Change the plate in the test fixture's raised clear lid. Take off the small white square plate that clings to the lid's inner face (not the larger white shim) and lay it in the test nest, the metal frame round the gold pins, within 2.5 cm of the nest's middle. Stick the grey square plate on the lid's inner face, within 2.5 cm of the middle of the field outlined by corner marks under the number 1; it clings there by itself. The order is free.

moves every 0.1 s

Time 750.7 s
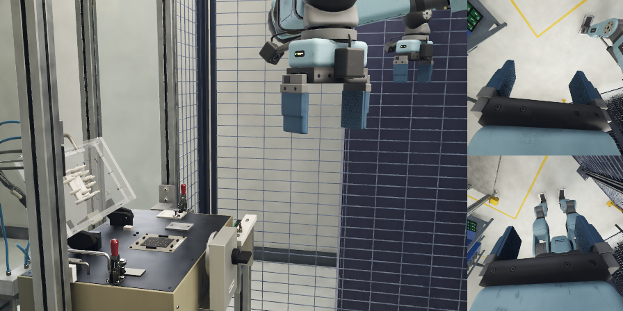C510 R627503565500600500585500553094e693386590 L531518395500600500585500553094e532470495

L500500500500500500482
L496500508500501500500
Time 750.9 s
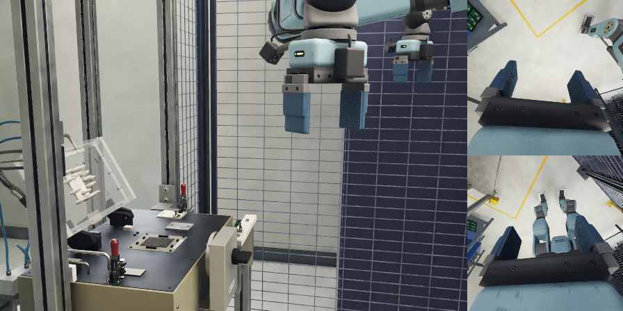C510 R627503565500600500585500553094e693386590 L531518396500600500585500553078e532470496

L489500520500503500500
L481500534500505500500
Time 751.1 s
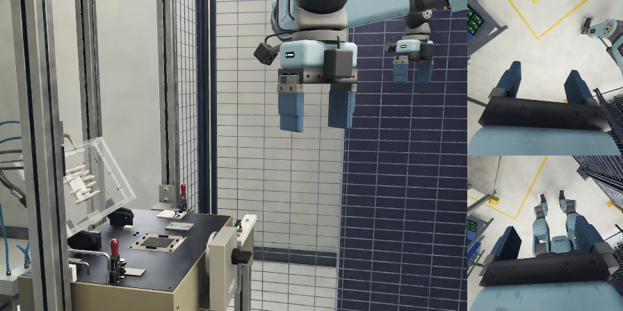C510 R627503565500600500585500553094e693386590 L529518400500600500586500551076e534469500

L475500545500507500500
L471500552500509500500e526498542
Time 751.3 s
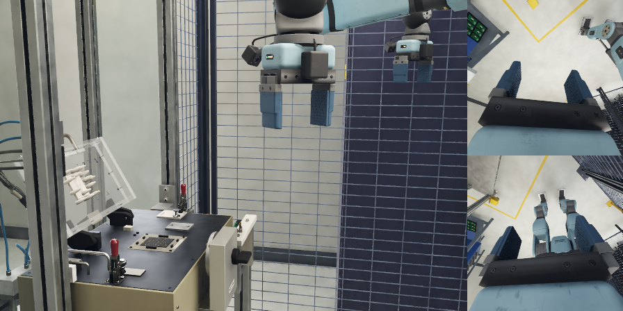C510 R627503565500600500585500553094e693386590 L523518409500600500589500547076e539468508

L469501554500511500500
L469502553500512500500
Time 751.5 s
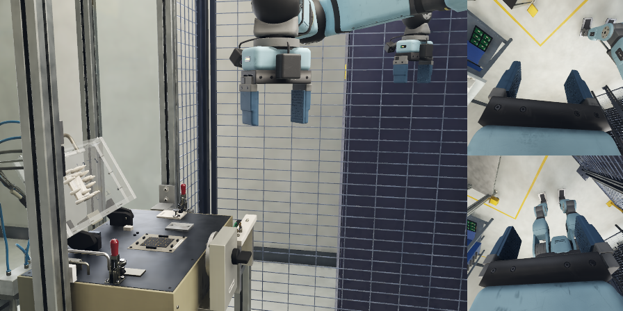C510 R627503565500600500585500553094e693386590 L515519425500600500593500537076e545468518

L469502553500513500500
L470502553500513500500
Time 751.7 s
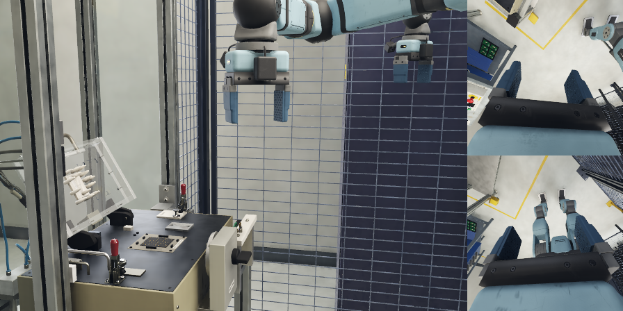C510 R627503565500600500585500553094e693386590 L510519434500600500596500529076e552467525

L470502554500513500500
L469502554501513500500
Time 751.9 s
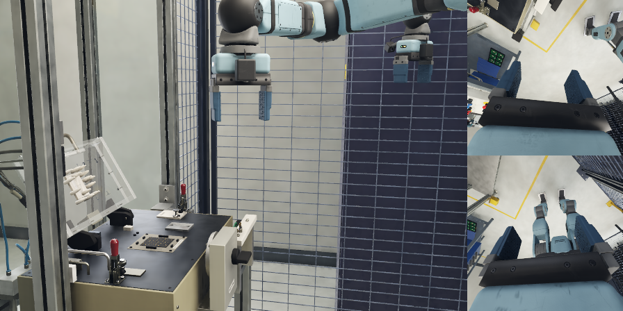C510 R627503565500600500585500553094e693386590 L502520449501600499599500517076e557466531

L469503554501513501500
L469504553500514501500
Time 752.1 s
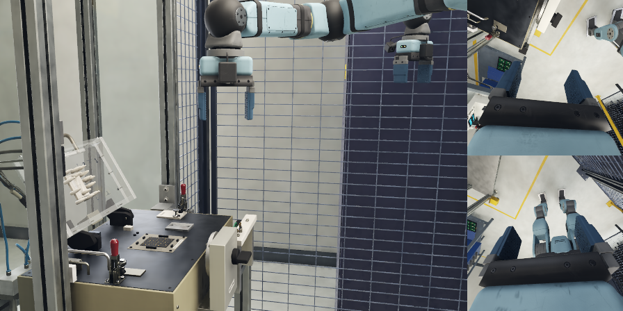C510 R627503565500600500585500553094e693386590 L495520462500600500600500507076e562465534

L470505553500513500500
L470506553500512500500e512505508
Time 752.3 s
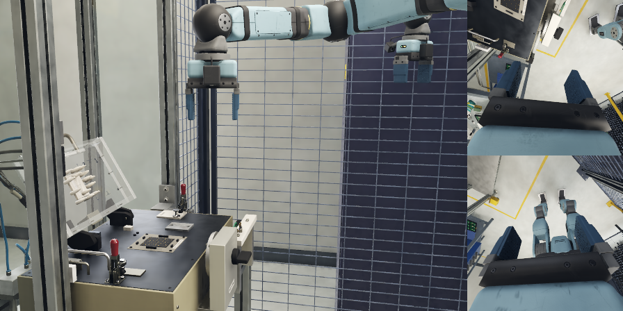C510 R627503565500600500585500553094e693386590 L490521471500600500600500499076e565465537

L470507553500512500500
L470509553501511500500
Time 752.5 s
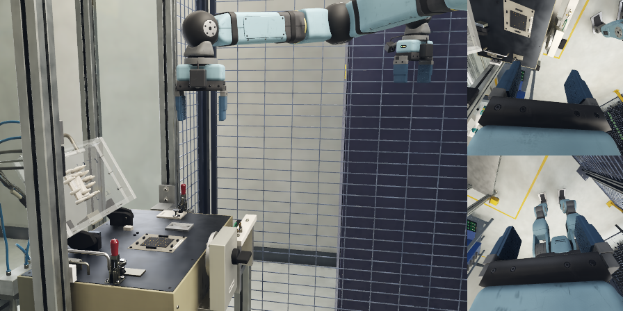C510 R627503565500600500585500553094e693385590 L482523486501600499599499488076e567466538

L469510552501510501500
L470513551501508501500
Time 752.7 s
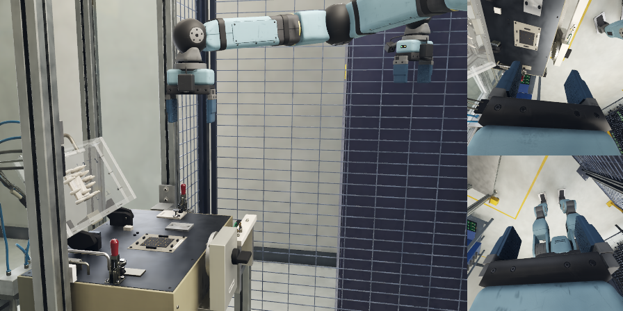C510 R627503565500600500585500553094e693385590 L476525498500600500598500480076e567467538

L472517548500505500500
L477521538500502500500
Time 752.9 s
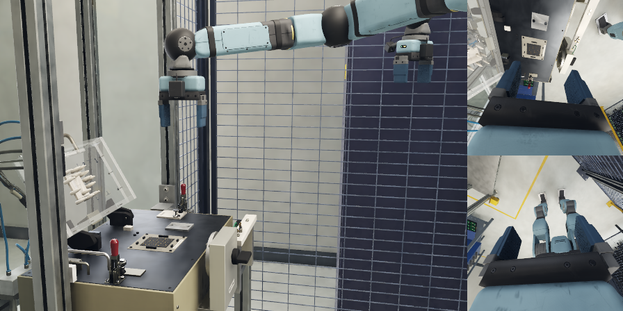C510 R627503565500600500585500553094e693385590 L470530509501600499597499477076e566468537

L485524525
L492518512501500501500
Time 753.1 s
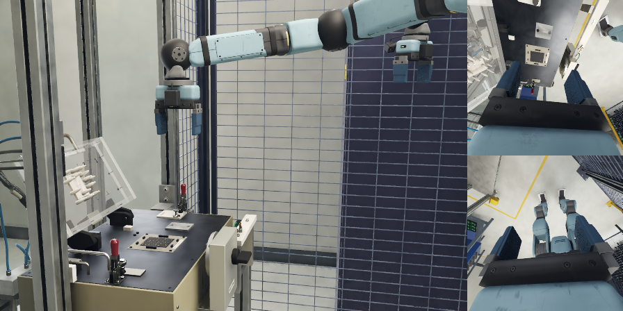C510 R627503565500600500585500553094e693385590 L468534513501600499597499477076e564471535

hold
L500501499
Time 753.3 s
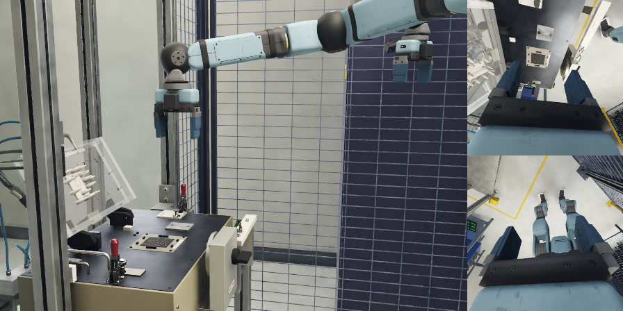C510 R627503565500600500585500553094e693385590 L468536514500600500597500477076e564472535

hold
hold
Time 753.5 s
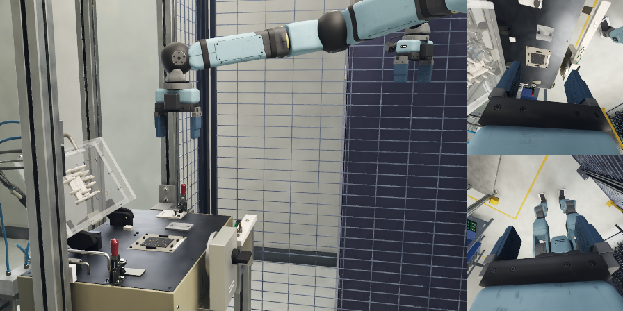C510 R627503565500600500585500553094e693385590 L468535514500600500597500477076e564472535

hold
hold
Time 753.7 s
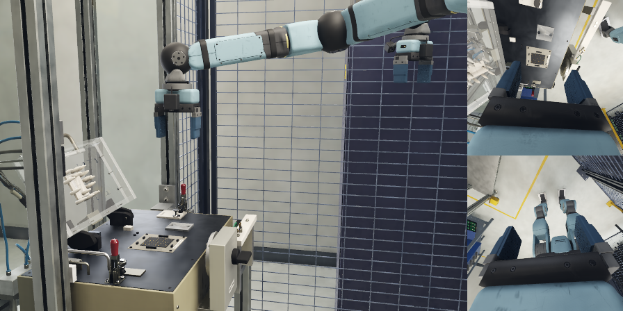C510 R627503565500600500585500553094e693385590 L468536514500600500597500477076e564472534

L499500499
hold
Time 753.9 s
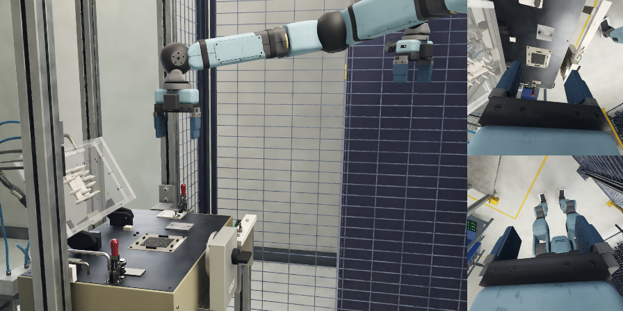C510 R627503565500600500585500553094e693385590 L467536514500600500597500477076e564472534

hold
hold
R500502500 L500502500
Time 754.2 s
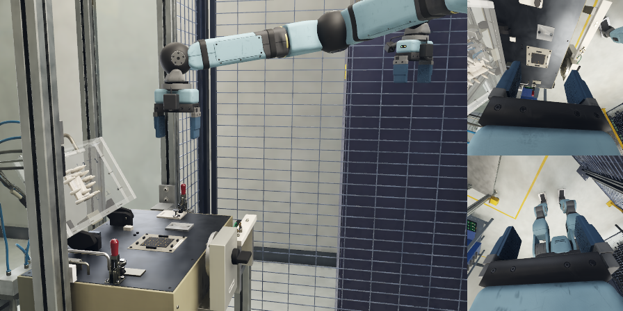C510 R627503565500600500585500553094e693385590 L467536514500600500597500477076e564472534

R500506500e500506500 L500506500e500506500
R500511500e501512500 L500511500e500512500
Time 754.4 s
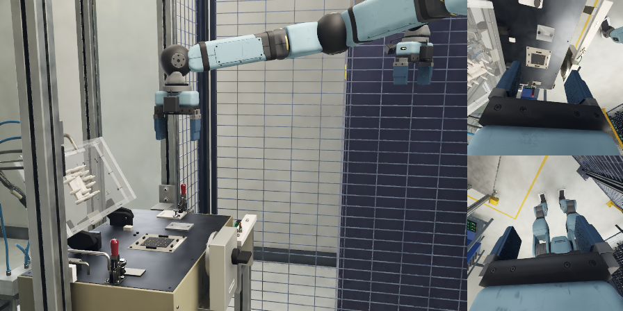C510 R627505565500600500585500553094e693387590 L467538514500600500597500477076e564473534

R500515500e501516500 L500515500e500517500
R500519500e500519500 L500520500e500519500
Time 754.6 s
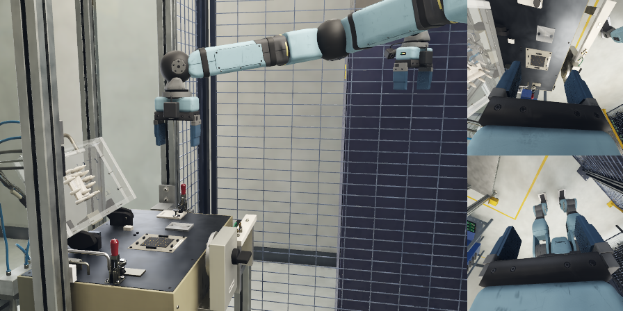C510 R627508565500600500585500553094e693390590 L467540514500600500597500477076e564477534

R500525500e498522500 L500525500e500522499
R500526500e497523500 L500525500e500523499
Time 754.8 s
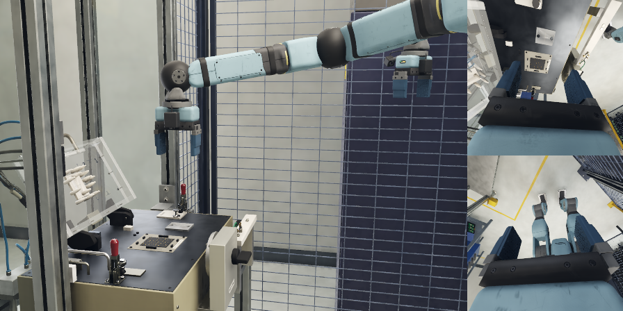C510 R628515565500600500585500553094e692395590 L467547514500600500597500477076e564482534

R499522500e499521500 L499522500e500521500
R500519500e500520500 L500520500e500520500
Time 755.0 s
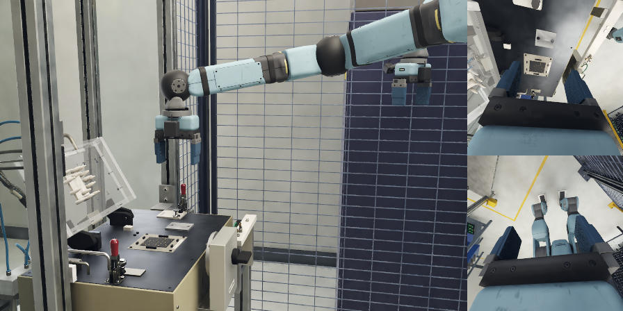C510 R627520565500600500585500553094e692400590 L467552514500600500597500477076e564487534

R500518500e501519500 L500518500e500519500
R500519500e501519500 L500518500e500519500
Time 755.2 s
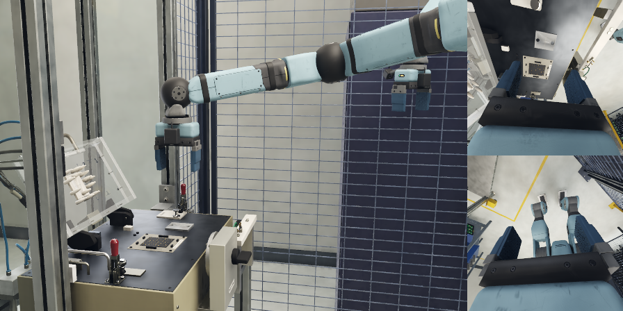C510 R627523565500600500585500553094e692404590 L467555514500600500597500477076e564491534

R500520500e500520500 L500520500e500520500
R500521500e500520500 L500521500e500520500
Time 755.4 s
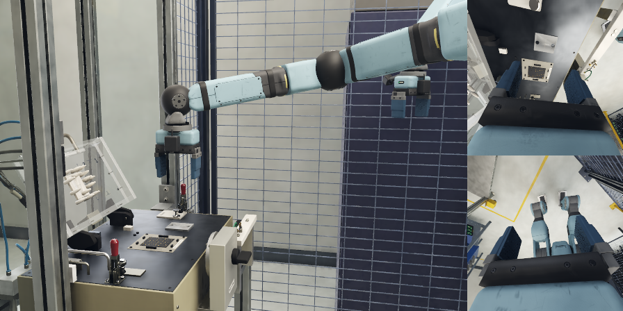C510 R627528565500600500585500553094e692409590 L467560514500600500597500477076e564496534

R500520500e500520500 L500520500e500520500
R500519500e500520500 L500519500e500520500
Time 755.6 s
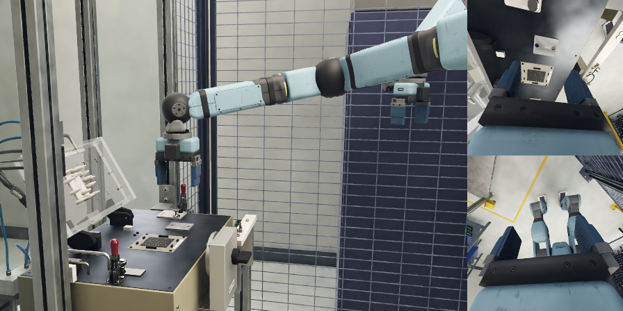C510 R627533565500600500585500553094e692414590 L467566514500600500597500477076e564500534

R500519500e500520500 L500519500e500520500
R500520500e500520500 L500520500e500520500
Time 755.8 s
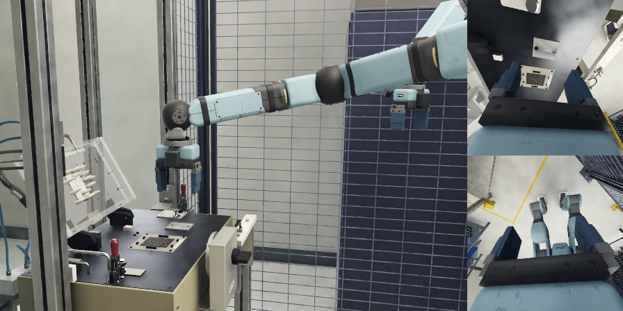C510 R627538565500600500585500553094e692418590 L467570514500600500597500477076e564505534

R500519500e500520500 L500520500e500519500
R500520500e500520500 L500520500e500519500
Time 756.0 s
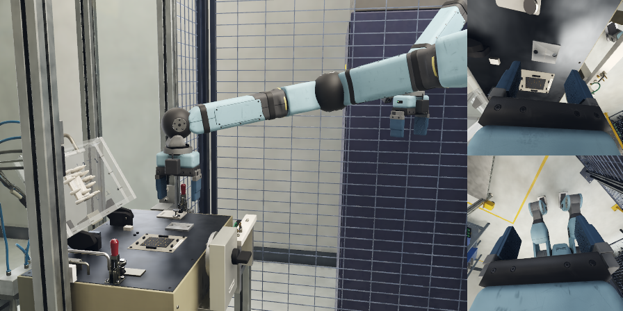C510 R627541565500600500585500553094e692422590 L467573514500600500597500477076e564509534

R500520500e500520500 L500519500e500520500
R500519500e500519500 L500519500e500520500
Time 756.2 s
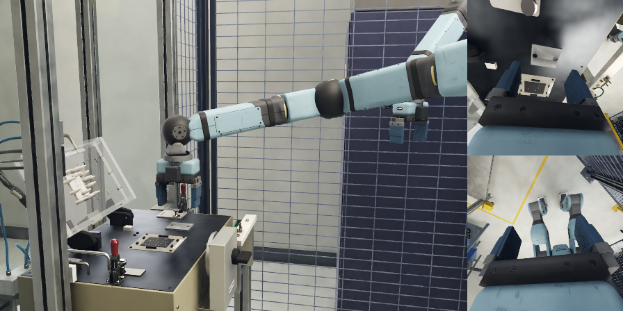C510 R627547565500600500585500553094e692427590 L467579514500600500597500477076e564513534

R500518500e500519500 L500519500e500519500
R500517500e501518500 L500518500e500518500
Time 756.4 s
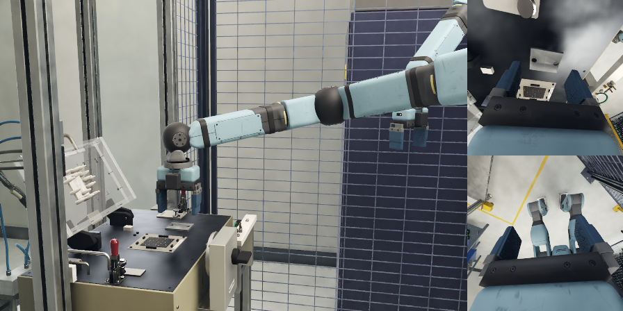C510 R627551565500600500585500553094e692431590 L467583514500600500597500477076e564518534

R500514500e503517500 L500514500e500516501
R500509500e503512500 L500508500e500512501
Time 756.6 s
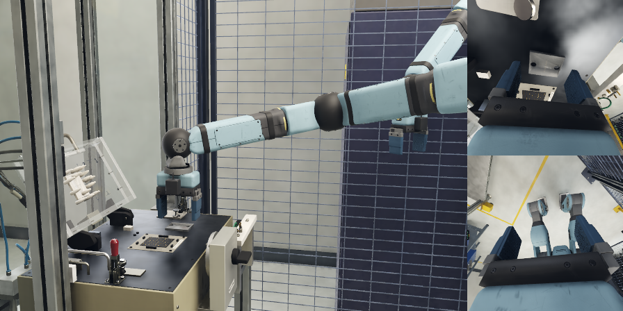C510 R627554565500600500585500553094e693435590 L467586514500600500597500477076e564522534

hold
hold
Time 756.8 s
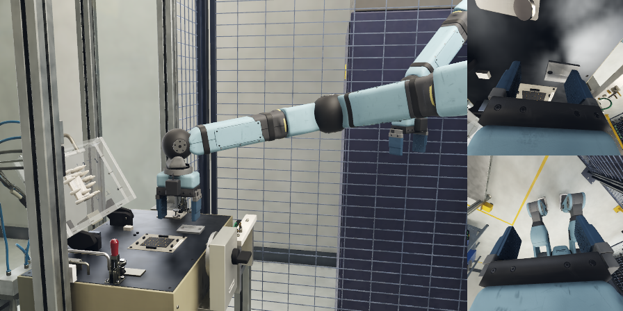C510 R627554565500600500585500553094e693436590 L467586514500600500597500477076e564523534

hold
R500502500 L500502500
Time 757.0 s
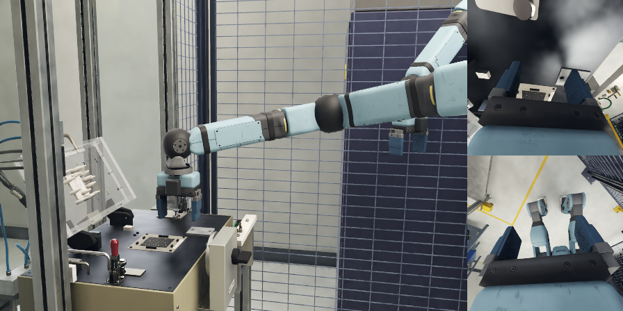C510 R627554565500600500585500553094e693436590 L467586514500600500597500477076e564523534

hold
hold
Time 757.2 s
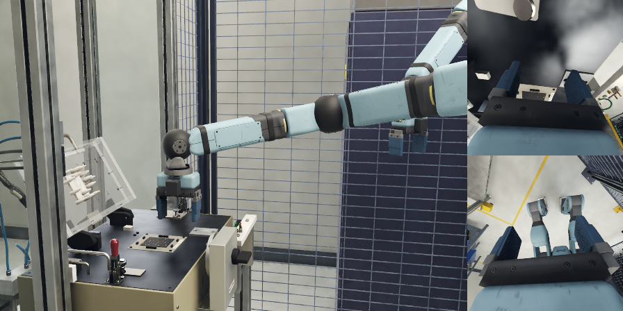C510 R627554565500600500585500553094e693436590 L467586514500600500597500477076e564523534

hold
L509500495
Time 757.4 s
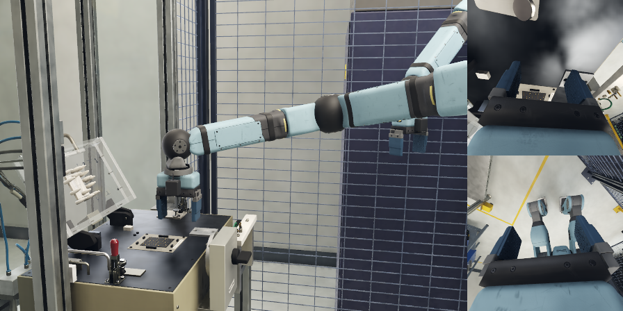C510 R627554565500600500585500553094e693436590 L468586513500600500597500477076e564523534

R500500500 L518500489500499500500
L526500486500498500500
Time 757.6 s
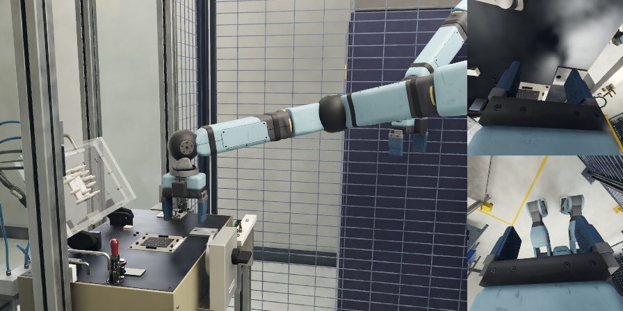C510 R627554565500600500585500553094e693436590 L473586510500600500598500478076e567523536

L530501483
L527503484500499500500
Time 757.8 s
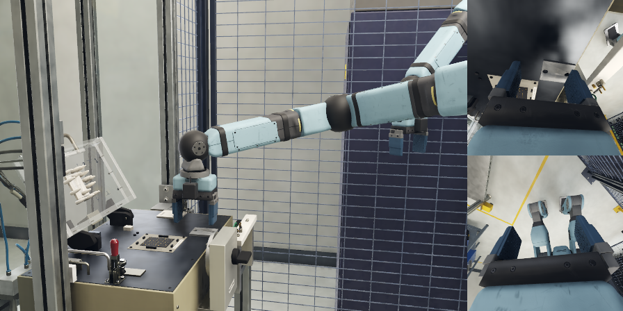C510 R627554565500600500585500553094e693436590 L479587506500600500598501479076e571523539

L521505488
L511504494
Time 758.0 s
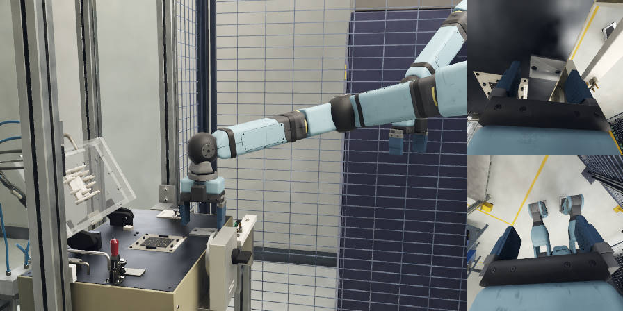C510 R627554565500600500585500553094e693436590 L483588504500600500598501479076e574523541

L503502498
hold
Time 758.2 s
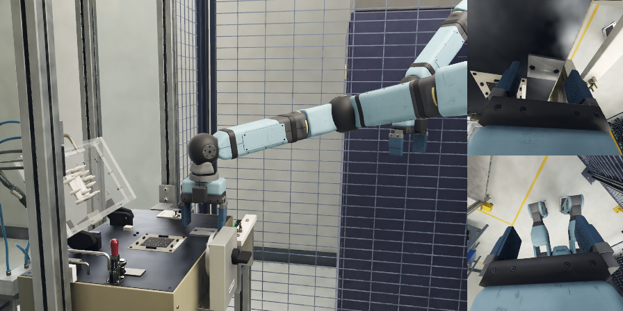C510 R627554565500600500585500553094e693436590 L483588504500600500598500479076e575523541

hold
L500500500500499500500
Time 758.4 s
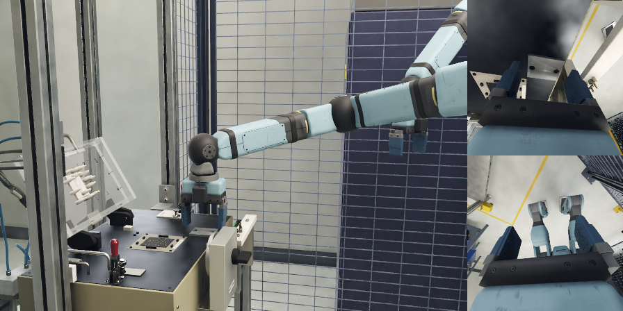C510 R627554565500600500585500553094e693436590 L483588504500600500598500479076e575523541

hold
L500503500
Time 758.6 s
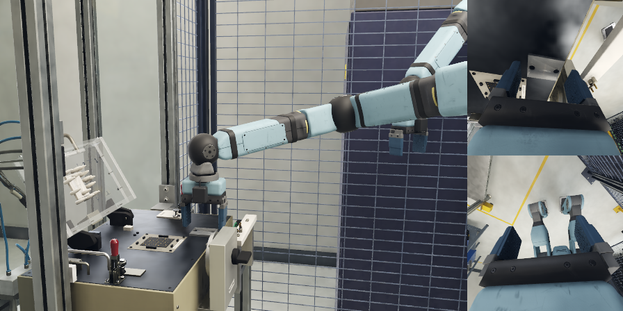C510 R627554565500600500585500553094e693436590 L483588504500600500598500480076e575523541

L499508499500501500500
L499510499
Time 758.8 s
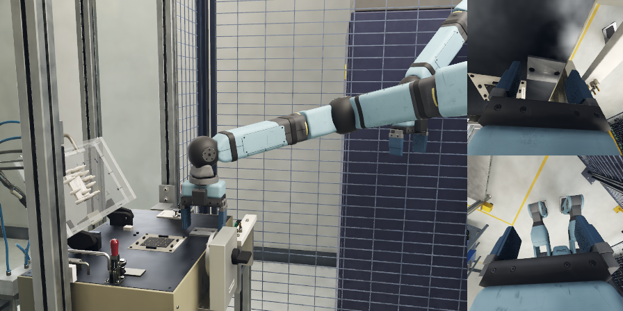C510 R627554565500600500585500553094e693436590 L483590504500600500598500479076e574524541

L500509500
L500505500
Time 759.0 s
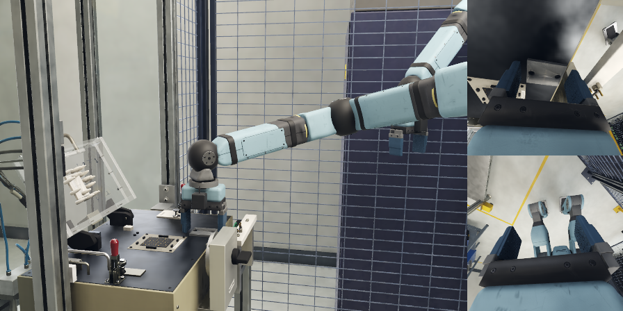C510 R627554565500600500585500553094e693436590 L483592504500600500598500479076e574525541

hold
hold
L500500499500500500460
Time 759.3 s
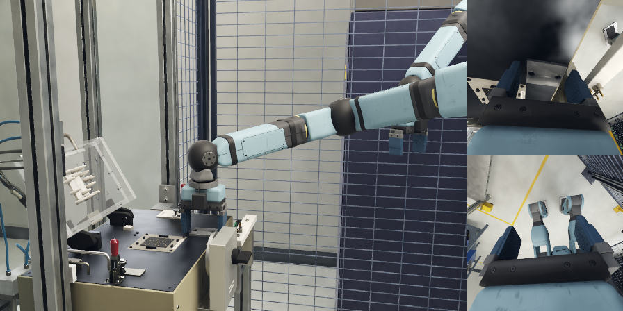C510 R627554565500600500585500553094e693436590 L483592504500600500598500479076e574526540

L500501500500500500460
L500501500500500500460
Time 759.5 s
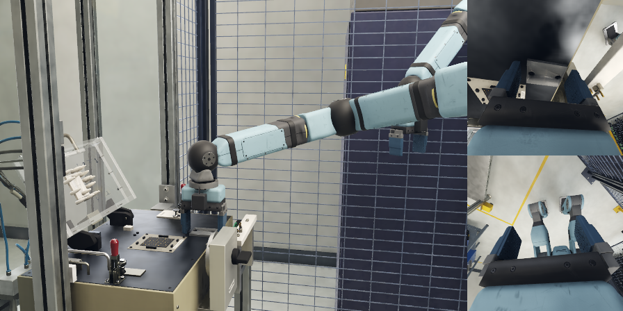C510 R627554565500600500585500553094e693436590 L483592504500600500598500479076e574526540

hold
L500499500500500500460
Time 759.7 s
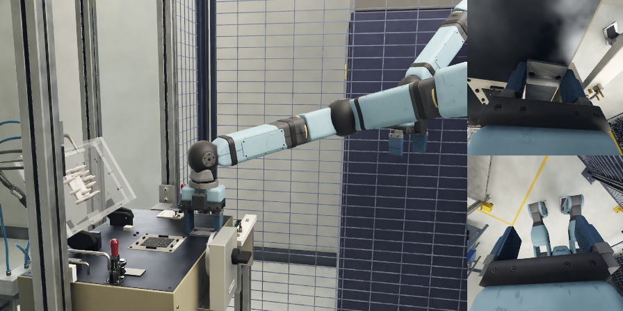C510 R627554565500600500585500553094e693436590 L483592504500600500598500479059e574526540

L500499500500500500490
L500500500500500500490
L500500500500500500490
hold
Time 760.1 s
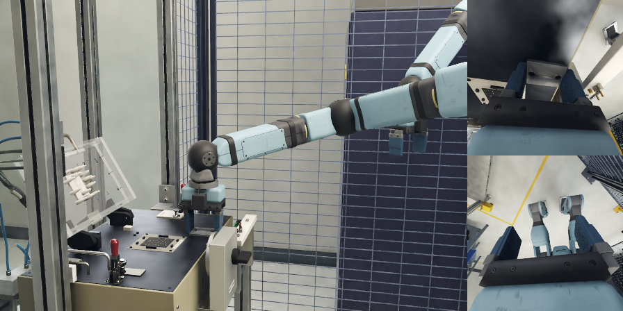C510 R627554565500600500585500553094e693436590 L483592504500600500598500479059e574526540

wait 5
L501500500
hold
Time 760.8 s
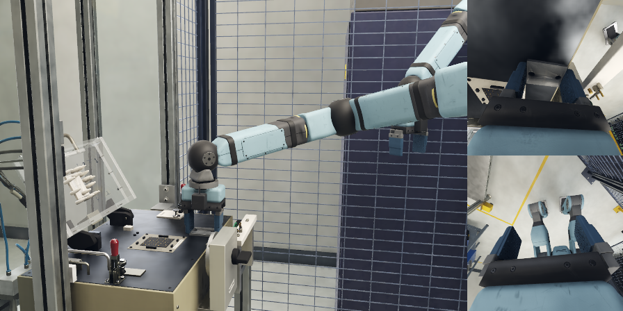C510 R627554565500600500585500553094e693436590 L483592504500600500598500479059e574526541

hold
L500500501
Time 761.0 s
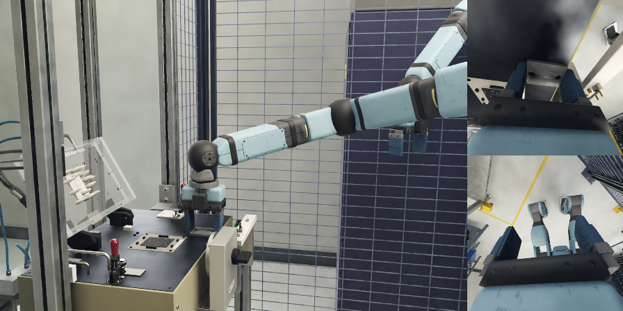C510 R627554565500600500585500553094e693436590 L483592504500600500598500479059e574526541

hold
L499498500
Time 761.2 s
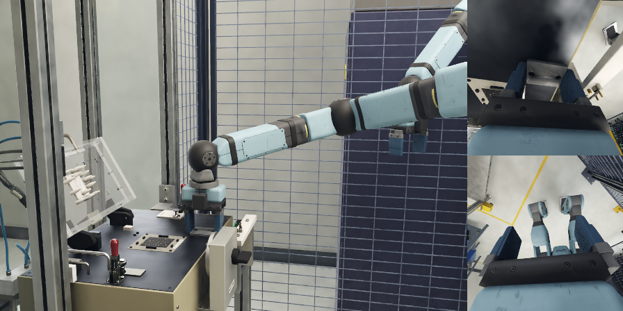C510 R627554565500600500585500553094e693436590 L483592504500600500598500479059e574526541

L496488501500500501500
L491476504500500504500
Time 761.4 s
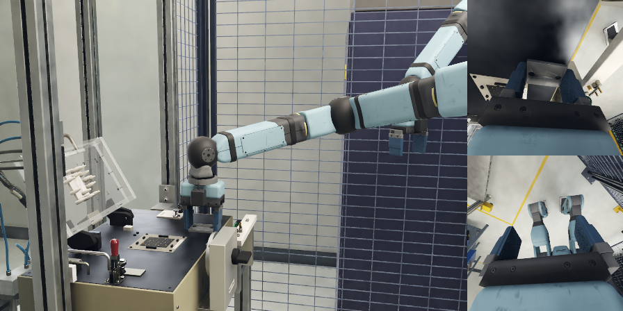C510 R627554565500600500585500553094e693436590 L482588504498600500598502479059e574524541

L480467509502500511500
L468463514504500519500
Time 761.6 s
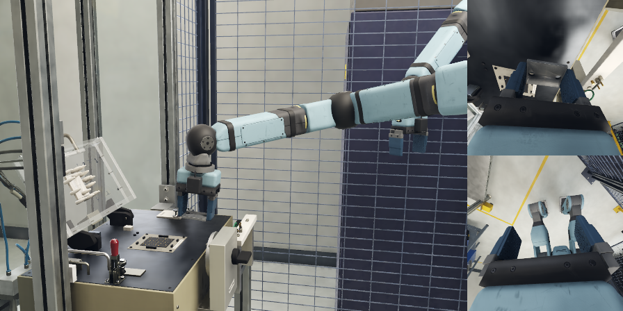C510 R627554565500600500585500553094e693436590 L478582506491600502597509479059e574521542

L461466516505501524500
L458471517505501526500
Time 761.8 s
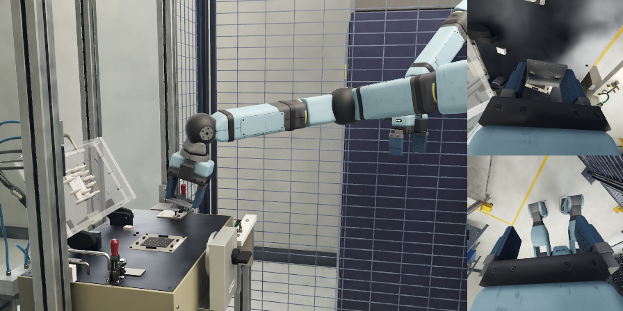C510 R627554565500600500585500553094e693436590 L470575510474596506594527480059e575518542

L456475518505500527500
L456478518506501528500
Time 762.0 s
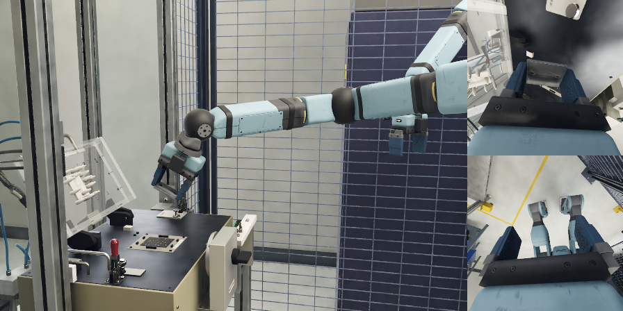C510 R627554565500600500585500553094e693436590 L458568515451586511584550481059e575518543

L456480518505501528500
L454482518505500527500
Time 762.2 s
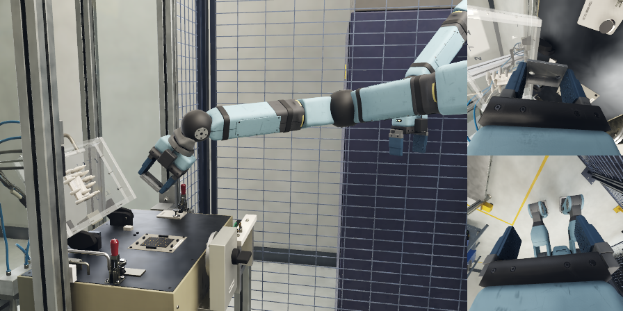C510 R627554565500600500585500553094e693436590 L451564518438577514575564483059e574520542

L451485519505500526500
L449488518505500524500
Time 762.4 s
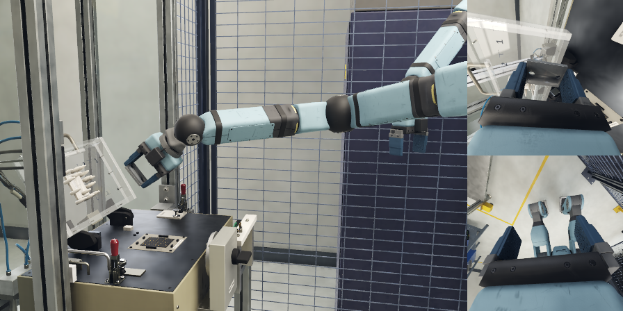C510 R627554565500600500585500553094e693436590 L440560523424563517562578486059e571524539

L453494516504501516500
L460501513502501508500
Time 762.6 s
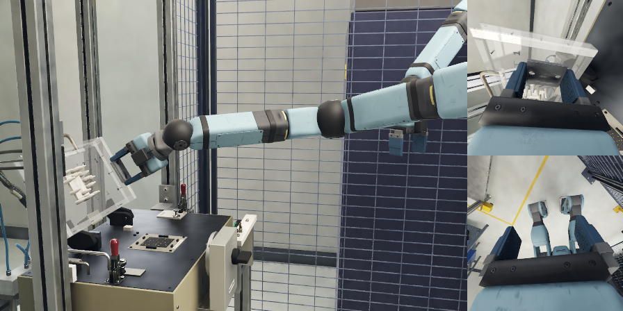C510 R627554565500600500585500553094e693436590 L429559526417552519551585488059e566527535

L470505509
L480507506
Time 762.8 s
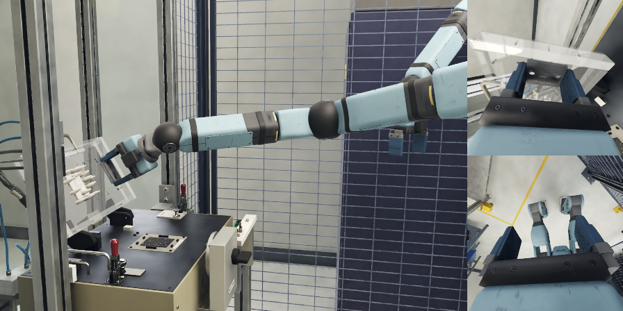C510 R627554565500600500585500553094e693436590 L421560529416550520549587489059e560527530

L488505503
L492504502
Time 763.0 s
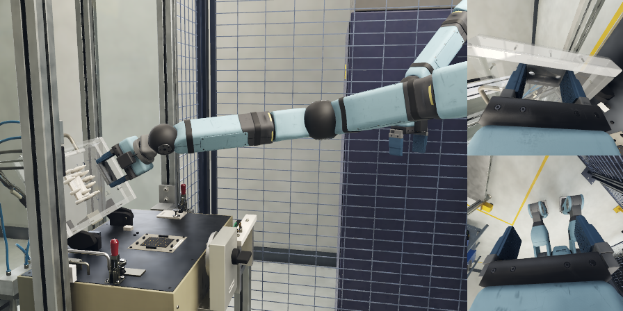C510 R627554565500600500585500553094e693436590 L419561530416550520549587489059e557526528

L495504501
L497503501
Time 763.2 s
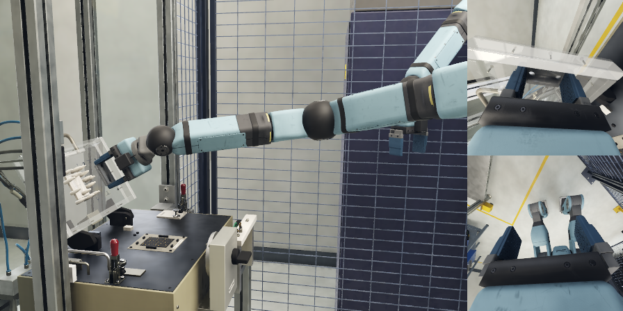C510 R627554565500600500585500553094e693436590 L418562530416550520549587489059e556527527

L498502500
L498501500
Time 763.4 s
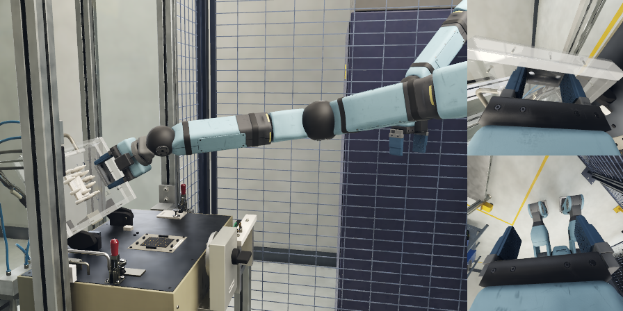C510 R628554565500600500585500553094e693436590 L418562530416550520549587489059e556527526

hold
hold
L499501500
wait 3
L500500500
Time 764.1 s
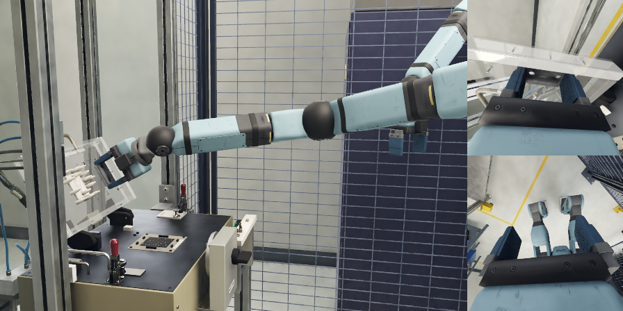C510 R627554565500600500585500553094e693436590 L418562530416550520549587489059e556527526

hold
hold
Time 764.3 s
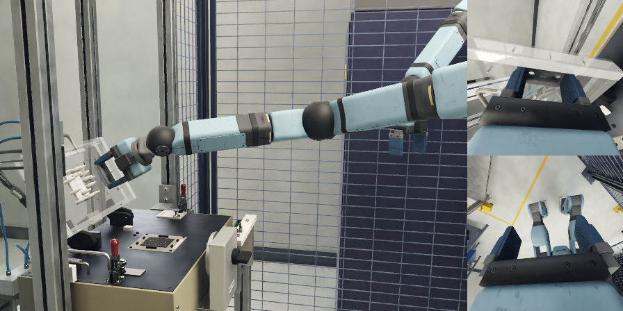C510 R627554565500600500585500553094e693436590 L418562530416550520549587489059e556527527

hold
L500500500500500500514
hold
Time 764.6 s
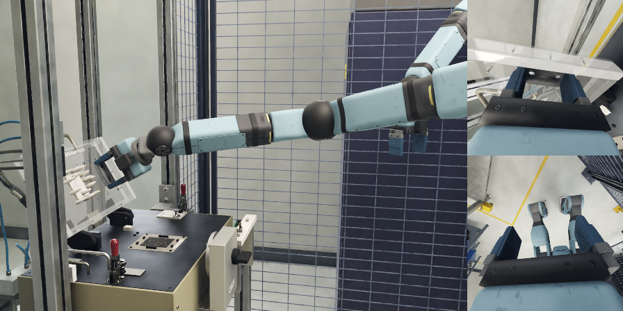C510 R627554565500600500585500553094e693436590 L418562530416550520549587489067e556527526

hold
L500500500500500500492
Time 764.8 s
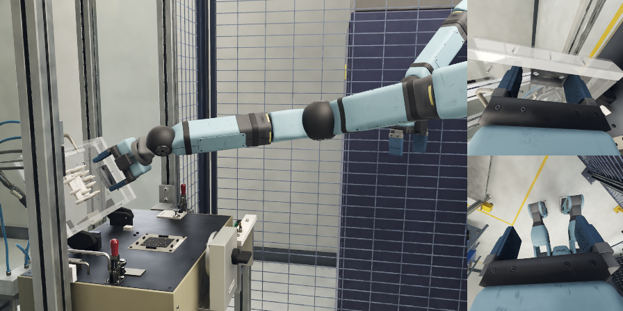C510 R627554565500600500585500553094e693436590 L418562530416550520549587489073e556527527

hold
hold
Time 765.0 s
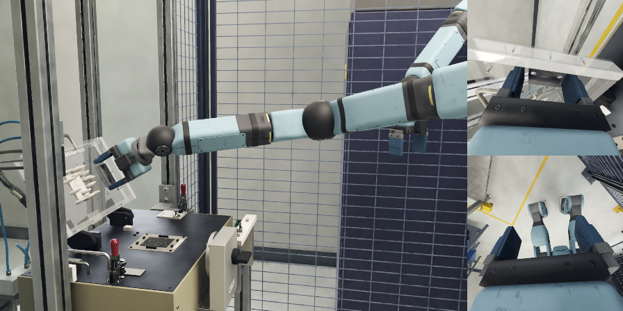C510 R627554565500600500585500553094e693436590 L418562530416550520549587489065e556527527

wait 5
L500500500500500500460
L500500500500500500460
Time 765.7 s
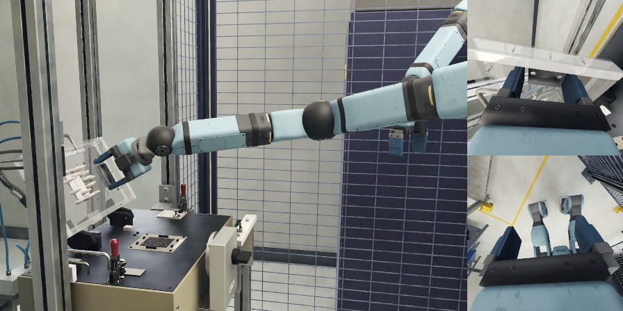C510 R627554565500600500585500553094e693436590 L418562530416550520549587489065e556527526

L500500500500500500460
L500500500500500500460
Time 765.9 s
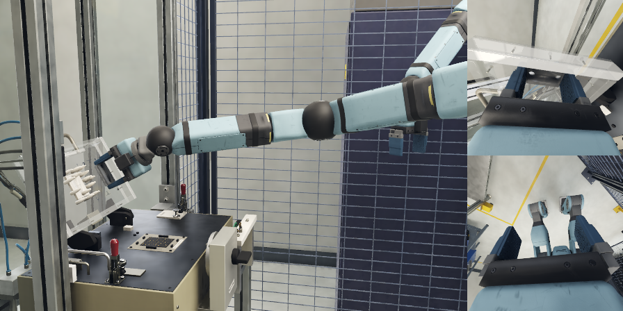C510 R627554565500600500585500553094e693436590 L418562530416550520549587489059e556527526

L500500500500500500490
L499500500500500500490
L498501500500500500490
hold
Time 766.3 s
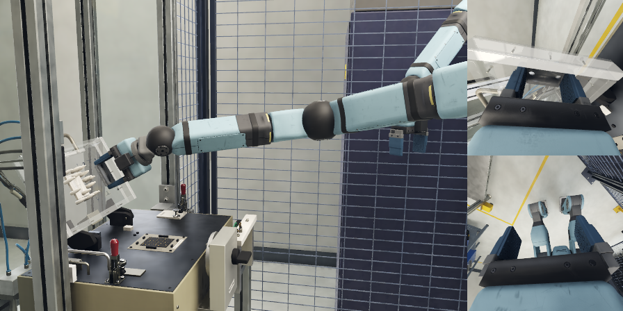C510 R627554565500600500585500553094e693436590 L418562530416550520549587489059e556527526

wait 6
L499501500
hold
hold
hold
L500500500
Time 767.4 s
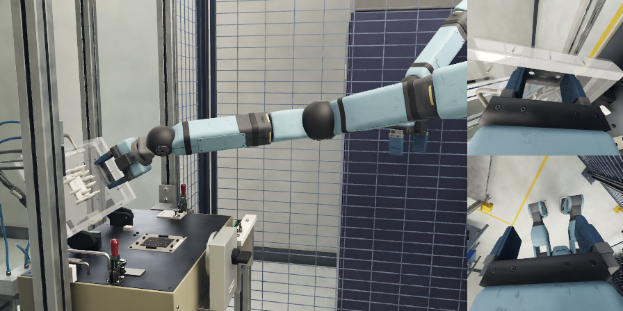C510 R627554565500600500585500553094e693436590 L418562530416550520549587489059e556527526

hold
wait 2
L500500500500500500514
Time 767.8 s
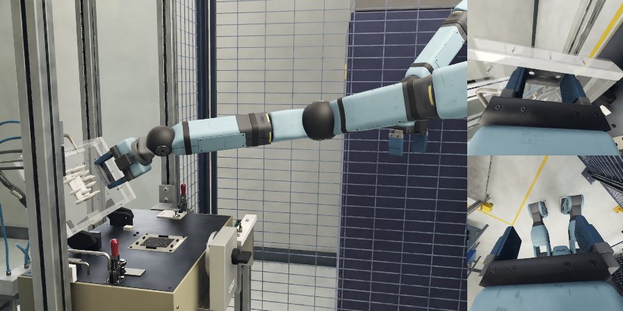C510 R627554565500600500585500553094e693436590 L418562530416550520549587489059e556527526

hold
L500500500500500500506
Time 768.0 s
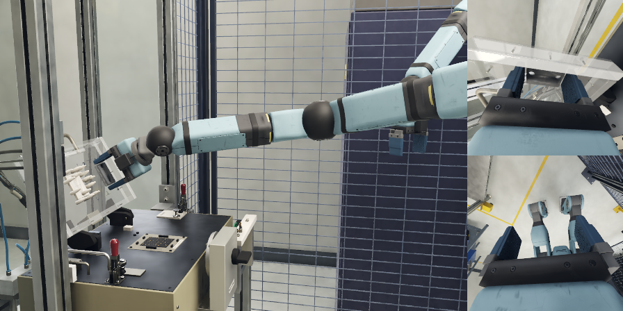C510 R627554565500600500585500553094e693436590 L418562530416550520549587489073e556527526

hold
hold
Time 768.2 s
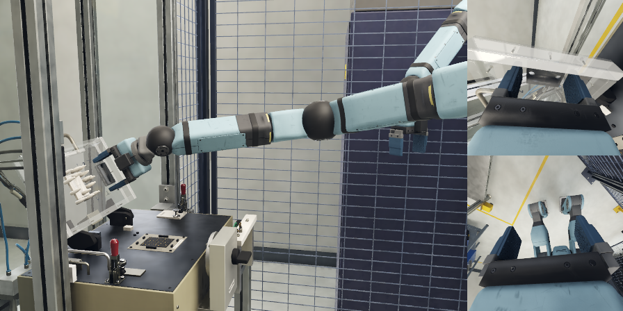C510 R627554565500600500585500553094e693436590 L418562530416550520549587489065e556527526

hold
hold
hold
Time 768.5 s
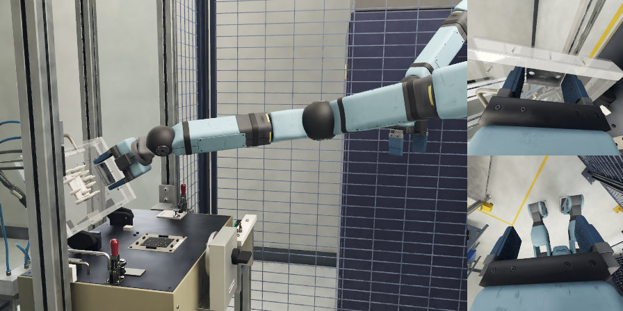C510 R627554565500600500585500553094e693436590 L418562530416550520549587489065e556527526

L507495496500500500504
L515489491502499500500
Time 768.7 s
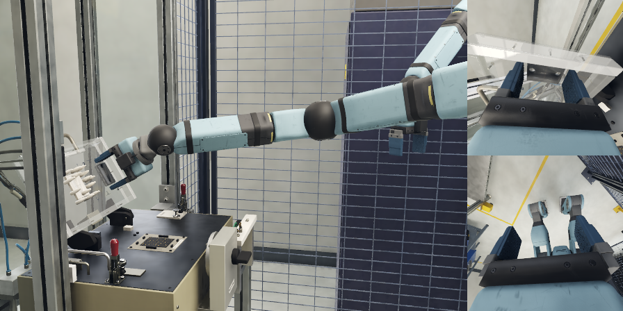C510 R627554565500600500585500553094e693436590 L420560529416550520549587489069e557527528

L518484481509494498500
L516483471517489496500
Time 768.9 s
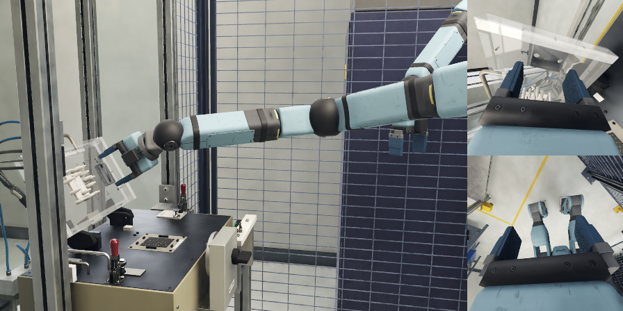C510 R627554565500600500585500553094e693436590 L423558525416550519550586496069e560525531

L507486466522487495500
L498491464523487495500
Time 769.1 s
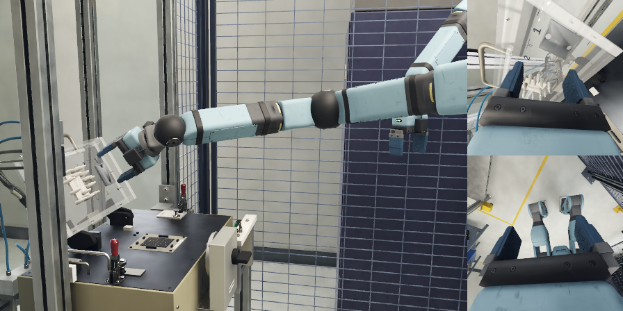C510 R627554565500600500585500553094e693436590 L425554516416550520553582520069e560520532

L491495465520488496500
L488498470517490496500
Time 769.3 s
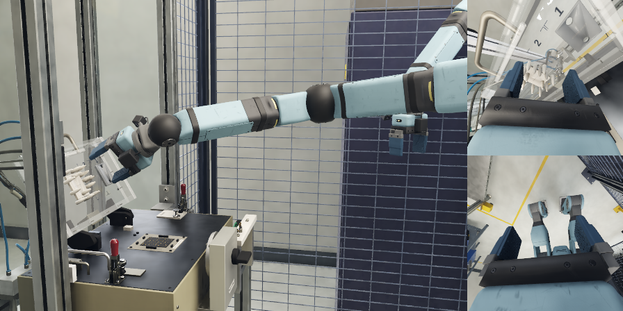C510 R627554565500600500585500553094e693436590 L422553508415550520553576537069e557516530

L488500478511493497500
L490501486505497499500
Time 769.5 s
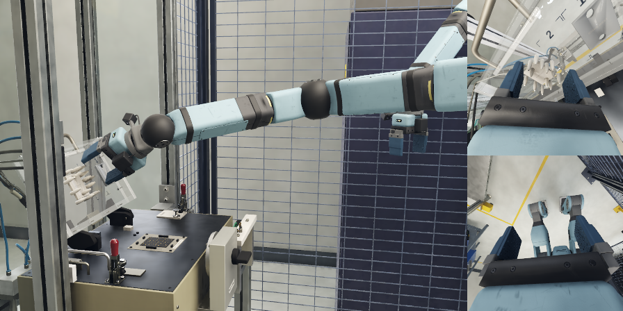C510 R627554565500600500585500553094e693436590 L420553505416550519553573543069e553513527

L494501493502499500500
hold
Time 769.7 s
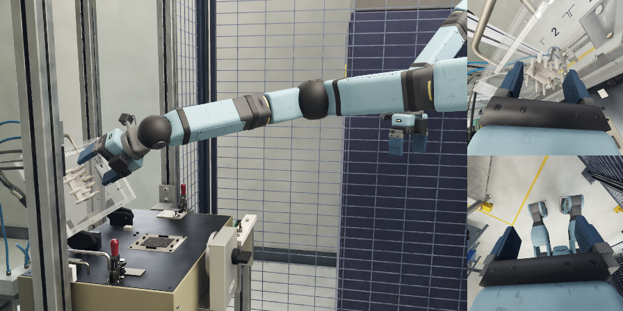C510 R627554565500600500585500553094e693436590 L418553503416550520553572545069e551513525

L500499500
hold
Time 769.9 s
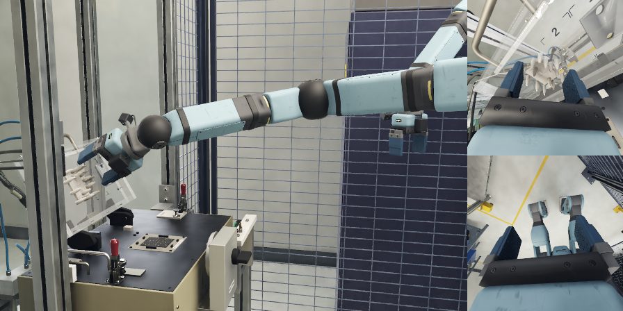C510 R627554565500600500585500553094e693436590 L418553503416550520553572545069e551513525

hold
hold
L491507502
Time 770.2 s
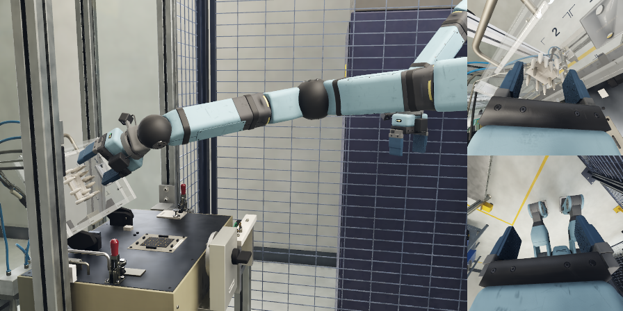C510 R627554565500600500585500553094e693436590 L418553503416550520553572545069e551513525

L482512504
L481513503
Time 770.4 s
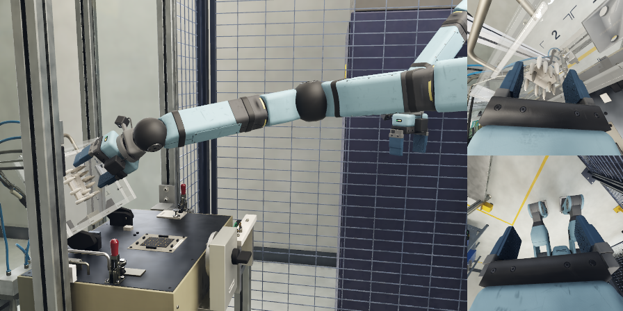C510 R627554565500600500585500553094e693436590 L414555504416550520553572545069e548515522

L485510503
L491506502
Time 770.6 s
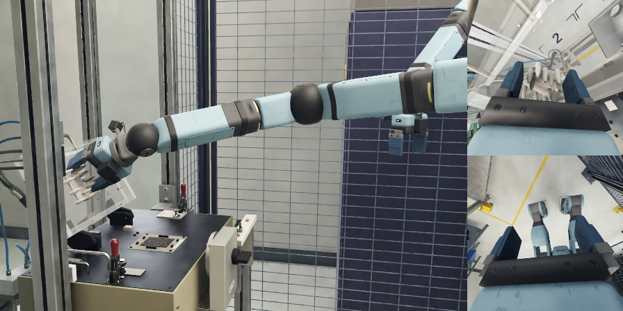C510 R627554565500600500585500553094e693436590 L411558505416550520553572545069e546516518

L495502501500500500494
L497501499
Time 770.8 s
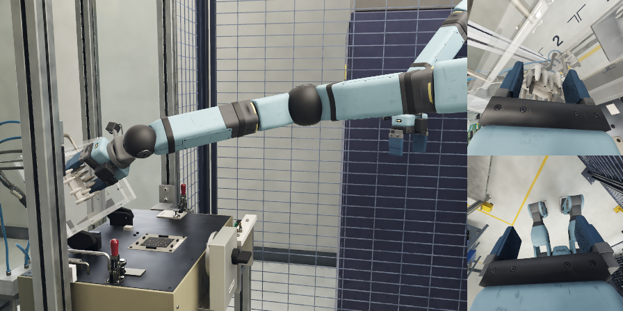C510 R627554565500600500585500553094e693436590 L409559505416550520553572545065e544516517

L499501497
L499502496
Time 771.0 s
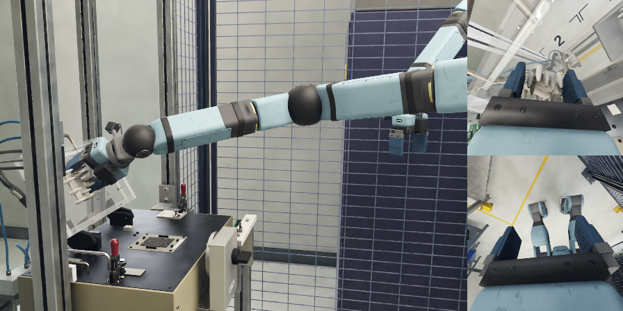C510 R627554565500600500585500553094e693436590 L409558505416550520553572545063e544516517

L500503495500500500496
L500504496
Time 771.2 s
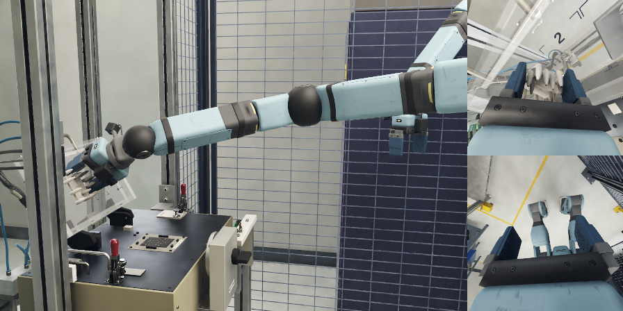C510 R627554565500600500585500553094e693436590 L410559504416550520553572545059e544517517

L499504497
hold
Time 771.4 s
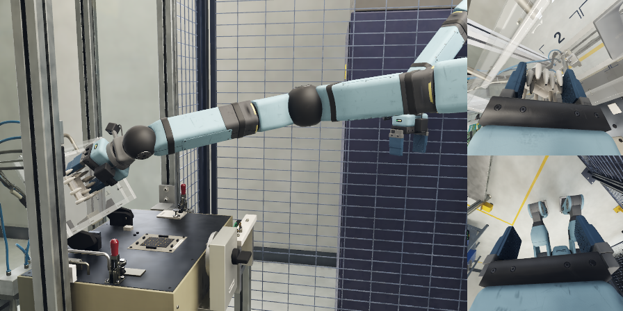C510 R628554565500600500585500553094e693436590 L410559504416550520553572545059e544517517

hold
hold
L501503497
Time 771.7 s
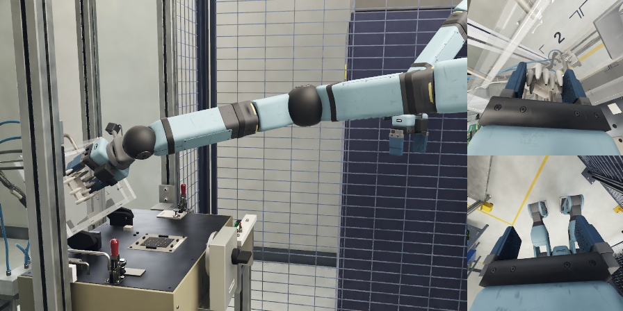C510 R628554565500600500585500553094e693436590 L410559504416550520553572545059e544517517

L503501497
L505500496
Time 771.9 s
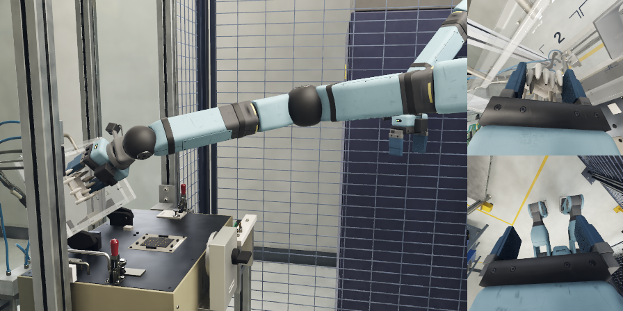C510 R627554565500600500585500553094e693436590 L410559504415550520553572545059e545517517

L507499496
L508498495500500498500
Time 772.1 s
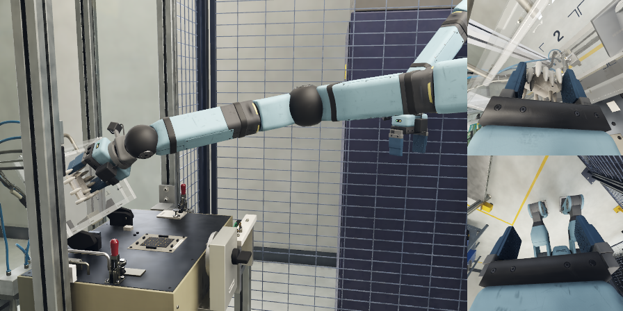C510 R627554565500600500585500553094e693436590 L411558504415549520553572545060e546517518

L508498495500501496500
L507499495500501496500
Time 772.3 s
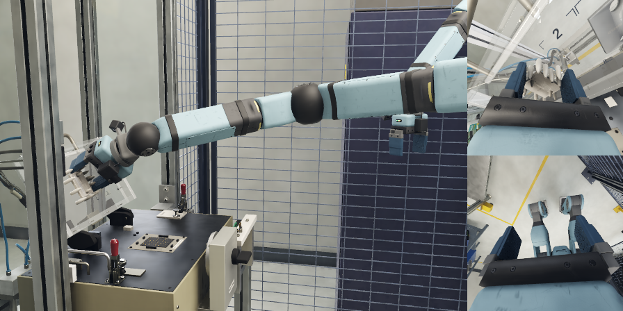C510 R627554565500600500585500553094e693436590 L412557504416551521554571544060e546515519

L506499495501501497500
L505500496
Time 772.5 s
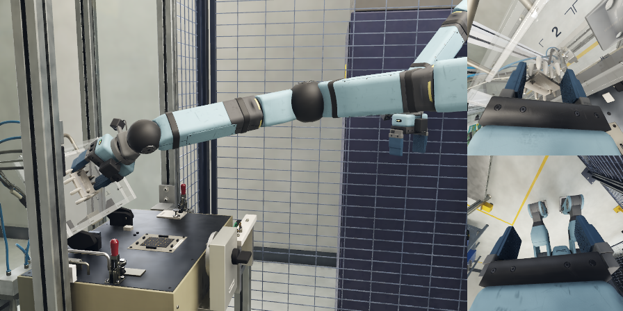C510 R627554565500600500585500553094e693436590 L414557503418553523557570544060e546514520

L504501496500499499500
L503501498503496499500
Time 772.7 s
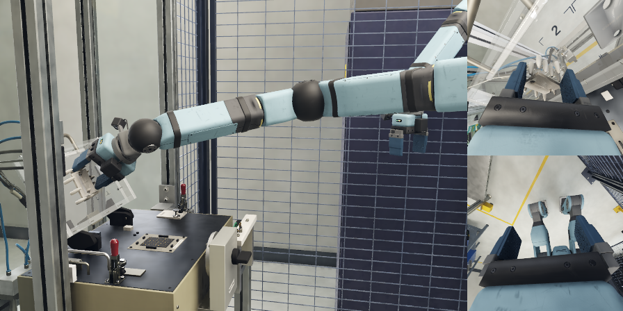C510 R627554565500600500585500553094e693436590 L415556503418553523557569544060e547514520

L502500499506494499500
L502500499506495500500
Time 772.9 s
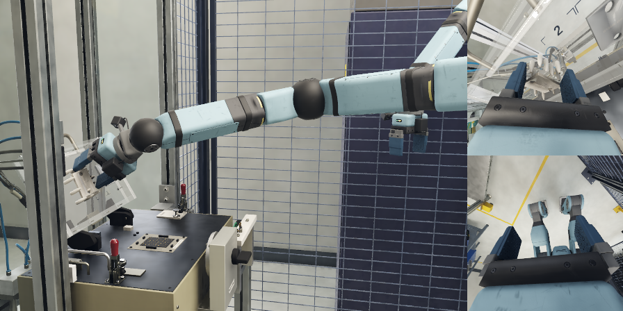C510 R627554565500600500585500553094e693436590 L415556502417552521555567549059e547513521

L503500500506495500500
L504500501505496499500
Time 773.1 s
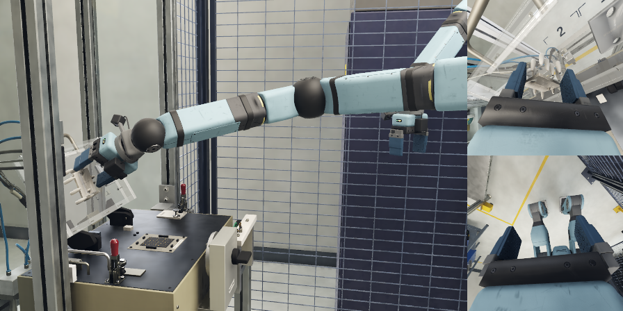C510 R627554565500600500585500553094e693436590 L416555502416551521553566554060e548512522

L505500502503498499500
L504500505505497498500
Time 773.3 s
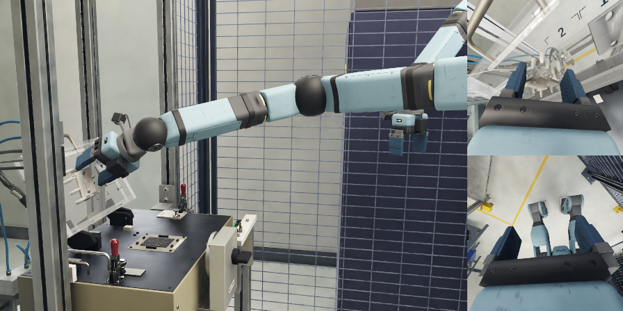C510 R627554565500600500585500553094e693436590 L417554502416550520552564556060e549511523

L502500509508496498500
L500499511510495497500
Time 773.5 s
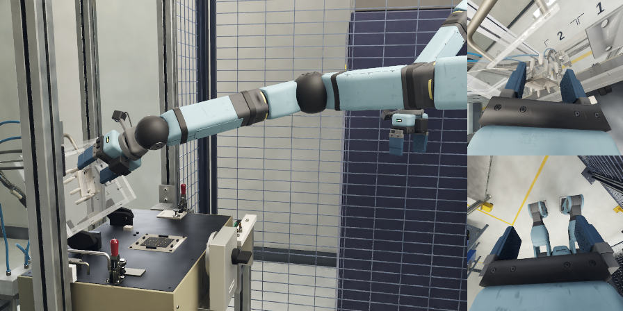C510 R628554565500600500585500553094e693436590 L417554504416550521551561561060e549509524

L498499510511494497500
L497498506511493497500
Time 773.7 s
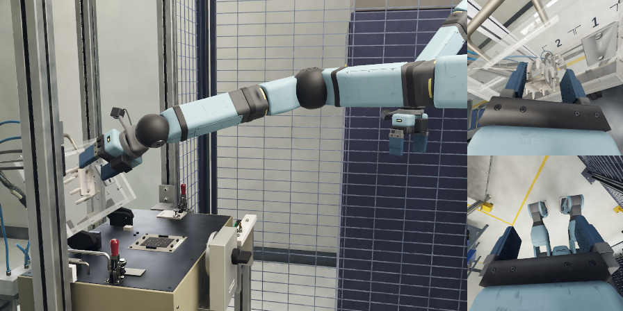C510 R627554565500600500585500553094e693436590 L417553506416550521549554568059e549506524

L496497503510494497500
L496494501511494497500
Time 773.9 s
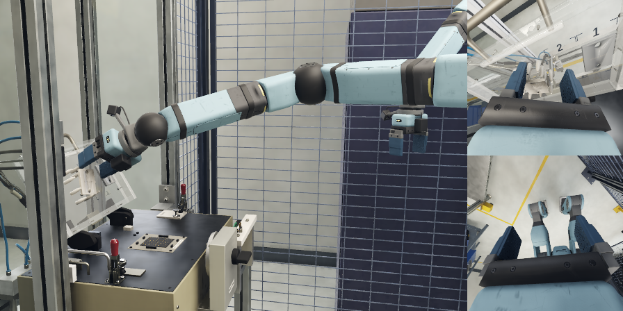C510 R627554565500600500585500553094e693436590 L416552507416551521548549573059e548503523

L497491498512493497500
L501491493512493497500
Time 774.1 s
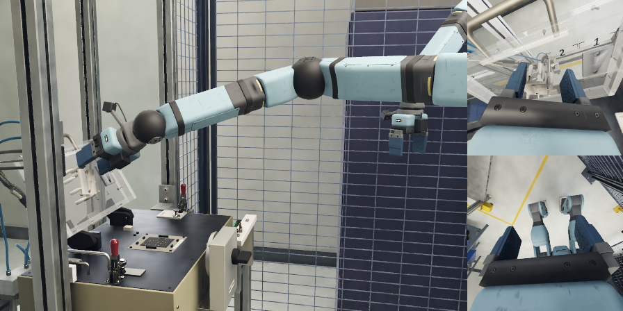C510 R627554565500600500585500553094e693436590 L415550507416551521544540581059e547499522

L505496487512493498500
L510510482510494498500
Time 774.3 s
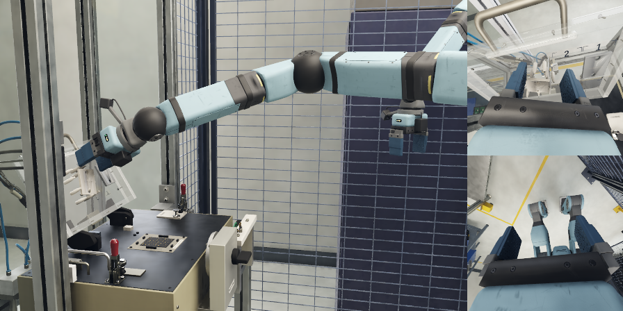C510 R627554565500600500585500553094e693436590 L416549504416550521540531586059e547496521

L513524481507496498500
L508519488504498499500
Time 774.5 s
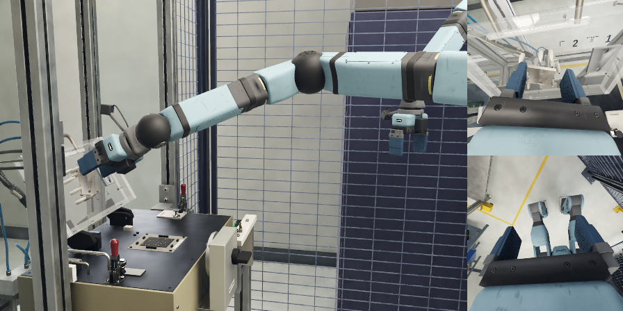C510 R627554565500600500585500553094e693436590 L419554500416551521538525589059e547498521

hold
hold
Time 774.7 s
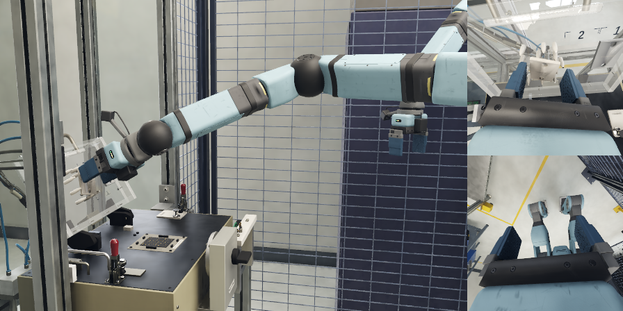C510 R627554565500600500585500553094e693436590 L420556499416550521537524590059e547499521

hold
hold
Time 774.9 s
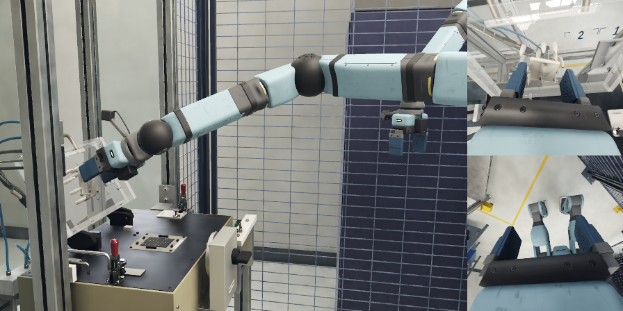C510 R627554565500600500585500553094e693436590 L420556499416550521537524590059e547499521

L497502499502499500500
L494504499504498499500
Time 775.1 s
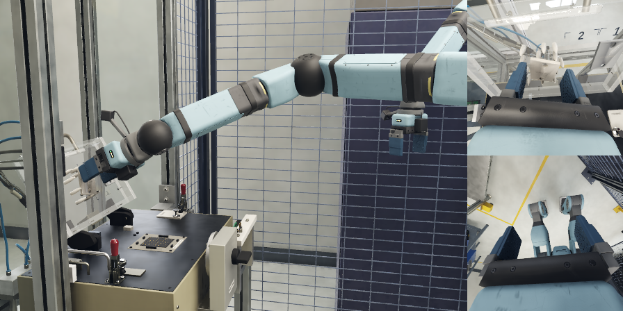C510 R627554565500600500585500553094e693436590 L419556498416550521537523590059e546499521

L493505500503498499500
L493504501
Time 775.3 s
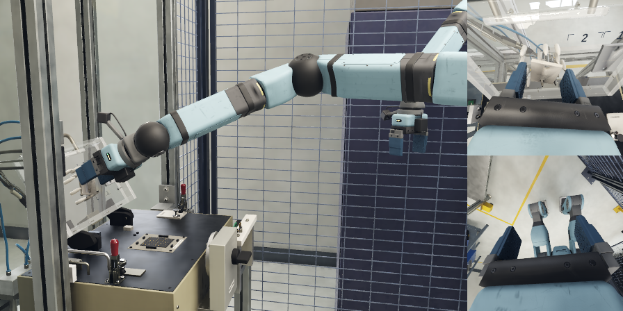C510 R627554565500600500585500553094e693436590 L418557499416550521535520591059e545499519

L496502501
hold
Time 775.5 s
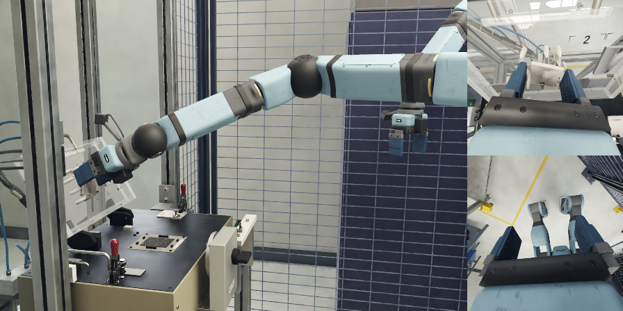C510 R627554565500600500585500553094e693436590 L417558499416550521535520591059e544499518

hold
L500500500500500500460
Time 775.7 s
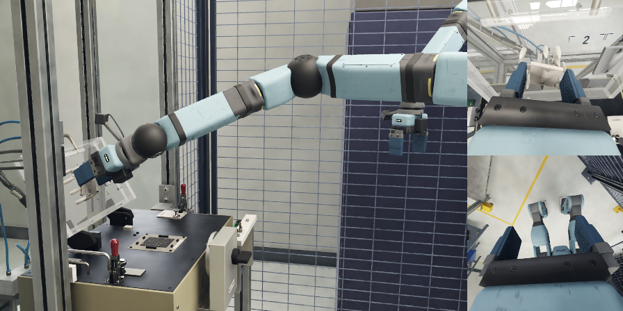C510 R627554565500600500585500553094e693436590 L417558499416550521535520591059e544499518

L500500500500500500460
L500500500500500500460
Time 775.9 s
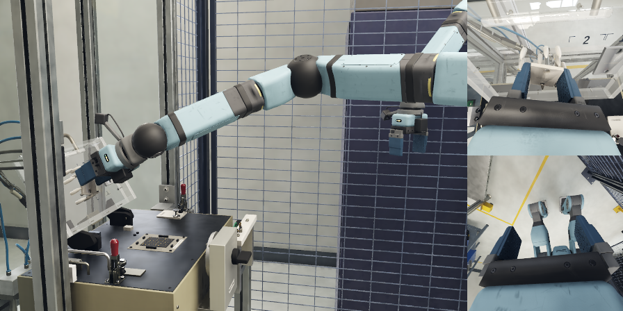C510 R627554565500600500585500553094e693436590 L417557499416550521535520591047e544499518

L500501500500500500490
L500501500500500500490
L500501500500500500490
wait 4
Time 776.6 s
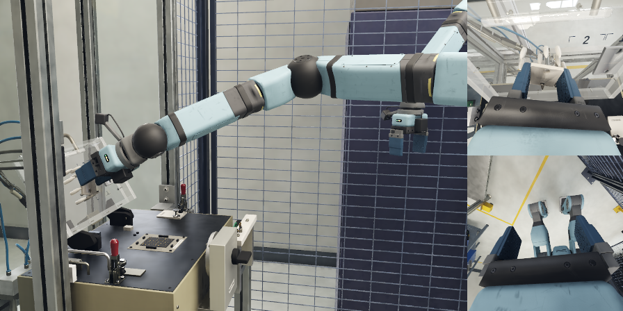C510 R627554565500600500585500553094e693436590 L417557499416550521535520591046e544500518

L501500500498499495500
L503499500496498491500
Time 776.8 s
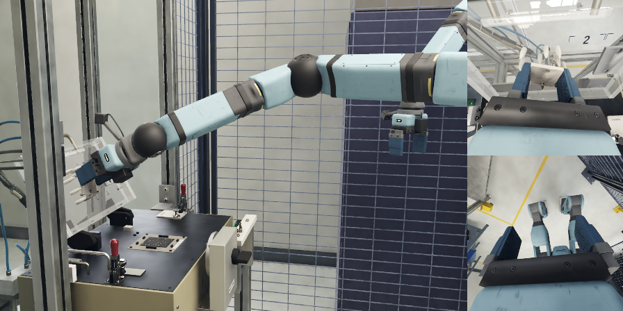C510 R627554565500600500585500553094e693436590 L417557499417553520535520591046e544498518

L504498499496498490500
L505497499497498489500
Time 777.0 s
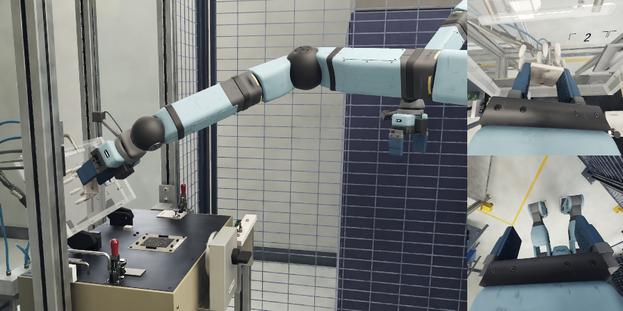C510 R627554565500600500585500553094e693436590 L417557499420558517535521591046e544493517

L506496499497498488500e499480494
L509494498496497488500e501484498
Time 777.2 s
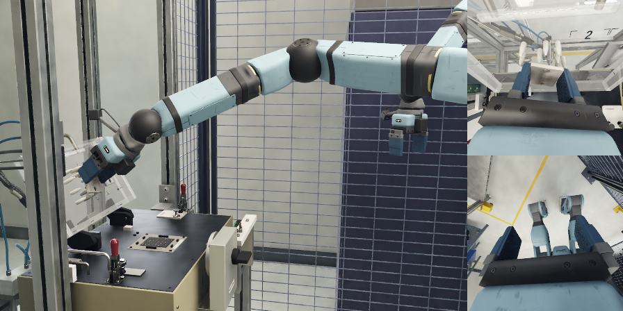C510 R627554565500600500585500553094e693436590 L419556498427567514536520591046e543489516

L517493496497497487500
L524494495498497487500
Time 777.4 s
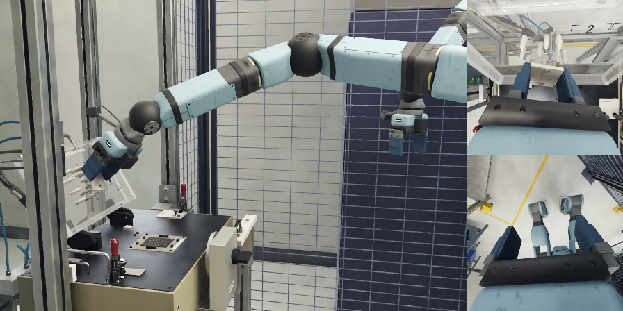C510 R627554565500600500585500553094e693436590 L421555498432572511535520592046e544486516

L528499493498497485500
L528505493499497483500
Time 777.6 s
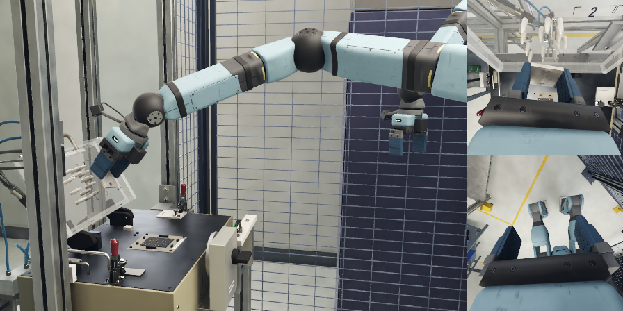C510 R627554565500600500585500553094e693436590 L429554496442581508535517592046e546484519

L526510493499496483500
L524513494499496483500
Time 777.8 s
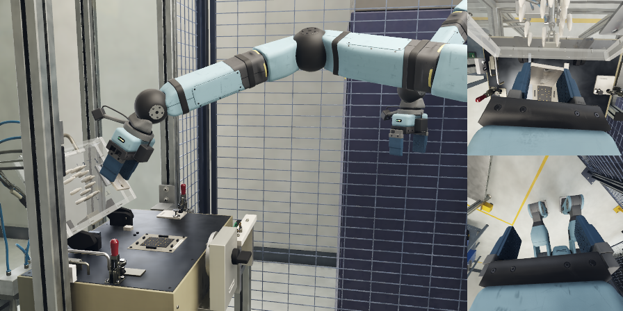C510 R627554565500600500585500553094e693436590 L433556495450586506535514593046e547484520

L522515494499496482500
L520516494499496482500
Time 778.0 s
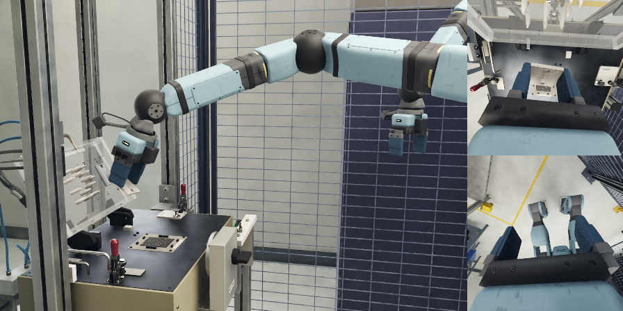C510 R627554565500600500585500553094e693436590 L438559493461592504533510594046e547486520

L518518495499497483500
L517519496499497483500
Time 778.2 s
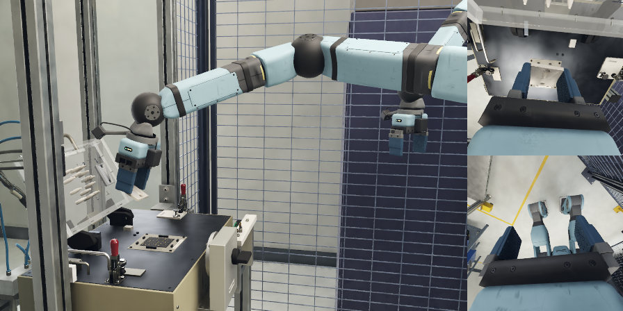C510 R627554565500600500585500553094e693436590 L443562492474597501531507595046e546488519

L517520495499496483500
L516520496499496483500
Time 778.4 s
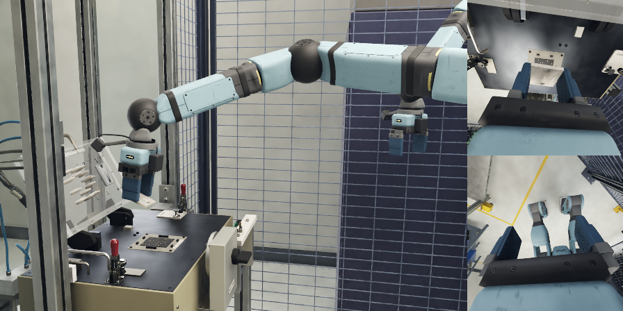C510 R627554565500600500585500553094e693436590 L447568490490600499529504596046e544491517

L515522496499496483500
L514524496499497483500
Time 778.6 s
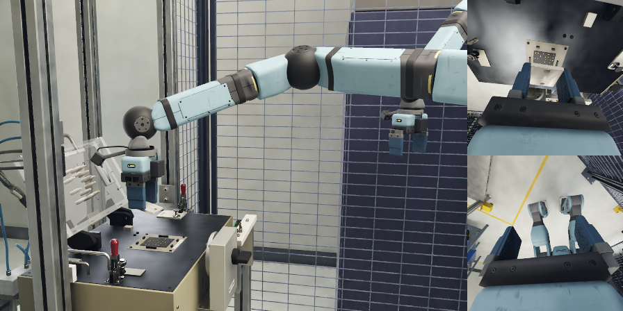C510 R627554565500600500585500553094e693436590 L450571490500600498527502596046e541495514

L513528496499497485500
L512530497499497488500
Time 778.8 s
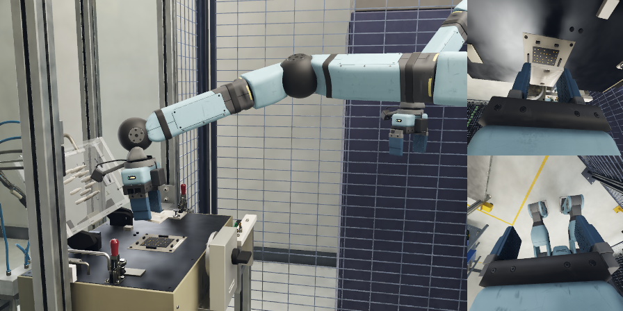C510 R627554565500600500585500553094e693436590 L454579488515599497524500597046e539501511

L508527498500498493500
L503521499
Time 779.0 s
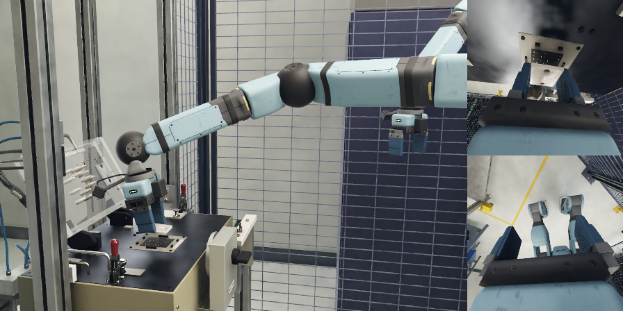C510 R627554565500600500585500553094e693436590 L456584488521598496523499597046e538505509

L501514500500500500500
L500508500
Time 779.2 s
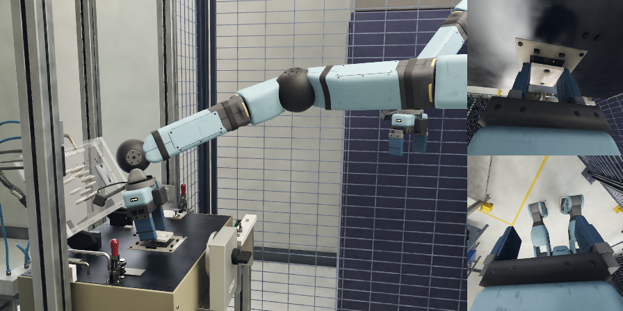C510 R627554565500600500585500553094e693436590 L456589488522598497522498597046e537508509

L500504500
L500503500
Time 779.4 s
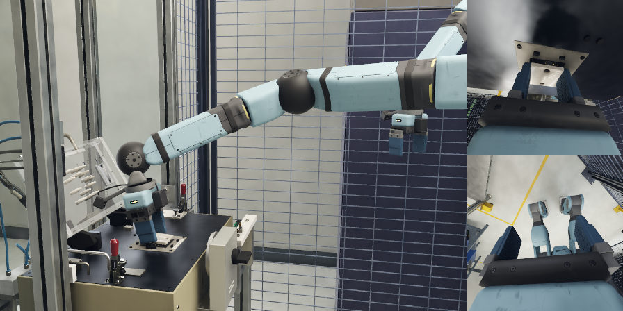C510 R627554565500600500585500553094e693436590 L456589488522598496522499597046e537508509

L500502500
hold
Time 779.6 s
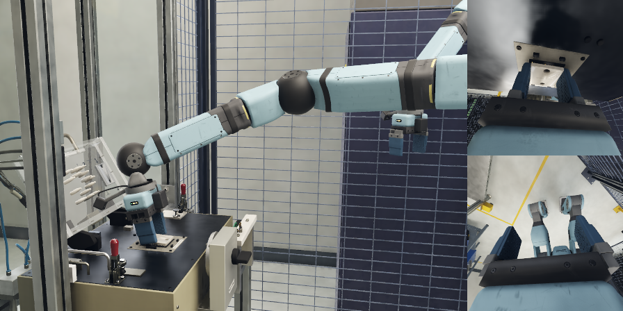C510 R627554565500600500585500553094e693436590 L456590488522598496522499597046e537509508

hold
L500500500500500500515
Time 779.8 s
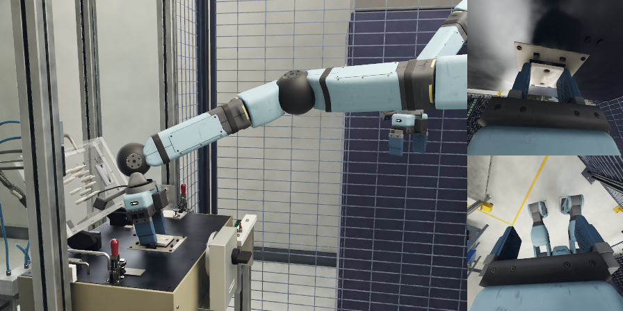C510 R627554565500600500585500553094e693436590 L456590488522598496522499597046e537509508

L500500500500500500511
hold
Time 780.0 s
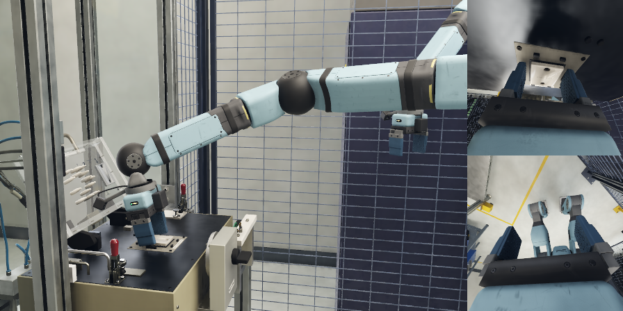C510 R627554565500600500585500553094e693436590 L456590488522598496522499597061e537509508

hold
L500498500
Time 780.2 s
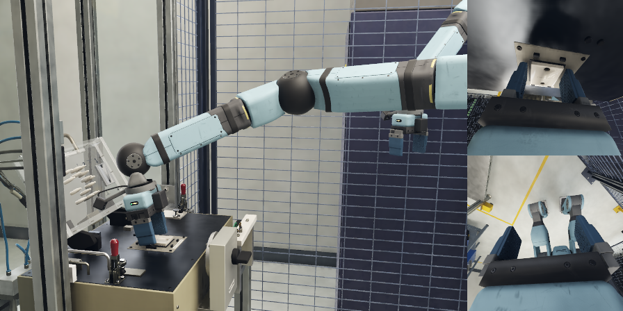C510 R627554565500600500585500553094e693436590 L456590488522598496522499597057e537509508

L501486500
L503471500e503476507
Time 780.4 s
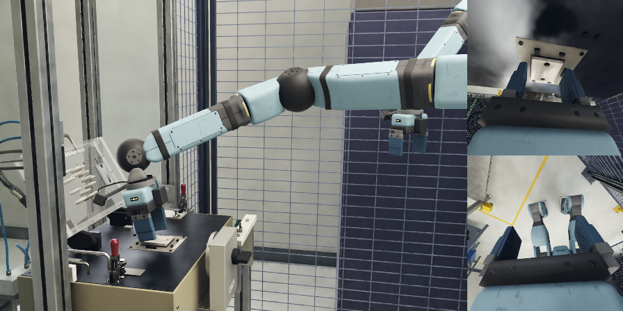C510 R627554565500600500585500553094e693436590 L456586488522598496522499597057e538507509

L508458499
L513452498
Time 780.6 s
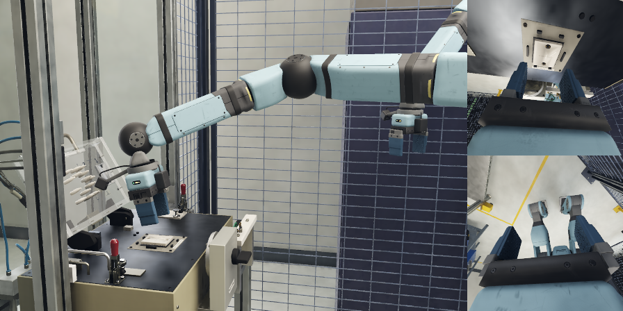C510 R627554565500600500585500553094e693436590 L458576487521598497522499597057e539499512

L515454497
L515462497
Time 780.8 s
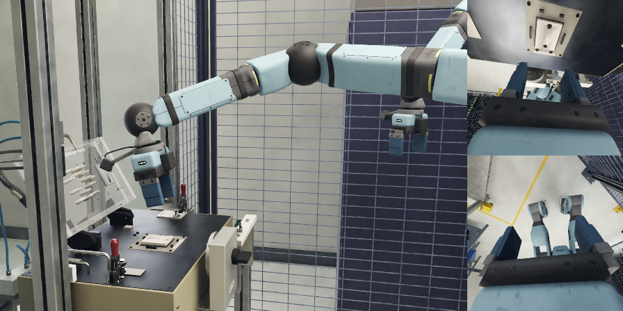C510 R627554565500600500585500553094e693436590 L461568487521598497522498597057e542492515

L509479498
L503494499
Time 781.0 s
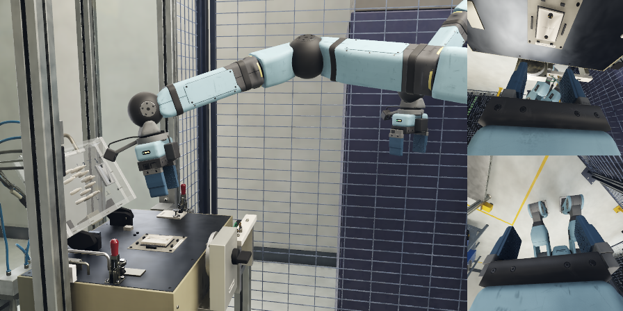C510 R627554565500600500585500553094e693436590 L463562486521598497522499597057e544488517

hold
hold
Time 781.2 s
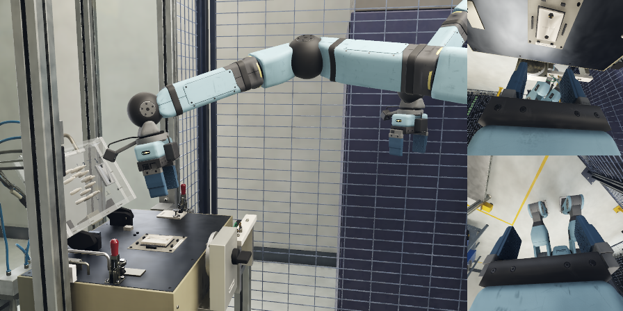C510 R627554565500600500585500553094e693436590 L463563486522598496522499597057e544488517

hold
hold
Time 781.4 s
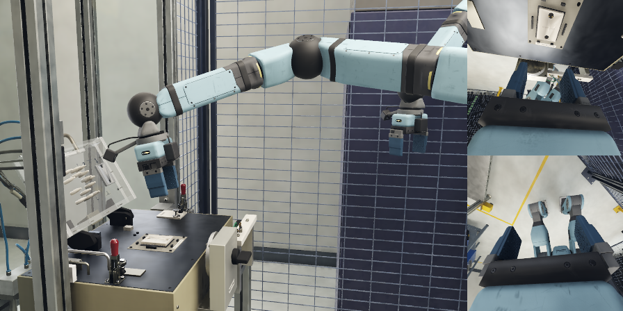C510 R627554565500600500585500553094e693436590 L463563486522598496522499597057e544488517

hold
hold
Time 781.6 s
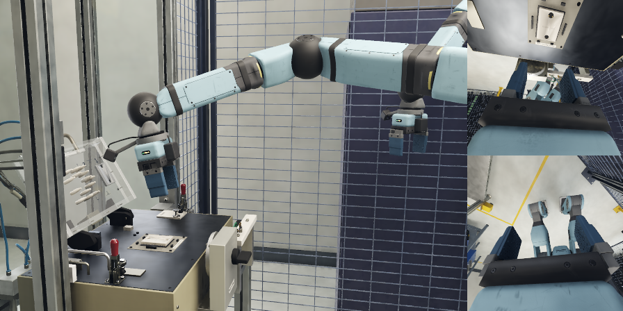C510 R627554565500600500585500553094e693436590 L463563486522598496522499597057e544488517

hold
hold
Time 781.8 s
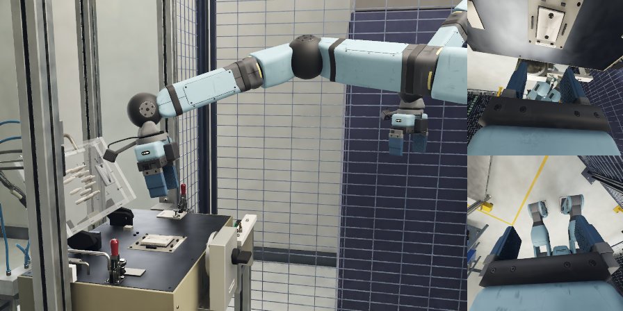C510 R627554565500600500585500553094e693436590 L463563486522598496522499597057e544488517

hold
hold
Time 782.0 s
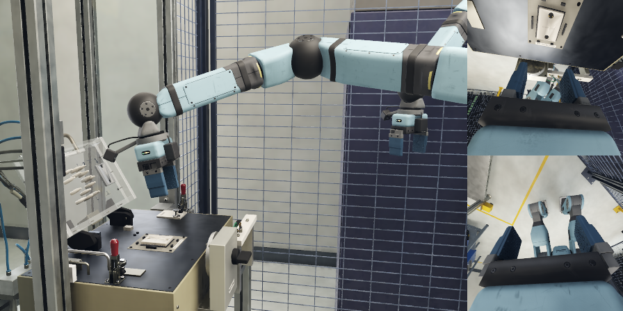C510 R627554565500600500585500553094e693436590 L463563486522598496522499597057e544488517

hold
hold
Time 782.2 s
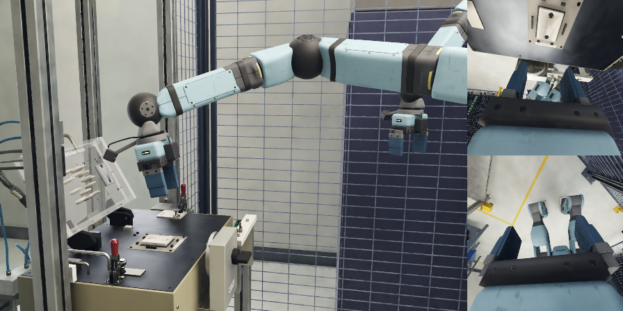C510 R627554565500600500585500553094e693436590 L463563486522598496522499597057e544488517

done
